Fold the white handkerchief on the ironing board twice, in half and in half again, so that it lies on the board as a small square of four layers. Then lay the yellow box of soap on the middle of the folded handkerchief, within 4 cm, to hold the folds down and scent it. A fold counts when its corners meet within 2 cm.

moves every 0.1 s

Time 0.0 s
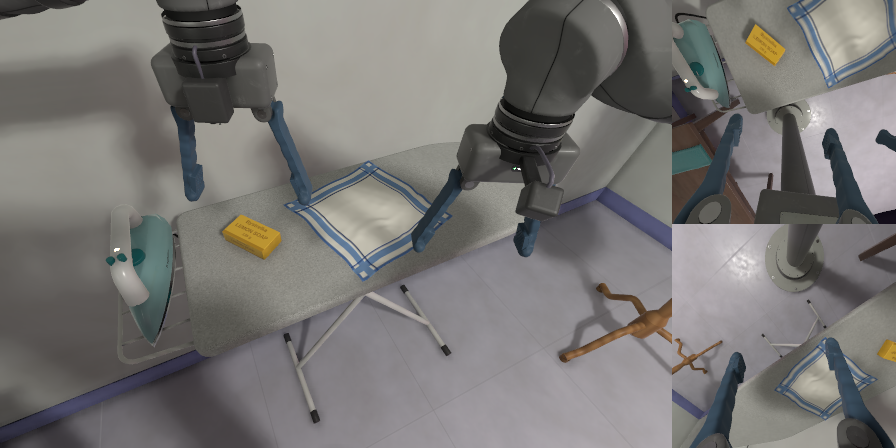C547 R544585322500600500400500505124e623541301 L472568329500600500600500495124e391519313

R500500500500500500460 L500500500500500500460
R502502505500501500460 L503505501500496500460
R506506513500502500460 L508512502500490500460
R511513525500503500460 L515523503500481500500
R516519536500504501460 L522533505500473500460
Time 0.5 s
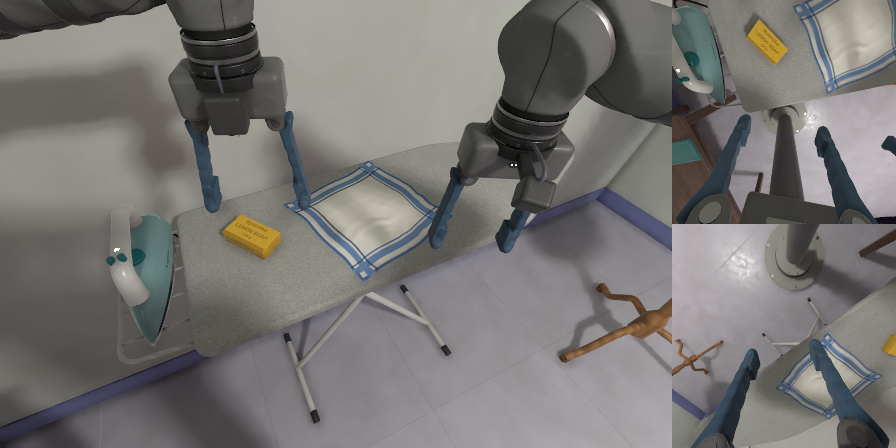C547 R546587327500600500400500508074e623541301 L475573330500600500600500509087e393521315

R518524543500505501460 L527540506500467500460
R520526546500506501473 L529543508501463499460
R519527548501506500500 L530543508501462499460
R518528548501506500500 L530543509501462499460
R517529547501506500500 L530543509501462499474
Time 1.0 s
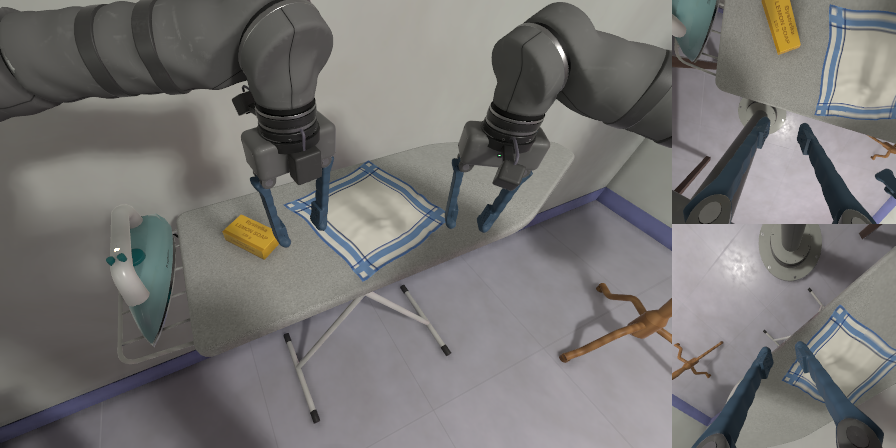C547 R554599347499600499401499516036e624546301 L487591333500600501581500558044e403532324

R516529547501506500500e493517508 L530544510501462499500e528536517
R515530547502506500500 L531543510501462499500e529538516
R513530547502506500500 L532542512501463499500
R513531549501506501500 L534541513501463499500
R512531550501506501500 L535540514501463499500
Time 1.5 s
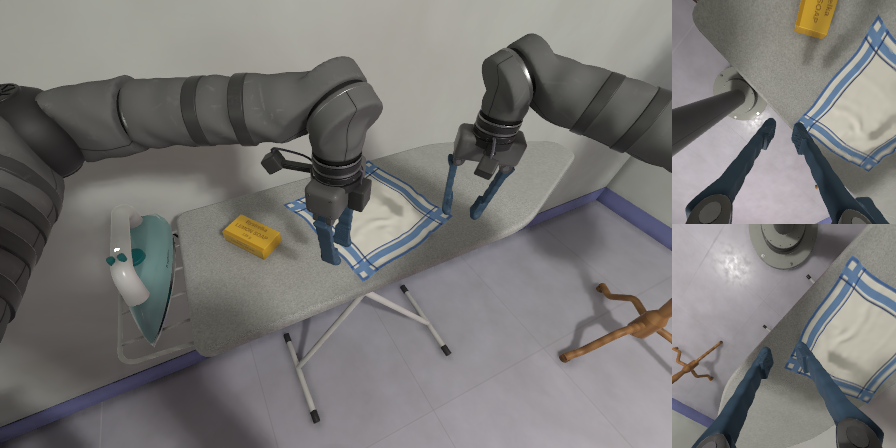C547 R560611367498600499403498525036e619552305 L501609338500600501539499592027e416547331

R511531551501506501500 L535540515501462499500
R510532550502506500500 L533540515501462499500
R508532543502506500500 L527538512501465499500
R506530533502505500500 L521534509501471499500e521532500
R504526521 L514528506501480500500e514527499
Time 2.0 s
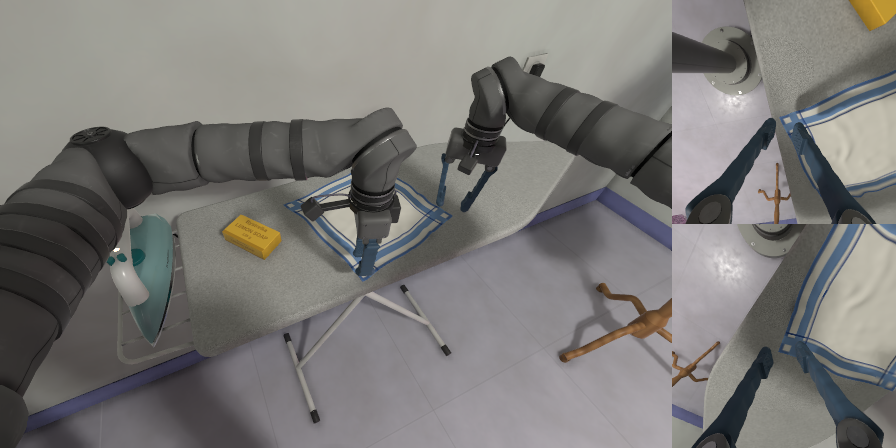C547 R565624384497600500406497533036e610558312 L513625343500600501490498599027e429560333

R502523512501502500500 L509524504501489500500e509521498
R501518507 L505518502
R500513504 L503512501
R500507502 L501507500
hold
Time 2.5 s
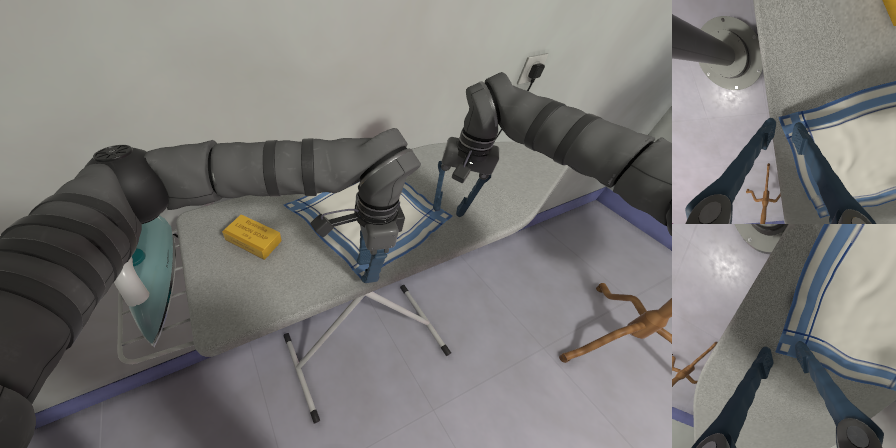C547 R565631387497600501406497534036e607562313 L515631344499600502484498599027e432566332

L500501500
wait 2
R500501500 L500501500
R500506499500499500500 L500505499
R500511498500498500500 L500511498
R500514497 L500514498
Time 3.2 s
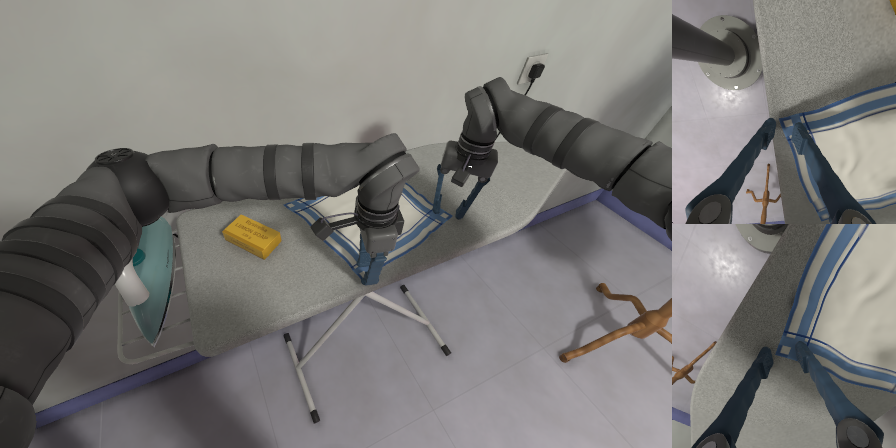C547 R565633387497600501406497533036e607563313 L515633344499600502484498599027e432568332

R500514498 L500515499
R500512499 L500511500
R500509500 L500508500
R499507500 L500506500
R500506500 L500505500
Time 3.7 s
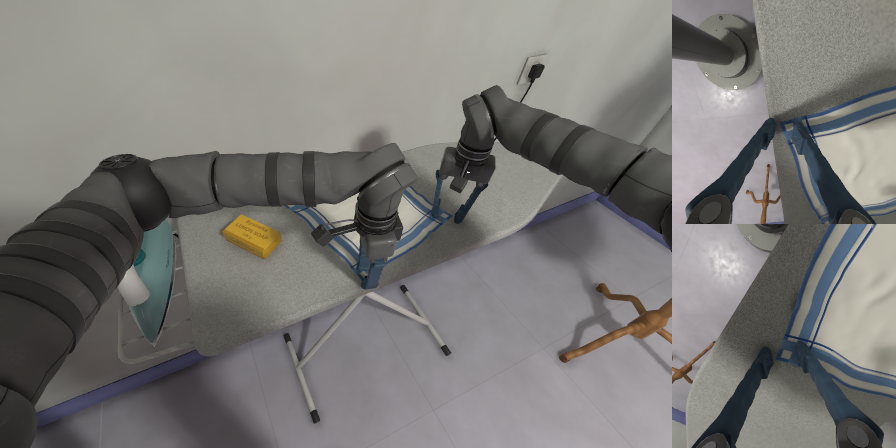C547 R565636387498600501405498532036e607565313 L515636344499600503484497599026e432570332

R500505500 L500504500
R499504500 L500503500
R497503498 L502503502
R495503496 L503503503
R493503495 L505503504
R493504494500500501463 L505503504500500500474
hold
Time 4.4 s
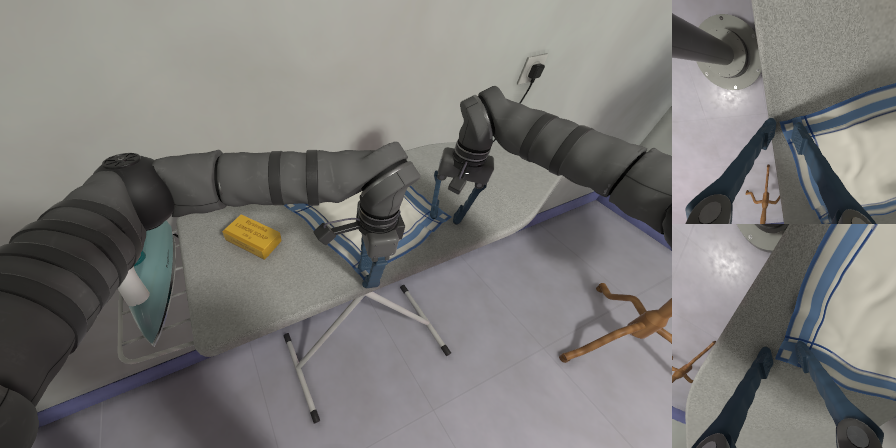C547 R564635386498600501405498532037e607565313 L516636344499600502484498599026e433569332

R496505496 L502504502
hold
L501502500
hold
hold
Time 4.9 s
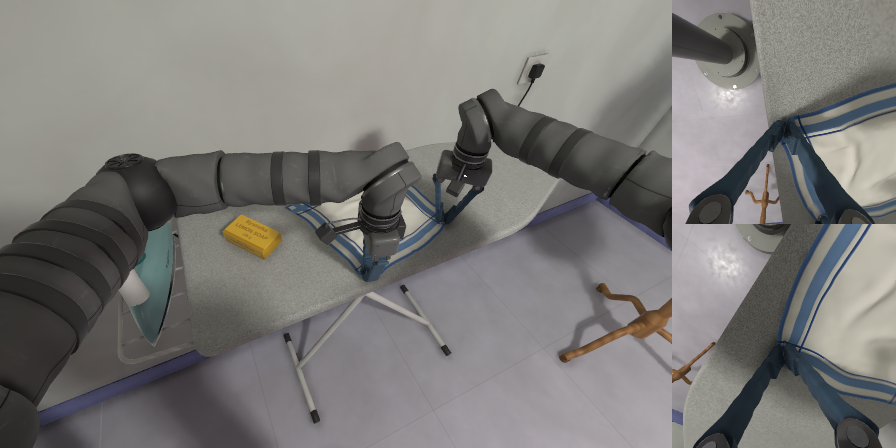C547 R563636385497600501405497532001e608565313 L516636345499600502484497599002e434569332

hold
hold
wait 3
R505494501 L496496496
R511486500499501500500 L493489491
R516473494499509500500 L493478484500498499500
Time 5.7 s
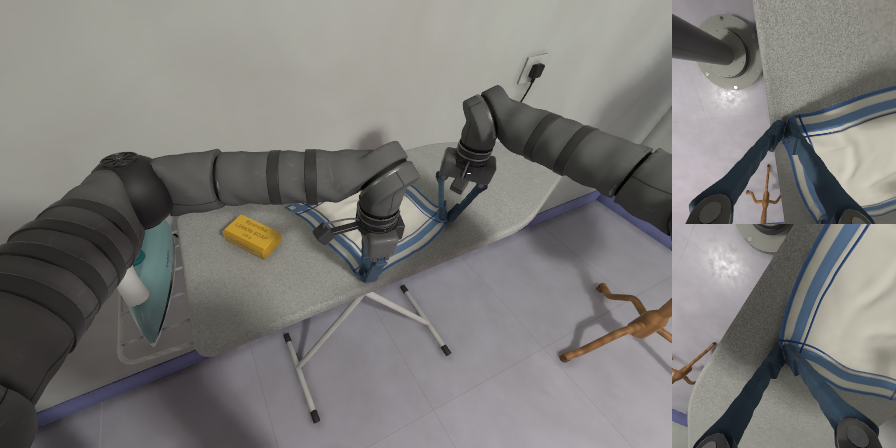C547 R565634385497600501406497533001e608564312 L515634343499600502484498599002e433569332

R517464484498517500500 L495469479500495498500
R516461473497522500500 L498465477499493498500
R514463464497524500500 L501464477499493498500
R512466459497524500500 L502465476499493498500
R512468457497525500500 L503466476499492498500
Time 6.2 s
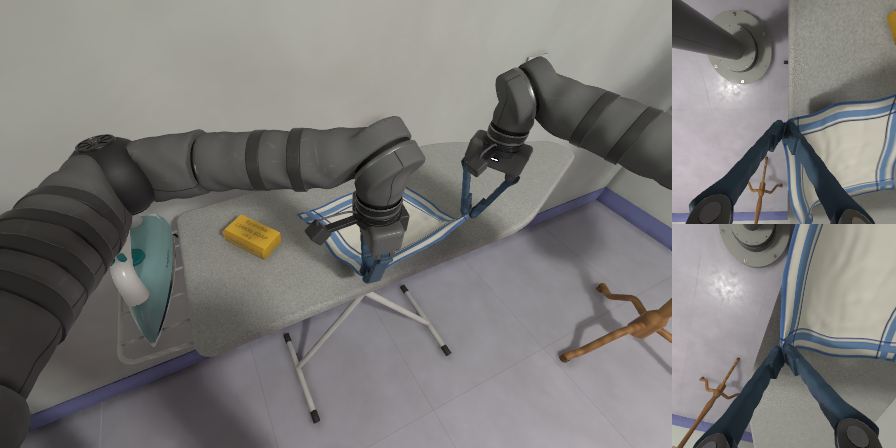C547 R571619372497600499421498561001e619558305 L515620333503600502474498597002e430563333

R512470458497526500500 L502468475499489499500e504491501
R513473460498528500500 L503471475499487499500
R512478465498526500500 L503475477499487499500
R510482470498522500500 L503480481500488499500
R507487478498517500500e512501486 L502485486500491500500
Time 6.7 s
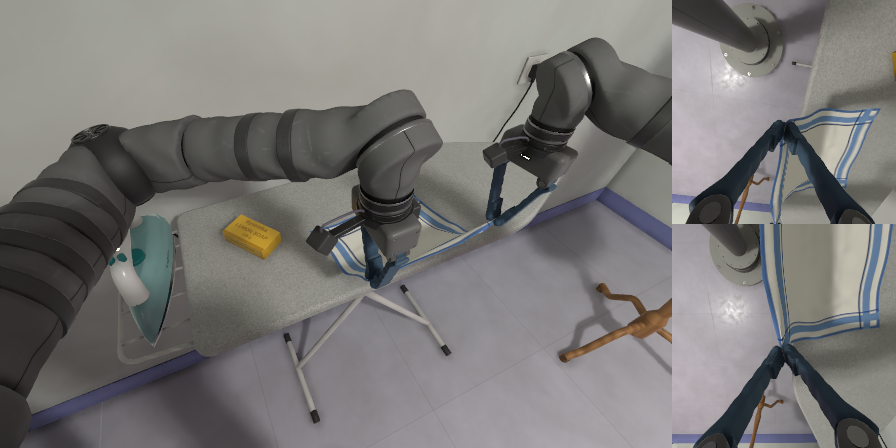C547 R575609357496600498447499585001e630554295 L516609324505600503458500591002e431560333

R505491485498512500500 L501490490500494500500
R501496496499508500500 L498495499499496500500
R497499506499505500500 L494498508499496500500
R491501517500505500500 L488500521499495500500
R487501525500506500500 L483501531499494501500
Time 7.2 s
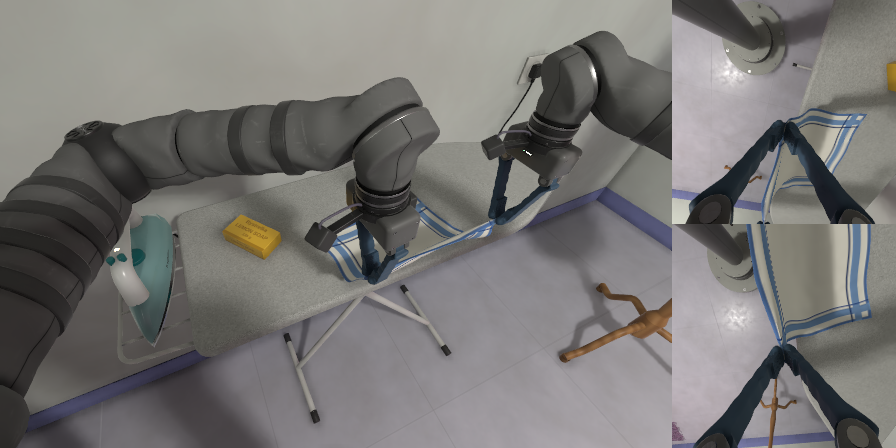C547 R575607358496600498457500590001e630555294 L514607326504600502452500588002e430559333

R485502530500508499500 L480502537499493501500
R484503532500509499500 L479503538499492501500
R486503528500509499500 L482503534500492500500
R488503523501508499500 L485504529500492500500
R492503517501506499500 L489503521500493501500e492504498
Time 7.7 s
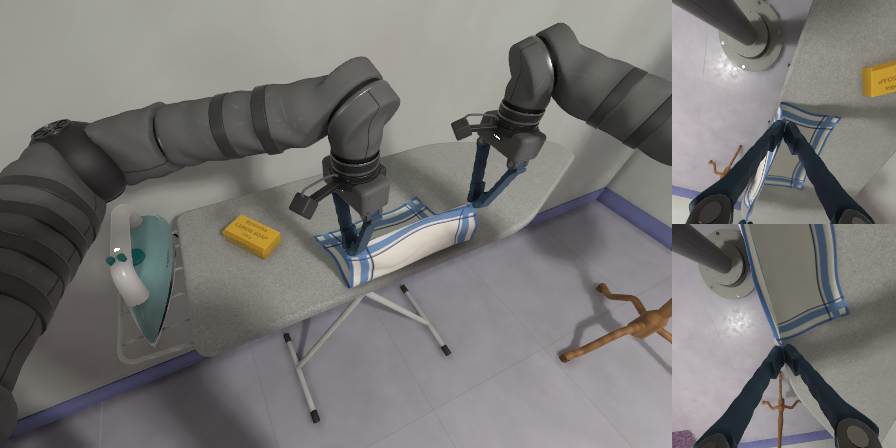C547 R569608369497600498468501595001e621555304 L506608341504600501442501582002e422558332

R495502512501504499500 L492503515500494501500e496504499
R497502508 L495502509
R498501504501502500500 L497501505
hold
R500500501500501500500
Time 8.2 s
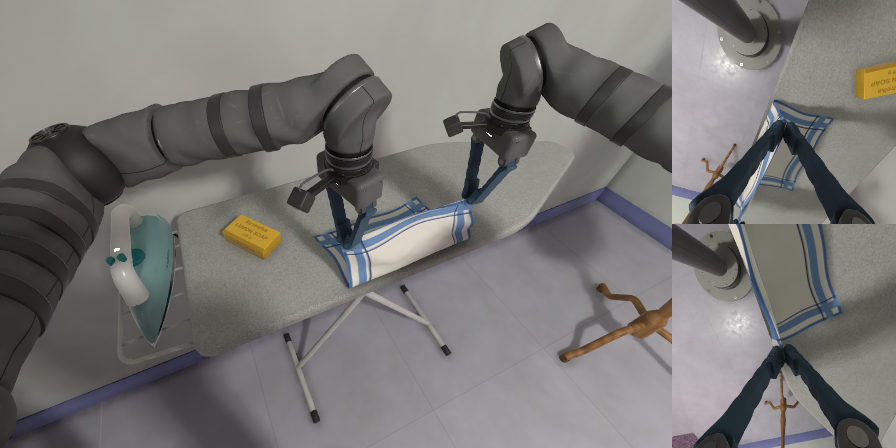C547 R567609372497600499471500596001e618555306 L505609344503600501439501579001e421559332

hold
hold
R500500500
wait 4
R499500501 L499500501500499500500
R495502507500503500500 L494502507500496500500
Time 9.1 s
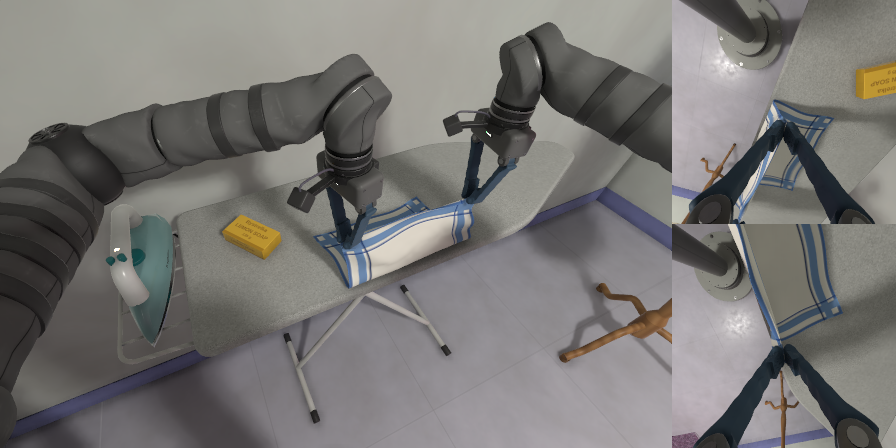C547 R567609372497600498471501596001e618555306 L504609344503600502438500579001e421559332

R489505514500506499500 L488505514499493501500
R481512525500512499500 L480512525499488501500
R475518533501515498500 L475518532499485501500
R474525537501517498500 L475526537499483501500
R476531537501516498500 L477531538499484501500
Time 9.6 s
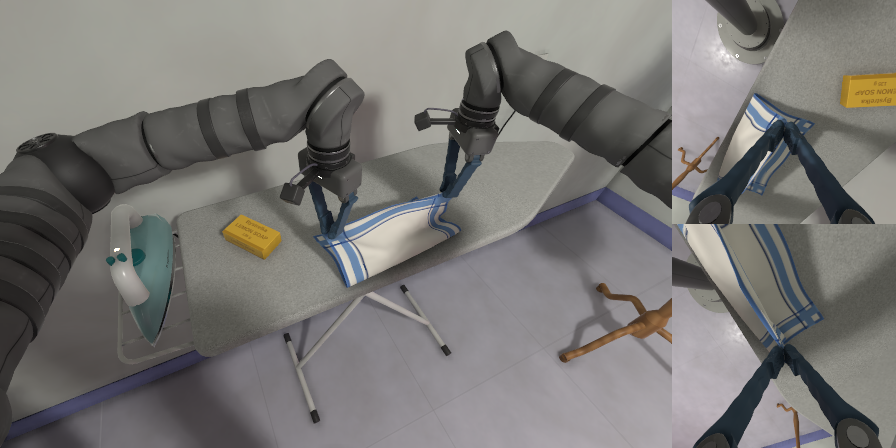C547 R558615384499600499489501599001e607558314 L496615356501600500425501566001e417561331

R479536534501514499500 L482537536499486501500
R482540530501511499500e462525515 L485540532500489501500
R485538524502508499500 L489538527501492501500
R488534517502506499500 L493534520501494501500
R491526512 L496527514
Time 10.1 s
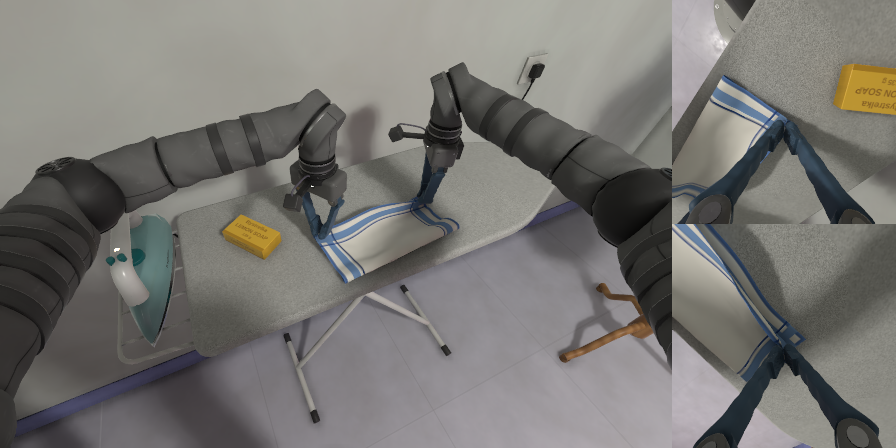C547 R552631394500600499503501600001e591566321 L491631368500600499416500555001e417569329

R494520508501503500522 L498520509501497500521
R496512504 L498512505
hold
L500501501
hold
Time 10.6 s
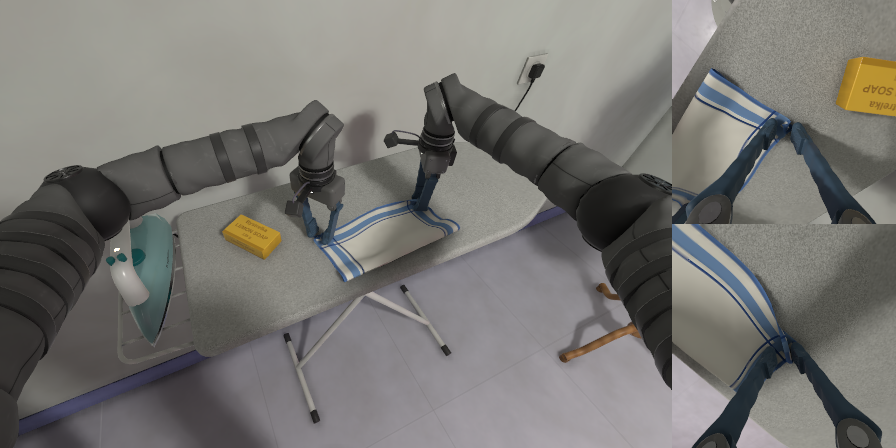C547 R550635396500600500505500600023e588569321 L490635369500600500415500553023e417572329

hold
R500500501 L499500500
R502501508 L493501502
R503502516 L486501506
R504501528501500500500 L477500512e487501496
R503497535502500500500 L472495516
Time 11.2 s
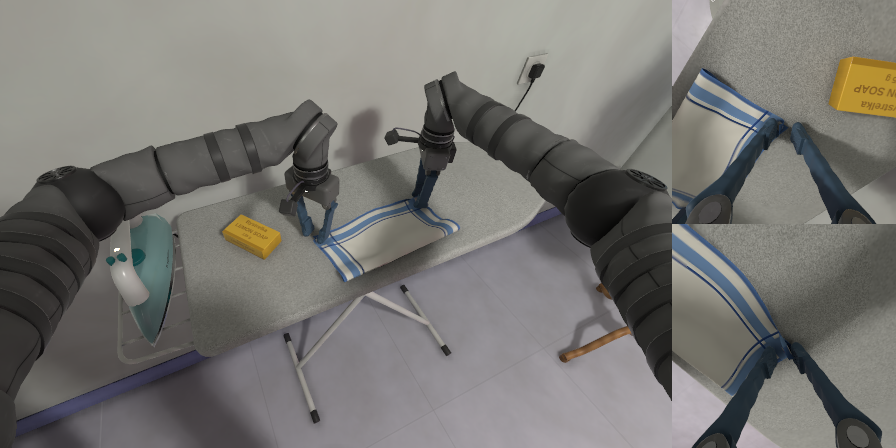C547 R551635401499600500505500600023e582568323 L487635371500600500415500553023e415572328

R502484530503500500500 L476483514
R501471519 L486471508
R501466505501500499500 L498467501
R501471495499500499500 L505472497
R500481492 L507482496
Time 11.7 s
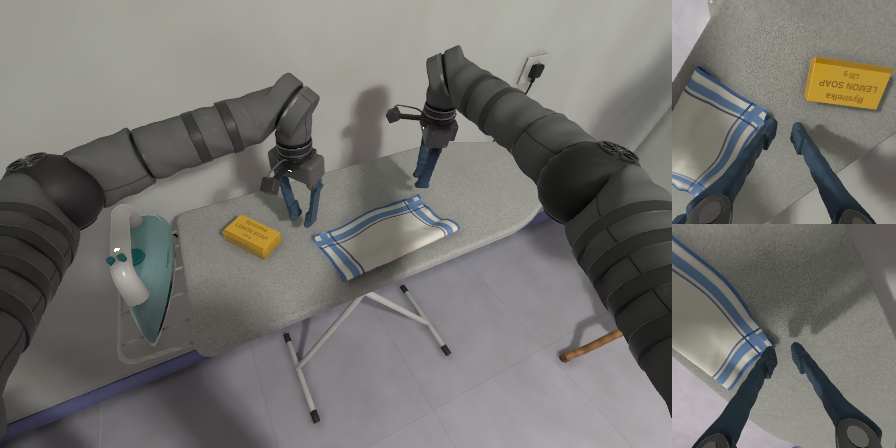C547 R552625408500600501505499600023e574560326 L481625374500600500415500553023e411566328

R500489493498500500500 L506490496
hold
R500499499499500500500
hold
R500500500
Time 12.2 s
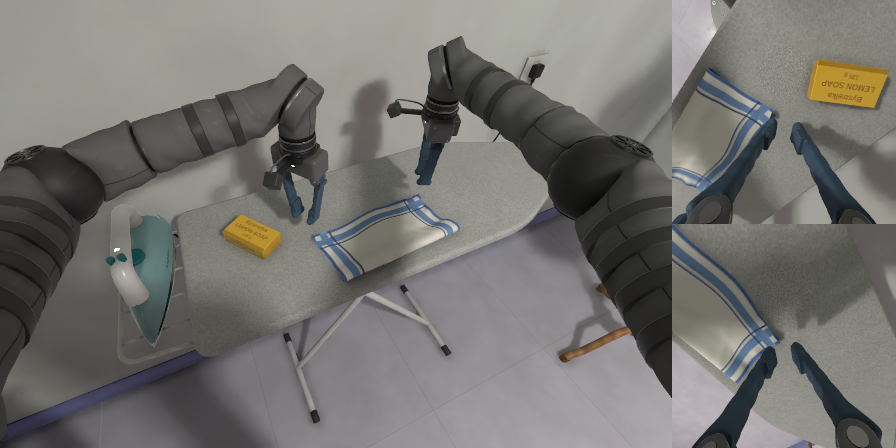C547 R552623406500600500505500600023e575559326 L483622373500600500415500553023e412564329

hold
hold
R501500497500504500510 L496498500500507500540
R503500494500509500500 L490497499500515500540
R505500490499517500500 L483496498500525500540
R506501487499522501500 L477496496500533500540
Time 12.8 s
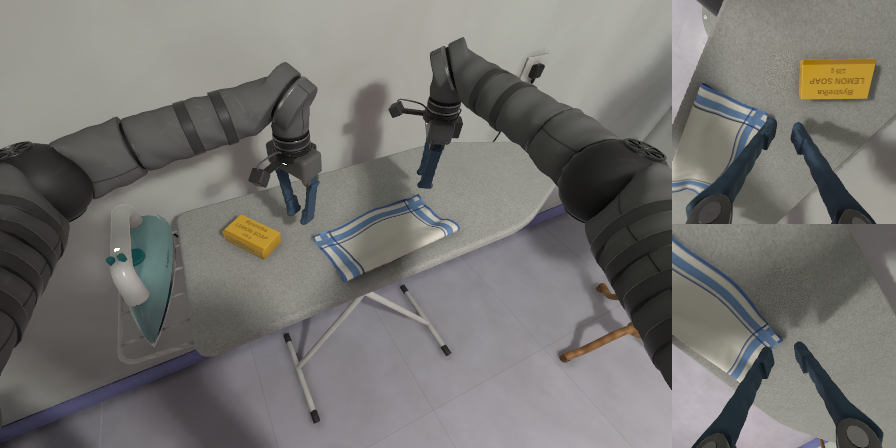C547 R553623404500600500517500598033e579559325 L479622373500600500427500568032e409563328

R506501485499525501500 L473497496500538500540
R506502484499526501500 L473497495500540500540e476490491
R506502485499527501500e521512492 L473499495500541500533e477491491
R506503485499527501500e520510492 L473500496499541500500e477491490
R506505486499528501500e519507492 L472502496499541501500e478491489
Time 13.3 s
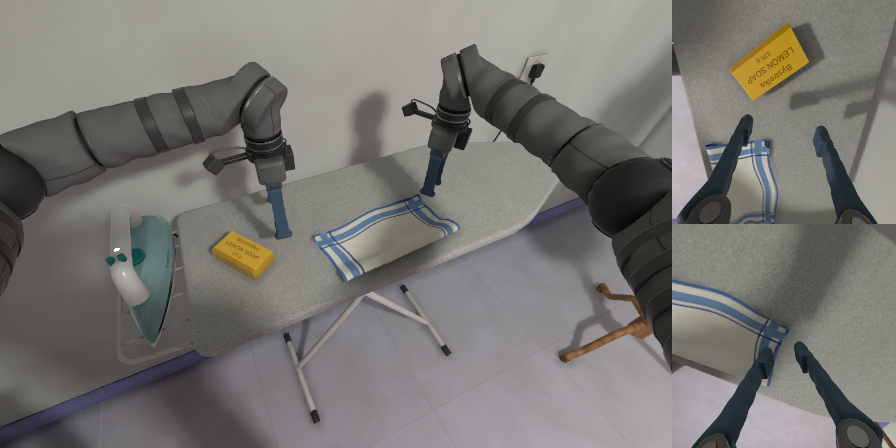C547 R555624397498600499553502585033e589563322 L468621371500600500477500597096e399558324

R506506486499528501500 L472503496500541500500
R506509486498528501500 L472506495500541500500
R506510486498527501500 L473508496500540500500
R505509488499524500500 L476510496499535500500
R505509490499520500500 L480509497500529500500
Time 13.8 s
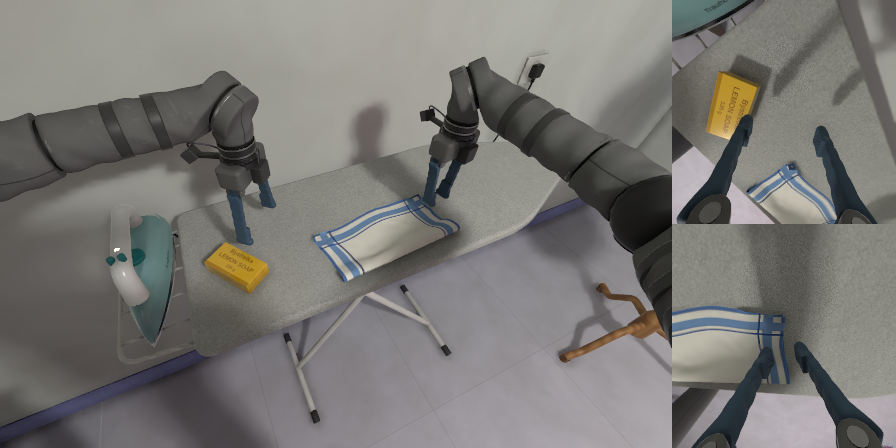C547 R558627392497600498581503558033e596567318 L456624369500600500533500594096e390555320

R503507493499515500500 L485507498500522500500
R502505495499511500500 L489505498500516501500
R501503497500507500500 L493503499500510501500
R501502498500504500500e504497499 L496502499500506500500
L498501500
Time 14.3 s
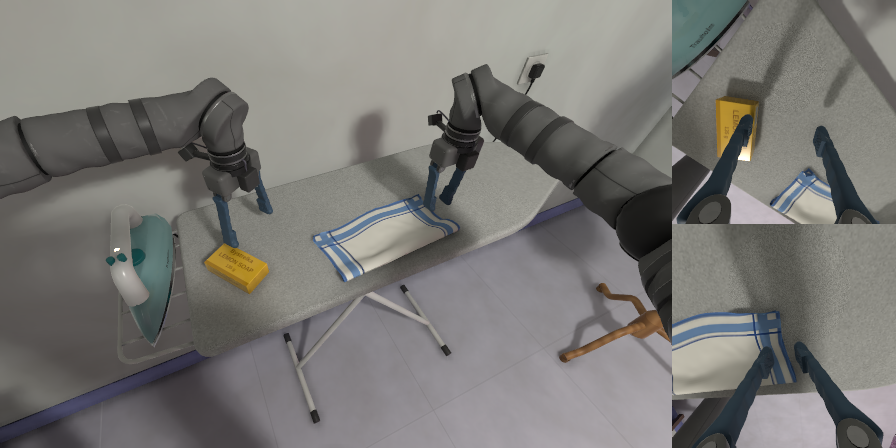C547 R559629390497600498589504546033e598569317 L452626369500600500551500586096e387555317

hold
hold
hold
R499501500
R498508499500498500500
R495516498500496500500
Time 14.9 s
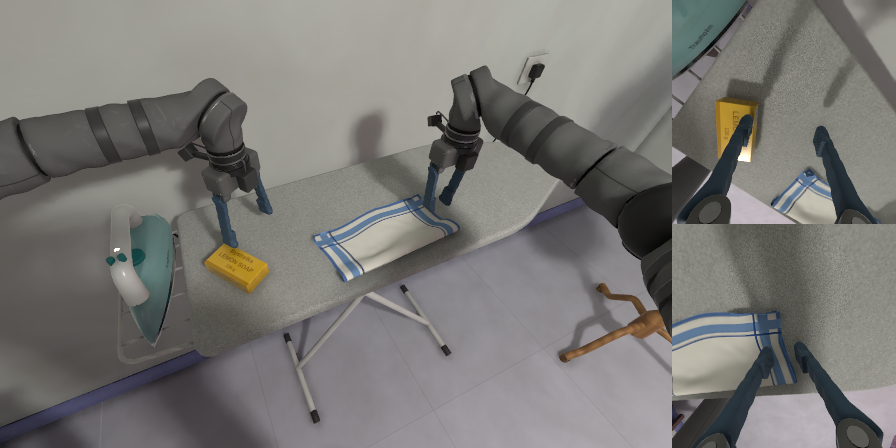C547 R558630390497600498588504547033e599569317 L452626369500600500551500586096e386555317

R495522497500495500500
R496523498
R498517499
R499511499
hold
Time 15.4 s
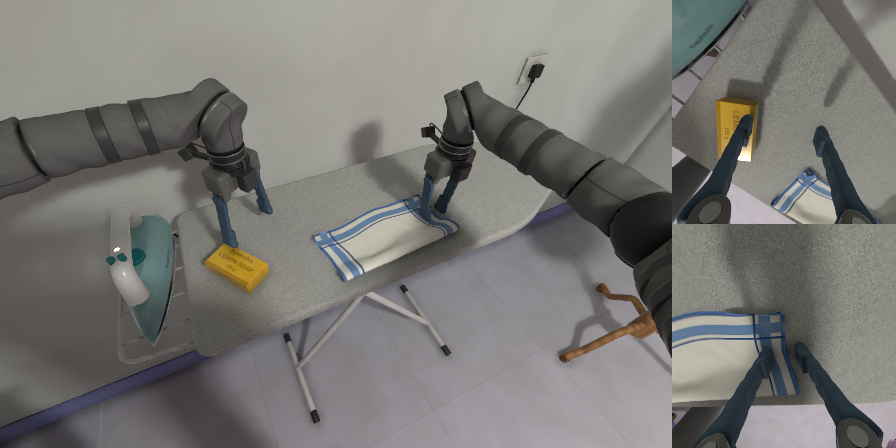C547 R557636390497600499586503550033e598572317 L452626369500600500551500586096e387555318

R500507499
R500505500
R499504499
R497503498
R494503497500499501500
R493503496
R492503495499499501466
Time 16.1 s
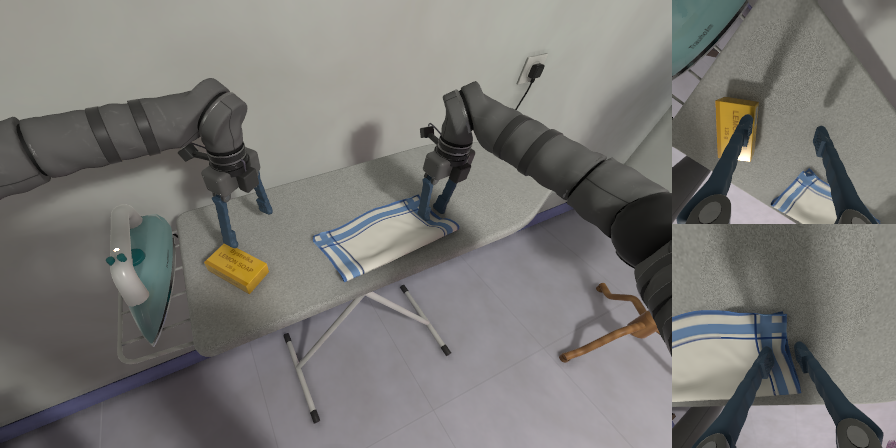C547 R556636389497600499586503551034e598572316 L452626369500600500551500586096e386555317

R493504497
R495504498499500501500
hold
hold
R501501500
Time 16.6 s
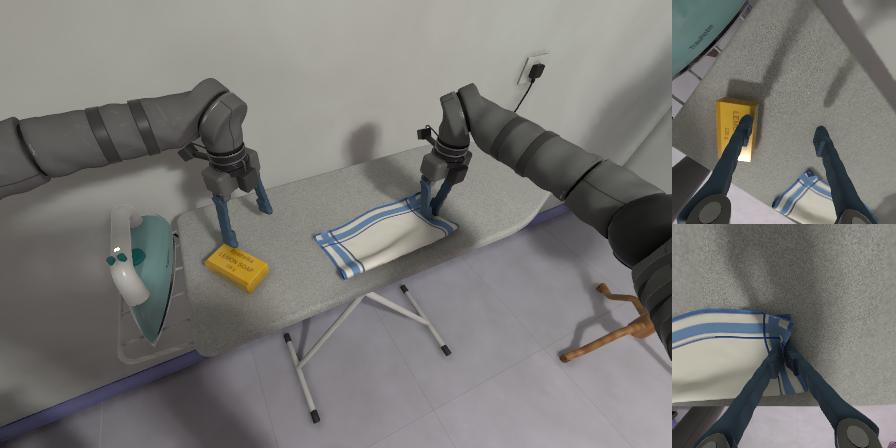C547 R555636388496600498586504551002e598572317 L452626369500600500551500586096e386555317

hold
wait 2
R499492499 L499500495
R495482497 L498500489
R487468494501501499500 L496500480
R479460490501502499500 L495500473
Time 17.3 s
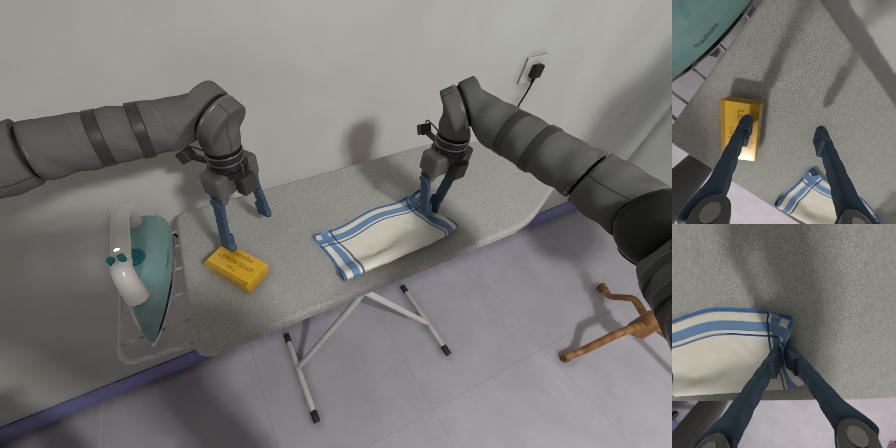C547 R553631387496600498586504551002e598570317 L452626366500600500551500586096e385555316

R472458487501503498500 L494501469
R466460485500504498500 L494501468
R461464483500503498500 L494501468
R460468482500503498500 L495502469
R463474482 L496508475
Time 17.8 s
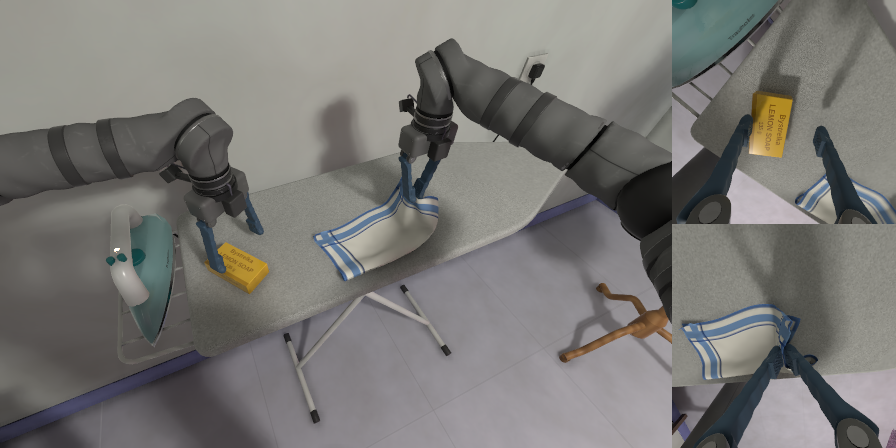C547 R539615381499600500588501547002e595561320 L450626352500600501551499586096e377555310

R468480484 L497515482
R476487487e489497504 L498519490
R483491490 L499519496499500500463
R489495494 L500513499
R493497497 L500507500
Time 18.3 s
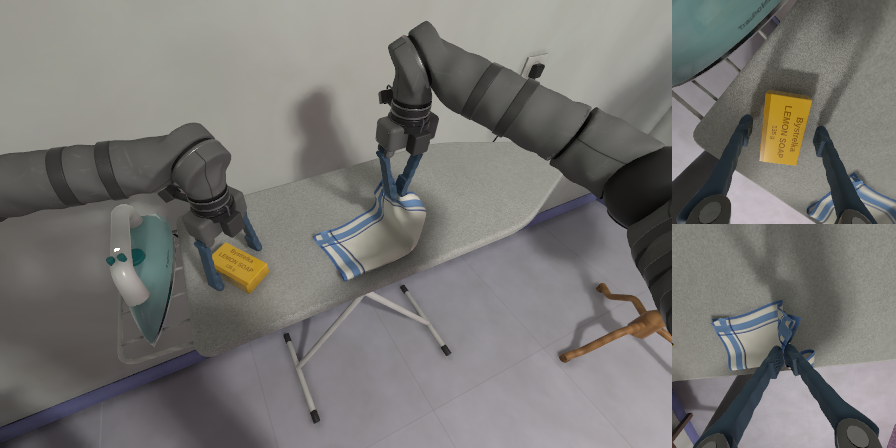C547 R529609376500600500589500546002e591559322 L449633348500600500551500586096e376559308

hold
hold
hold
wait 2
L500500500500500500496
hold
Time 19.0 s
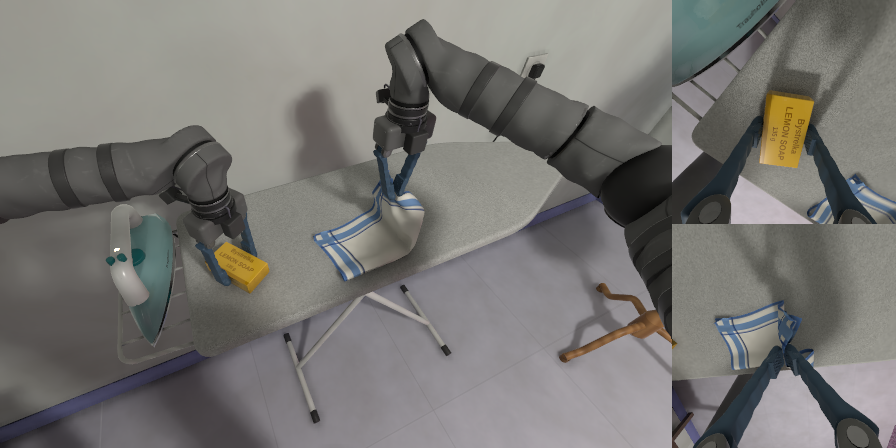C547 R528609375500600500589500546002e590559322 L449633348500600500551500586061e376559308

R500500499
hold
hold
hold
hold
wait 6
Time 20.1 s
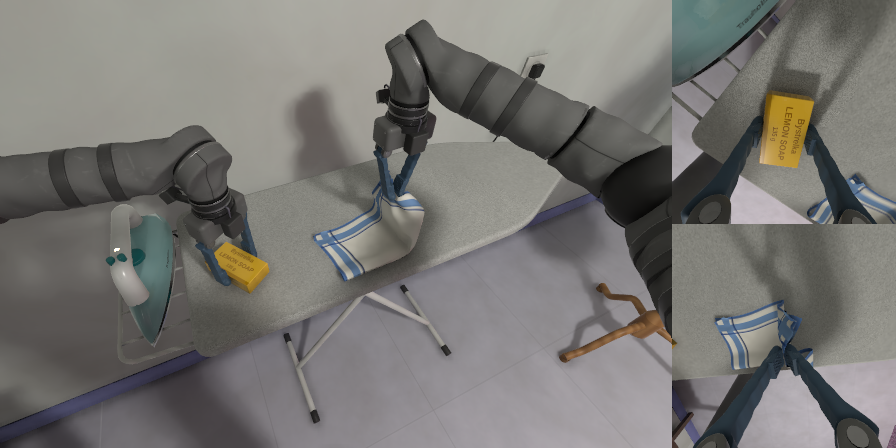C547 R528609375500600500589500546002e590559322 L449633348500600500551500586061e376559308

hold
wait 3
R493501497 L500489500
R484502492 L500477500500499500500
R472505486e488499504 L500466500500495500500
R464509481 L500462500500491500500
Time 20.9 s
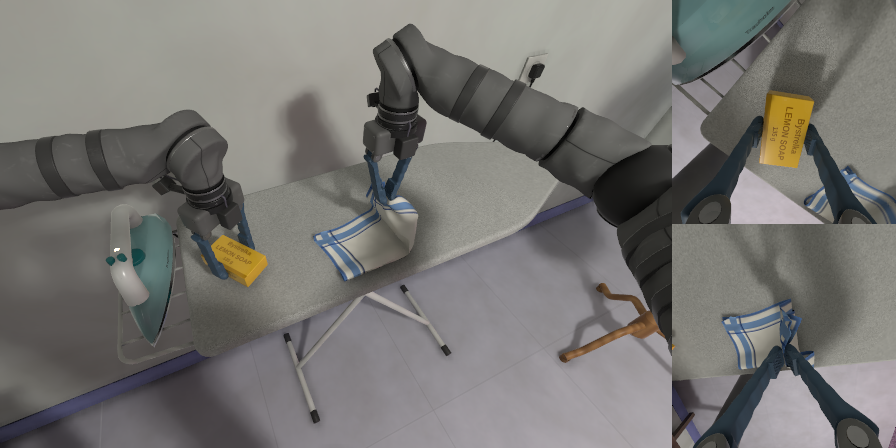C547 R522610372500600500589500546002e588559322 L449626348500600500549500587061e375556308

R459513478 L500468500500490500500
R458517477 L500477500500492500500
R459521479 L500488500
R462526480
R465532482e478518502
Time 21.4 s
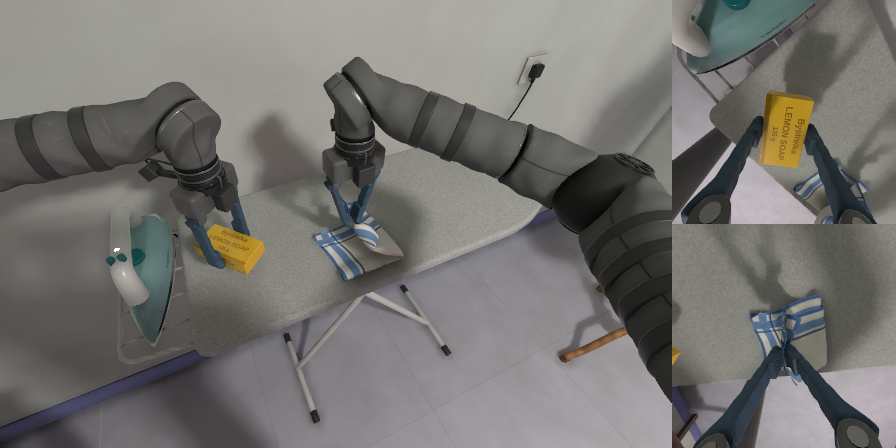C547 R505618363500600500589500546002e579564325 L449618348500600500541500591061e375552308

R470535484e481518501
R479535489
R488532494
R495527497
R498520499500500500521
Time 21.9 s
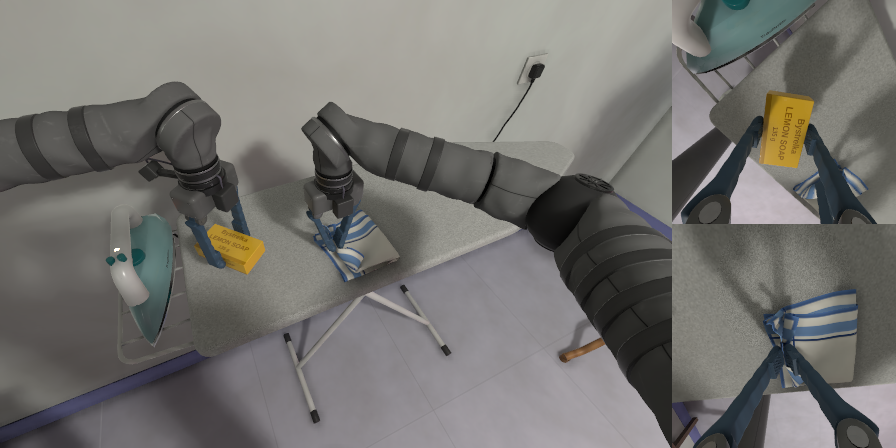C547 R498632360500600500589500546002e573571324 L449618348500600500541500591061e375552308

R500512500
hold
R501502500
hold
hold
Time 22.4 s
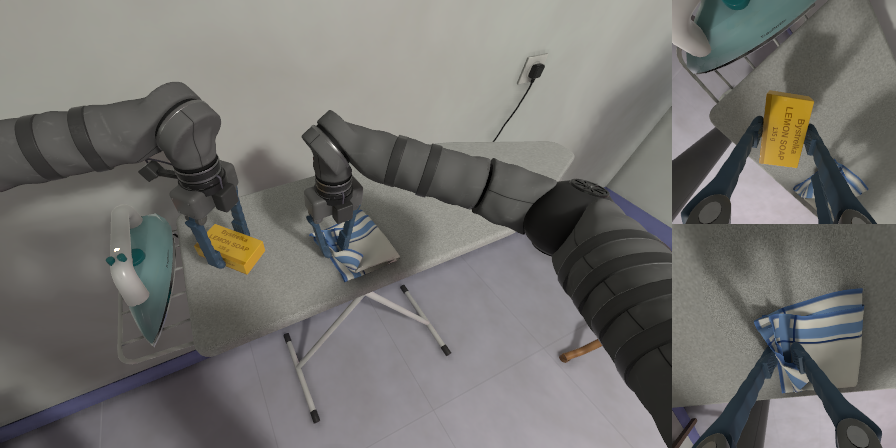C547 R498634360500600500589500546023e573573324 L449618348500600500541500591061e375552308

R499500499
R494501497
R488501494
R479500490
R474497487
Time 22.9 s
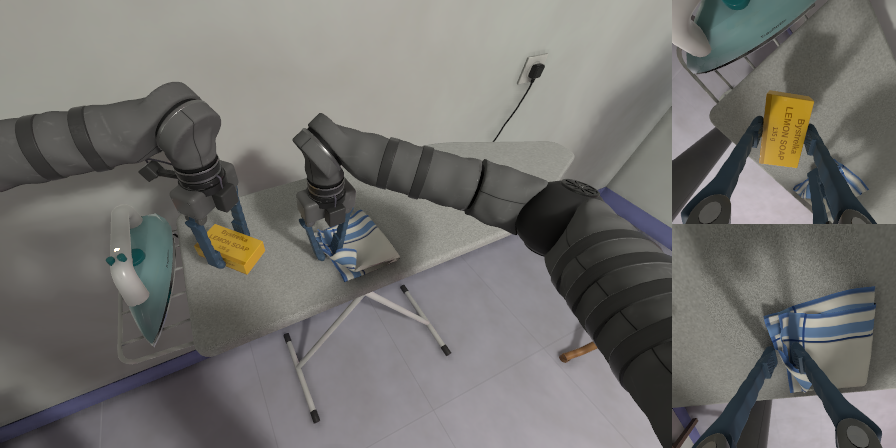C547 R493634357500600500589500546023e571573324 L449618348500600500541500591061e375552308

R477489488e484487504
R486480492500502500500e492481505
R501477498500514500500
R514480502500528500500
R526483506500543500500
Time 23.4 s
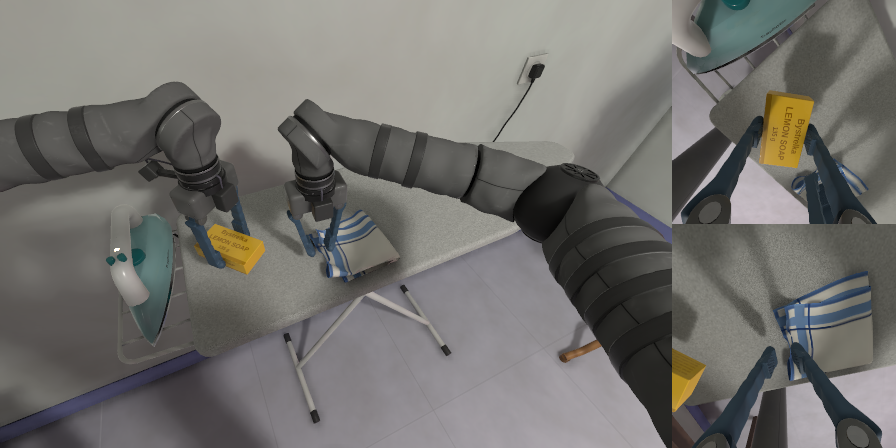C547 R492627355500600500596500528023e568568326 L449618348500600500541500591061e375552308

R532486508500553500500e527498497
R536490511500558500500e529499496
R536494513500560500500e528497495
R536498515500560500500
R535501516500559500500e524500494
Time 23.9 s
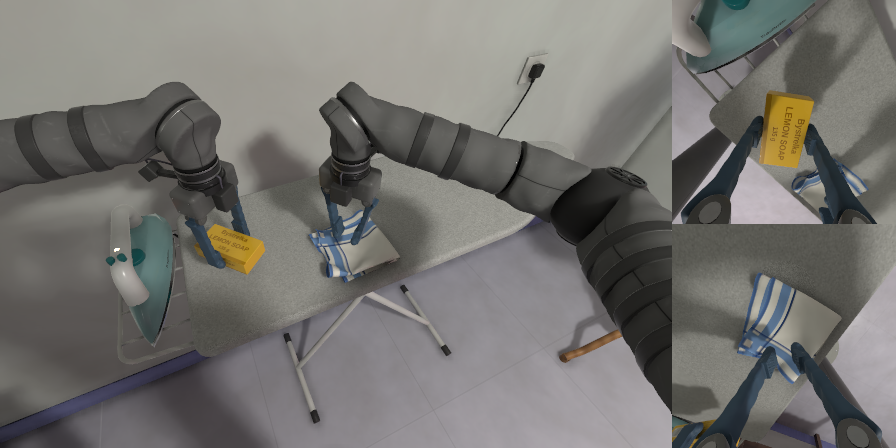C547 R506623360500600500585500447023e580568324 L449618348500600500541500591061e375552308

R532503516500553500500e520502495
R527503515500544500500
R518503510500530500500
R510503506500518499500
R504502503e501498500
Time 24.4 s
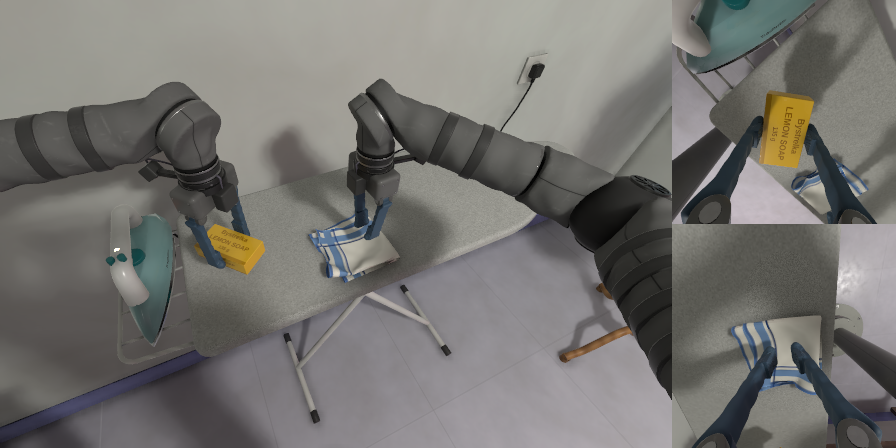C547 R515625365500600500547500412023e586570322 L449618348500600500541500591061e375552308

Re501496501
R501500501500501500500
hold
hold
hold
R495500492500500500477
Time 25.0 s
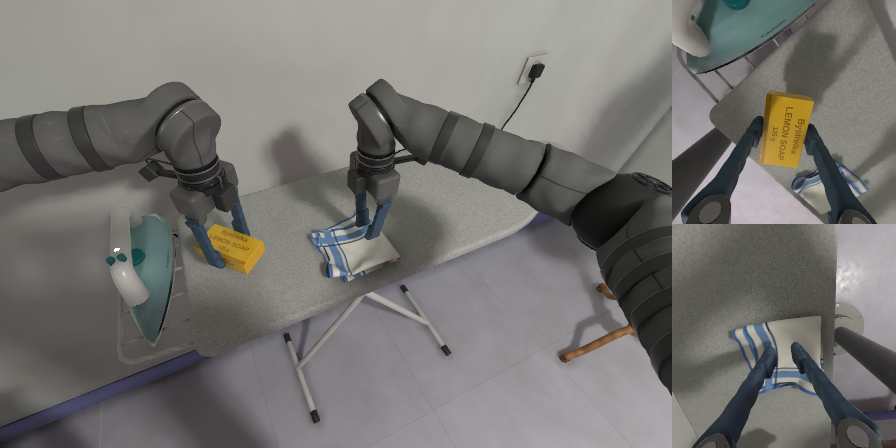C547 R515625366500600500546500411023e586569322 L449618348500600500541500591061e375552308

R490501483
R482503470
R476506462
R473513458e492510500
R474520460e491511500
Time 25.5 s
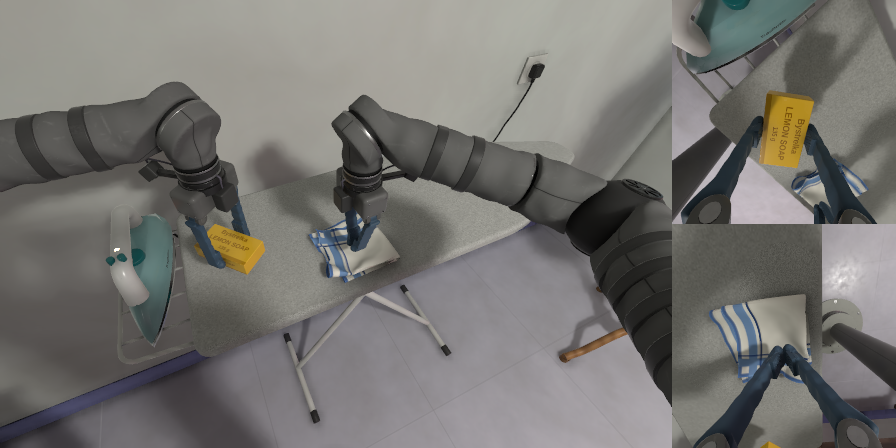C547 R508627354500600500546500411000e585572322 L449618348500600500541500591061e375552308

R481524470
R488524482
R495519492
R498513498
R502507499500498500500
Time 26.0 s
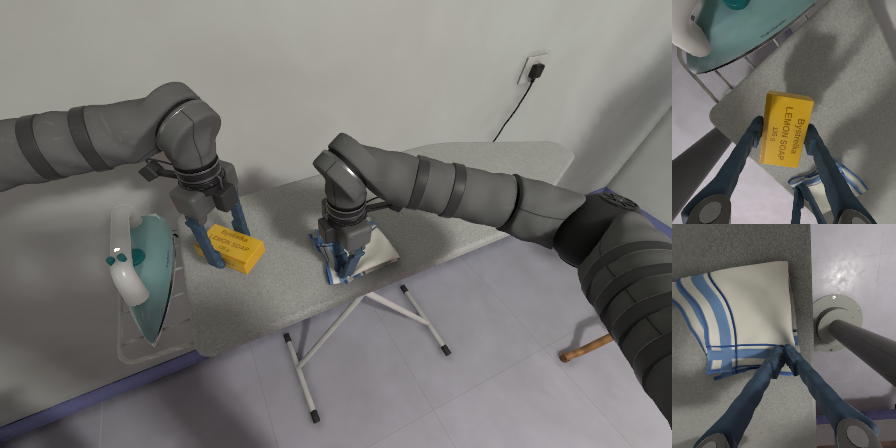C547 R503635346500600500546500411000e582577321 L449618348500600500541500591061e375552308

R504504499500497500500
R508501499500495500500
R510501498500494500500
R510501498500494500500
R508501498
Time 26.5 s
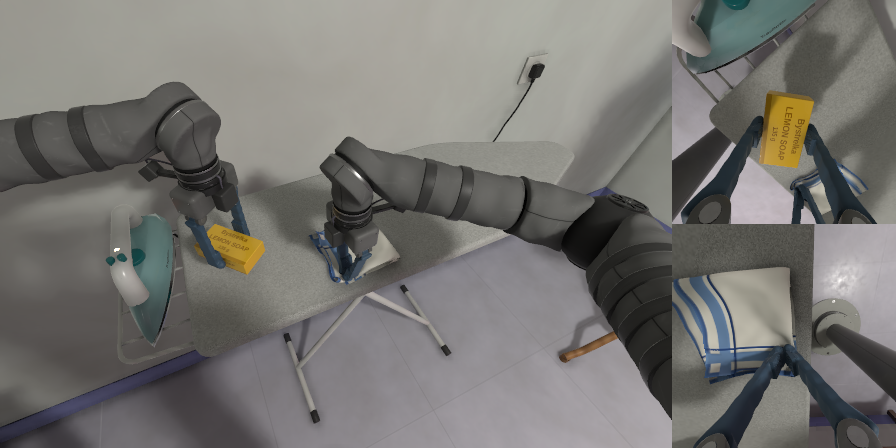C547 R506636345500600500552500414000e585576320 L449618348500600500541500591061e375552308

R506501499500497500500
R504500500
R502497500
R501492501
R501482508
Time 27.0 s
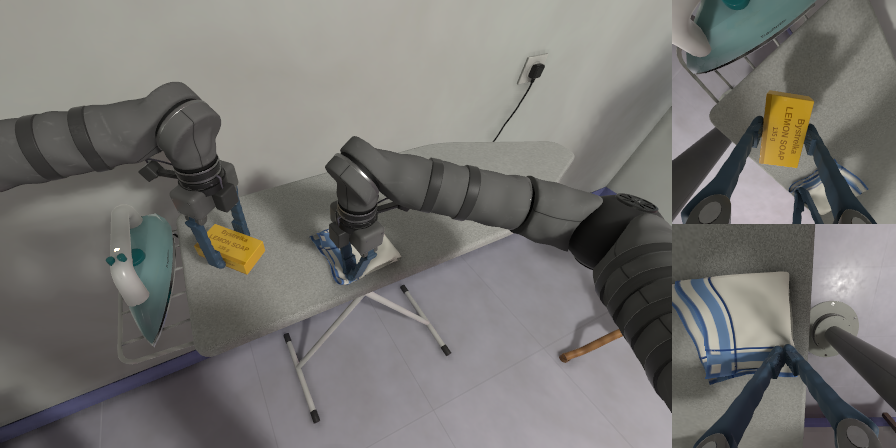C547 R507635345500600500554500416000e587576320 L449618348500600500541500591061e375552308

R502474517
R502476530
R503483538
R503492539
R503496534
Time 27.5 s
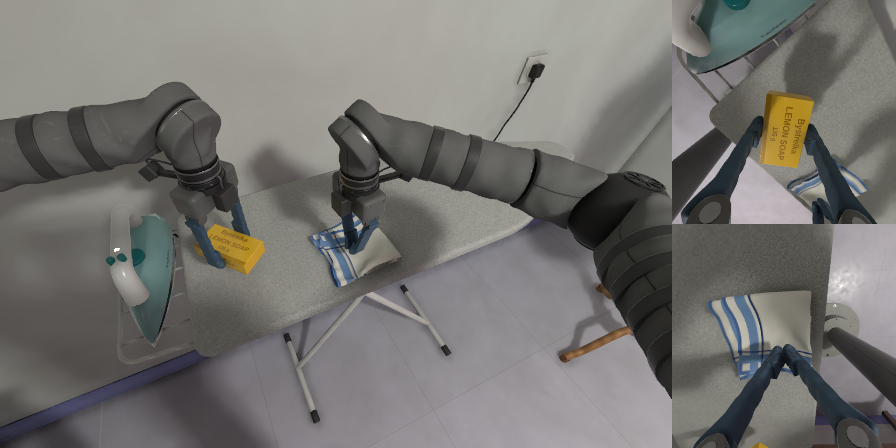C547 R508627357500600500554500416000e584568322 L449618348500600500541500591061e375552308

R502499524
R501499515
R500500507500500500500
hold
hold
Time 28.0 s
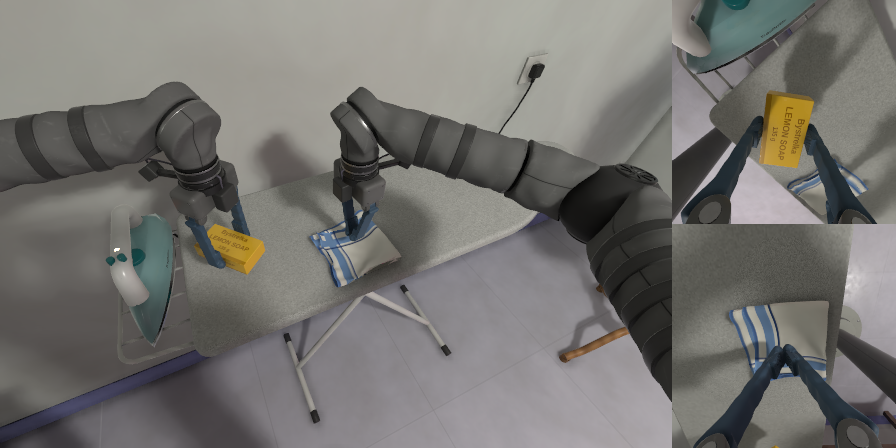C547 R509627364500600500554500416000e582567323 L449618348500600500541500591061e375552308

hold
R497504501
R493508503
R486513506
R481516508
R476516508
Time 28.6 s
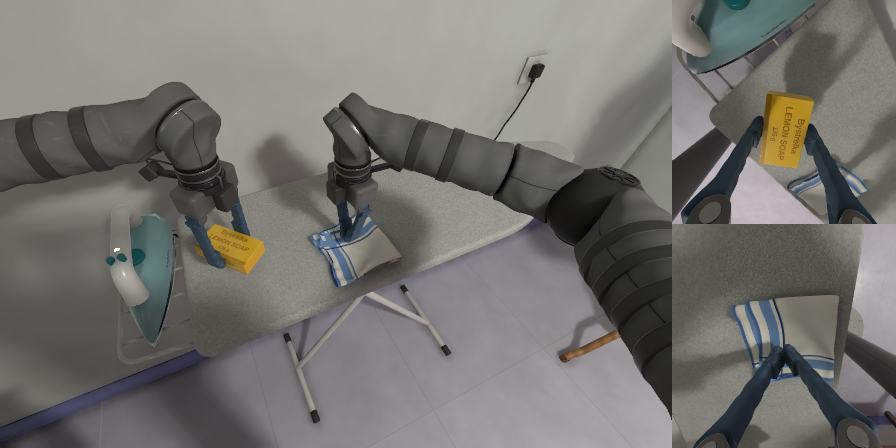C547 R505630365500600500554500416000e577569324 L449618348500600500541500591061e375552308

R474513508
R475509506
R478506505
R482505503
R486503503
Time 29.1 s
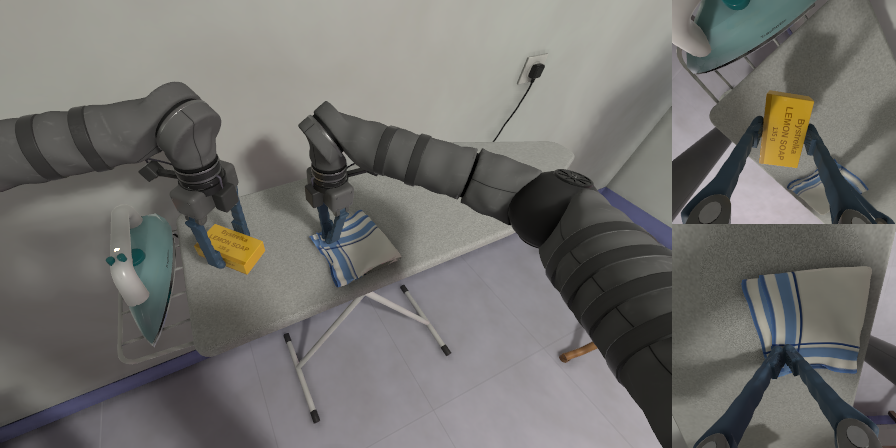C547 R495634368500600499554499416000e567570325 L449618348500600500541500591061e375552308

R489504502
R492505501
R493504501
R494502501
R495496501
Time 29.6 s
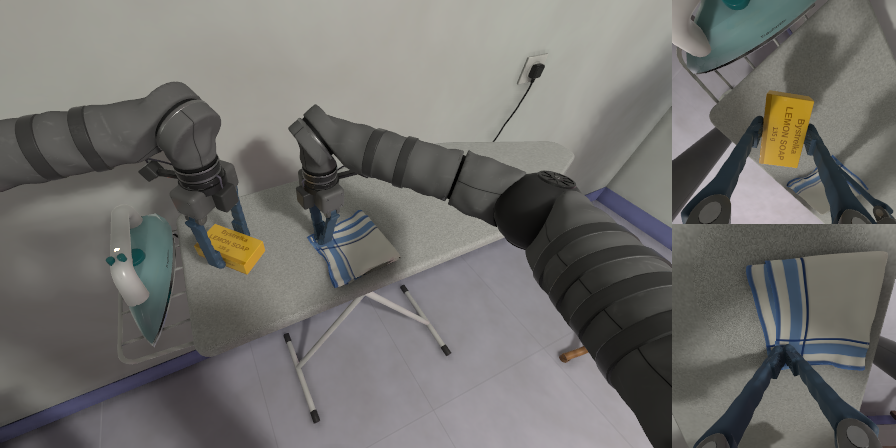C547 R491636368500600500554500416000e563571325 L449618348500600500541500591061e375552308

R495491501
R499484500
R504478499500500500540
R515470496500502500540
R524464493500504500540e527484500
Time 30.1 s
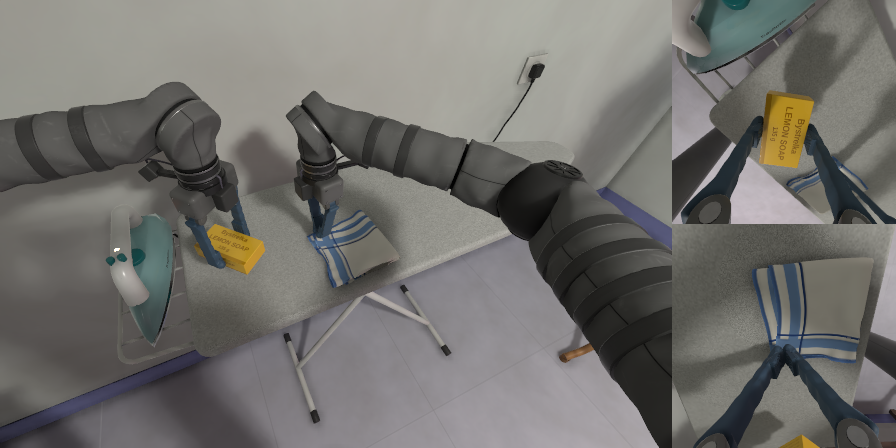C547 R492629368500600500554500416003e564567326 L449618348500600500541500591061e375552308

R534463490500505500540
R539467489500505500540
R538476489499505500540
R534483491499504500540
R524491493499503500522
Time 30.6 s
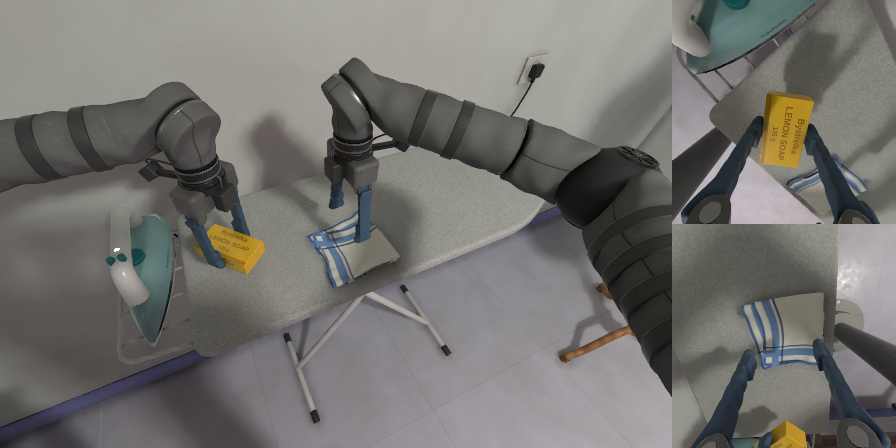C547 R507616364500600500547501412099e580561325 L449618348500600500541500591061e375552308

R515495496
hold
L500499500
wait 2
R500500500
hold
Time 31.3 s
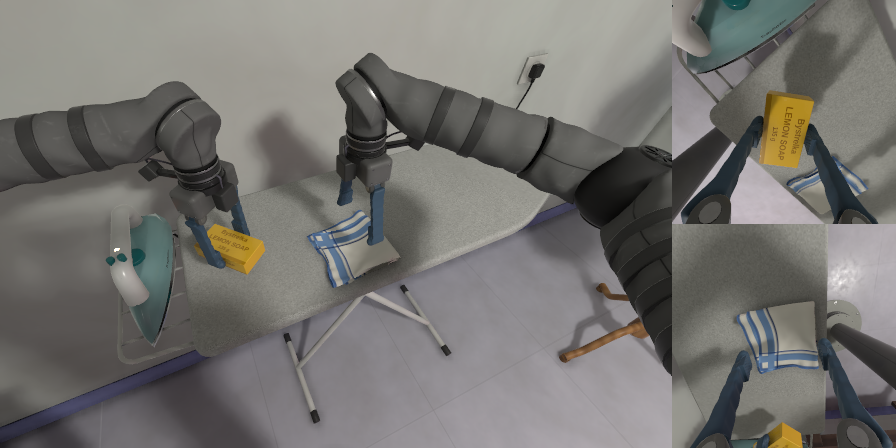C547 R510615363500600500546500411105e584561324 L449618348500600500541500591061e375552308

R497502498500500500490
R492507495
R484515491500501500500
R478524488500502500500
R476532487
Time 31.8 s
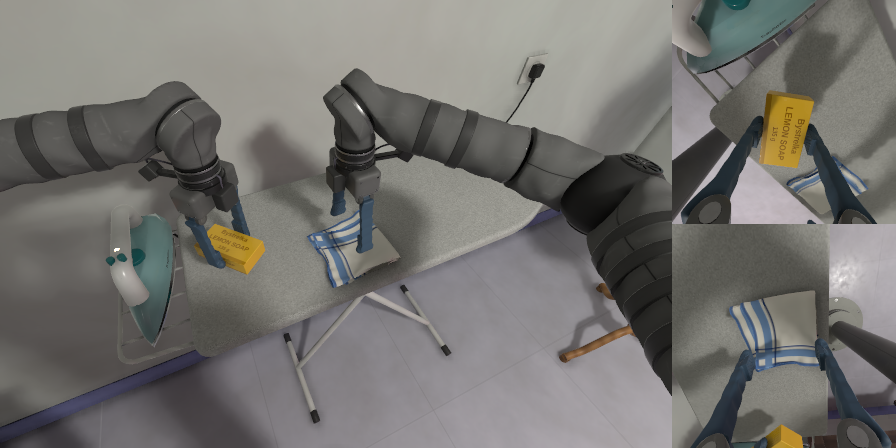C547 R505621360500600500545500411095e581564324 L449618348500600500541500591061e375552308

R478538488500502500500
R483537490500502500500
R488532493
R493523497
R497516498
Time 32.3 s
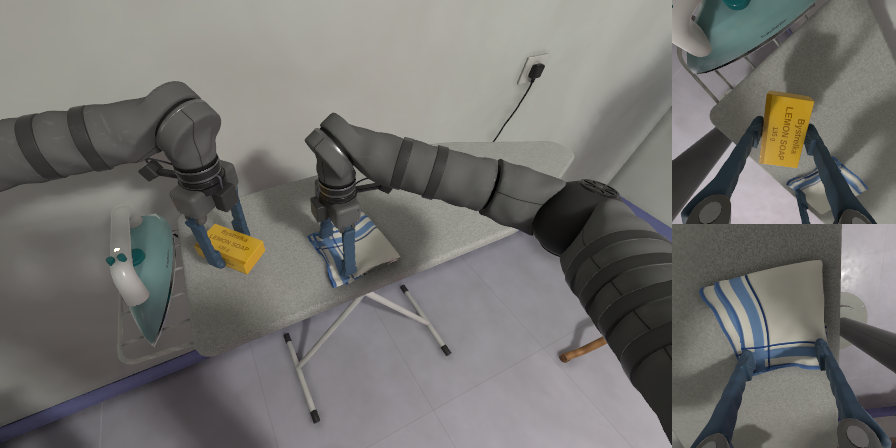C547 R499634357500600500543500410095e576573324 L449618348500600500541500591061e375552308

R500509500
R502504500500498500500
R504501501500497500500
R506501501500495500500
R507501501500495500500
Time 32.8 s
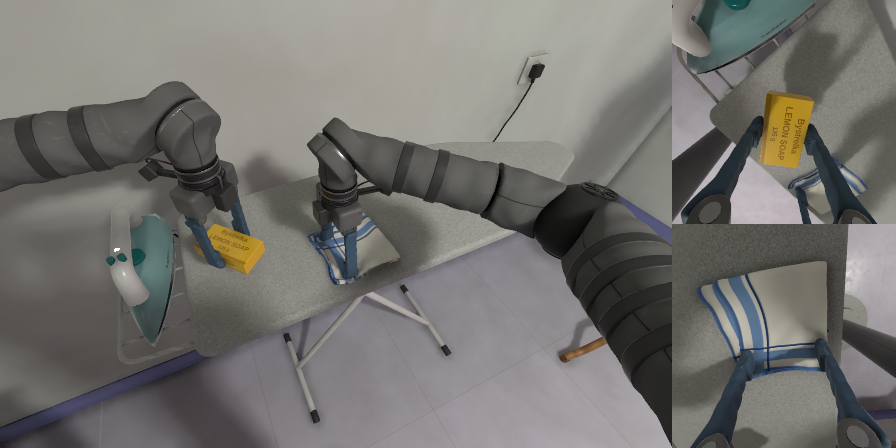C547 R500635357500600500546500411095e576574323 L449618348500600500541500591061e375552308

R507501500500495500500
R505501500
R504501500
R503498500
R502494500
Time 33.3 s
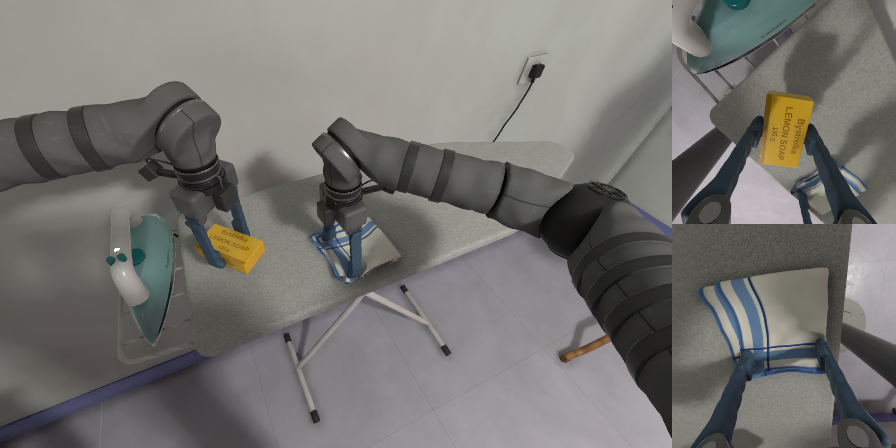C547 R502635357500600500550500413095e578574323 L449618348500600500541500591061e375552308

R503483501
R505469503500501500500
R512459508500502500500e508477503
R520457512500503500500
R526463515
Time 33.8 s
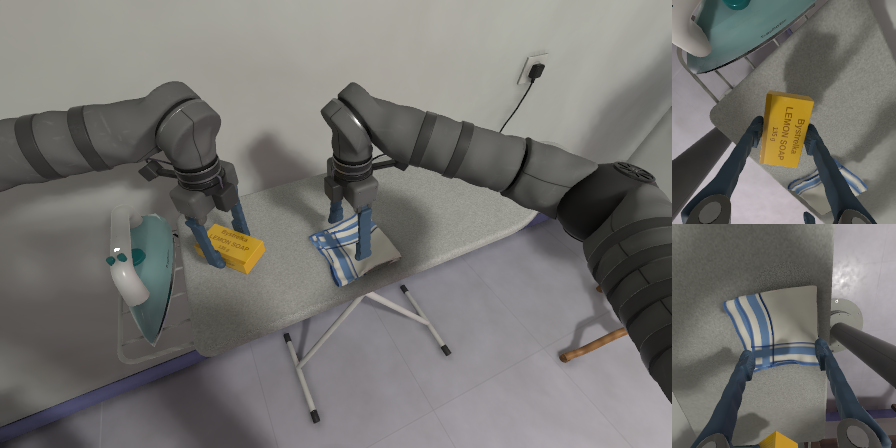C547 R506621360500600500548500412095e581566324 L449618348500600500541500591061e375552308

R527472515500502500500
R523482512
R515489508
R508495505
hold
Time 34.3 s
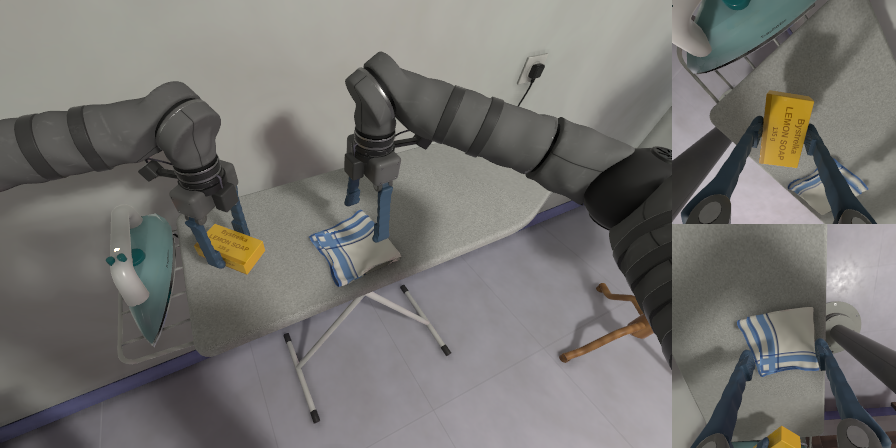C547 R514615364500600500546500411095e586561323 L449618348500600500541500591061e375552308

R502500501
R501500500
hold
hold
R517495504 L511500503500499500500
R536490508 L524500507
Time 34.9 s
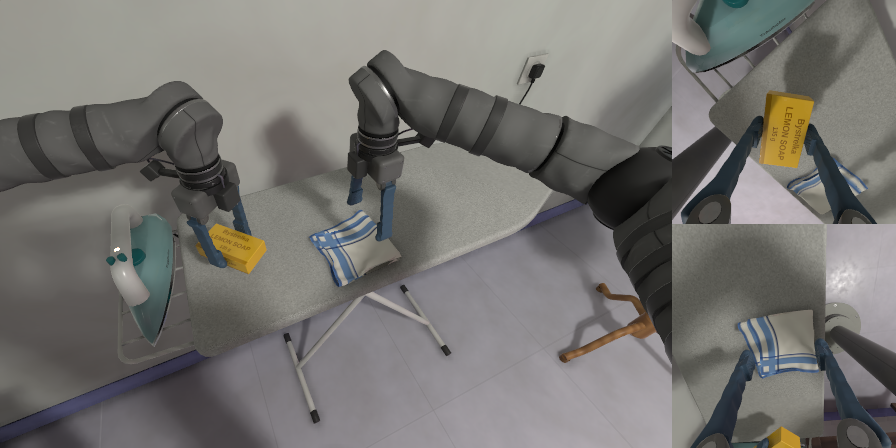C547 R517614365500600500547500412095e587560323 L450618348500600500541500591061e376552308

R557484513 L541500512500498501500
R568481514 L554500517500497501500
R574479516 L561501519501496500500e553507537
R576478516 L565502520501496499500
R576479516 L565503519501496499500
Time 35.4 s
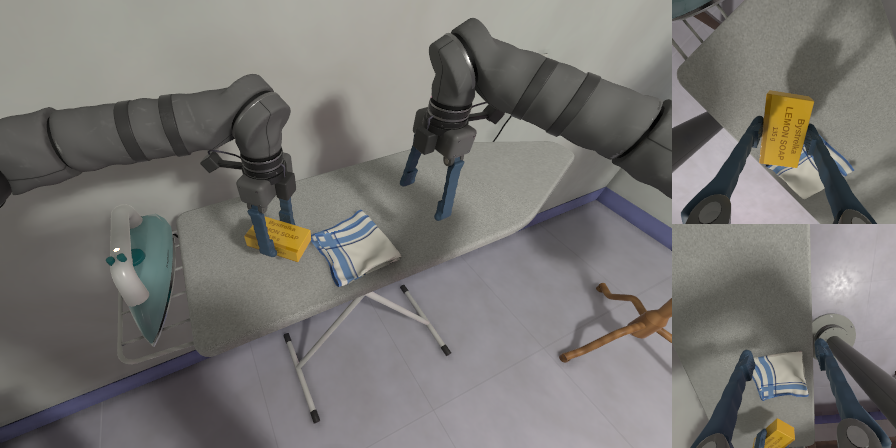C547 R546606371499600500547500411095e605554315 L473619355500600500536501593061e394554322

R574479516 L565504520501496499500
R567481514 L565508520501496500500
R555484512 L562514519501496500500
R540488508 L551517515
R528492506 L538518512501498499500
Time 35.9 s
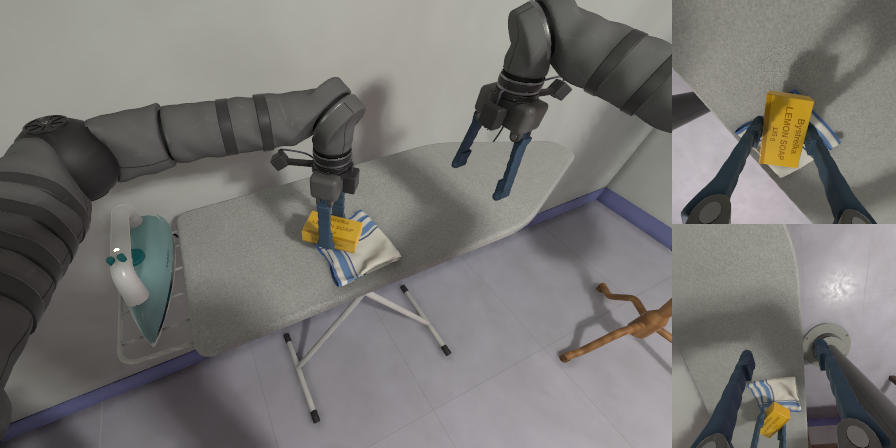C547 R570599376499600500547500411095e616547308 L499624363499600500531501595061e420556332

R516495503 L525518508
L516517505500499499500
L509516503
L504513502
L501511501
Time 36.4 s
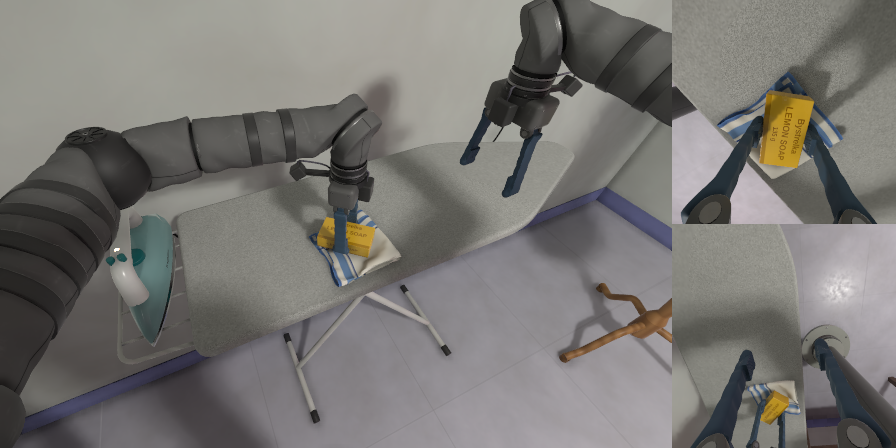C547 R573598377500600500546500411095e617546307 L504630365500600500530500595061e427560333

L500508500
hold
hold
L500500500
hold
hold
L500500500500500500523
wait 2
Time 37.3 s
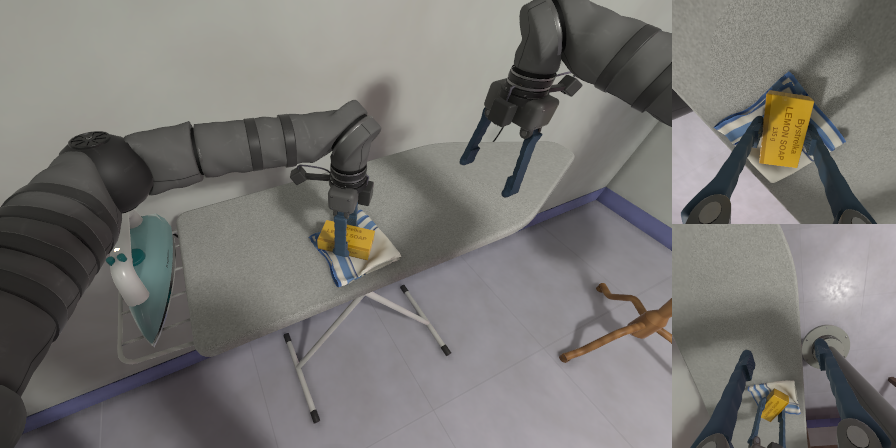C547 R573598377500600500546500411095e617546307 L504632365500600500530500595061e428562333

hold
hold
hold
L500493500
L500480500e499491501
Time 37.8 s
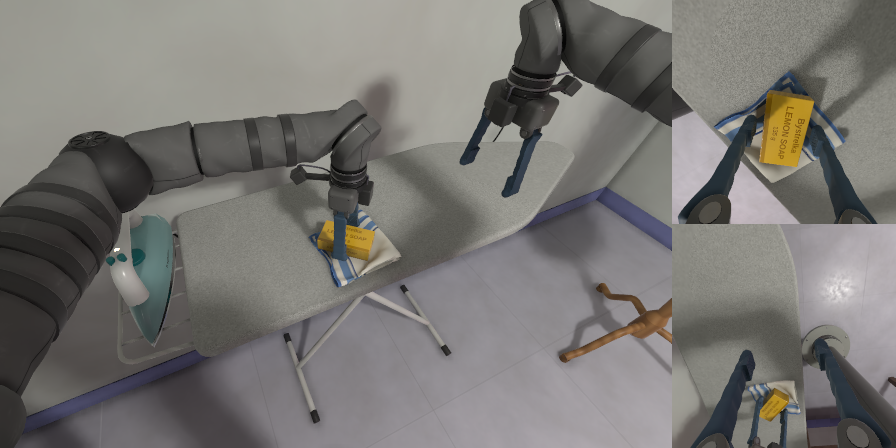C547 R573598377500600500546500411095e617546307 L504632365500600500530500595084e428562333

L498461497e496480501
L495444491e491469500
L489435480e483462498
L482436466e474463495
L478448457e470471493
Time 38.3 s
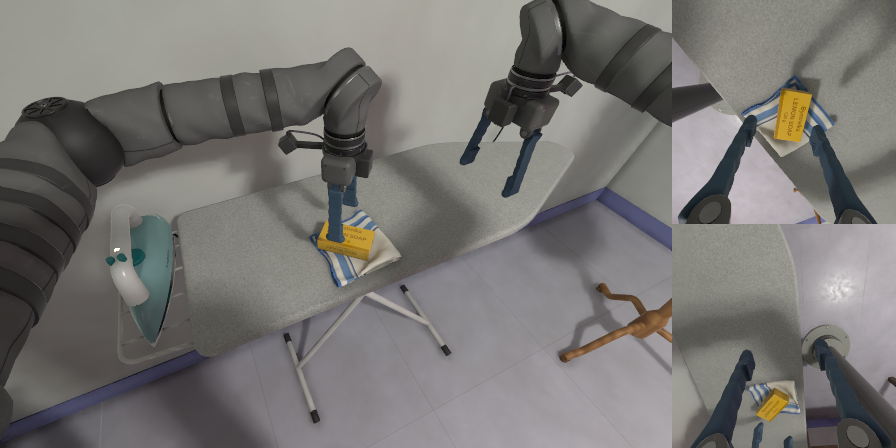C547 R573598377500600500546500411095e617546307 L501610359500600501530499595084e422550332

L477463457
L481478464
L486489475
L492495485
L496499493
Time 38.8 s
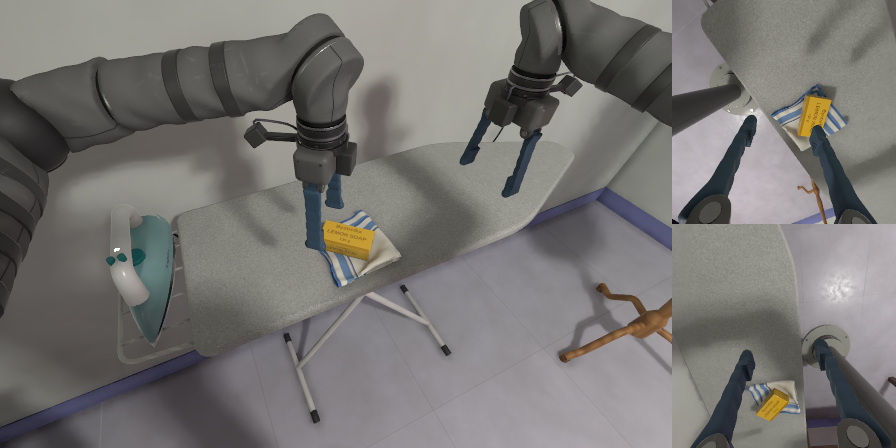C547 R573598377500600500546500411095e617546307 L494600346500600501530499595084e413544330

hold
hold
L500500500
hold
hold
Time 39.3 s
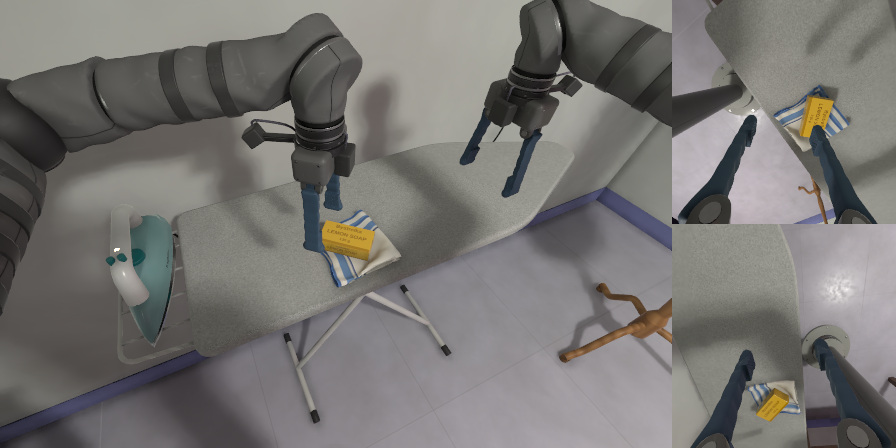C547 R573598377500600500546500411095e617546307 L494600345500600500530500595084e412544329

hold
hold
hold
hold
hold
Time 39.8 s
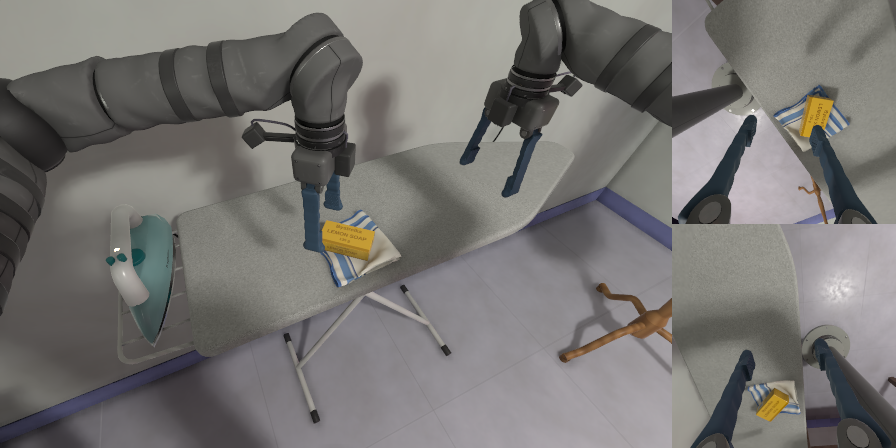C547 R573598377500600500546500411095e617546307 L494600345500600500530500595084e412544329

done
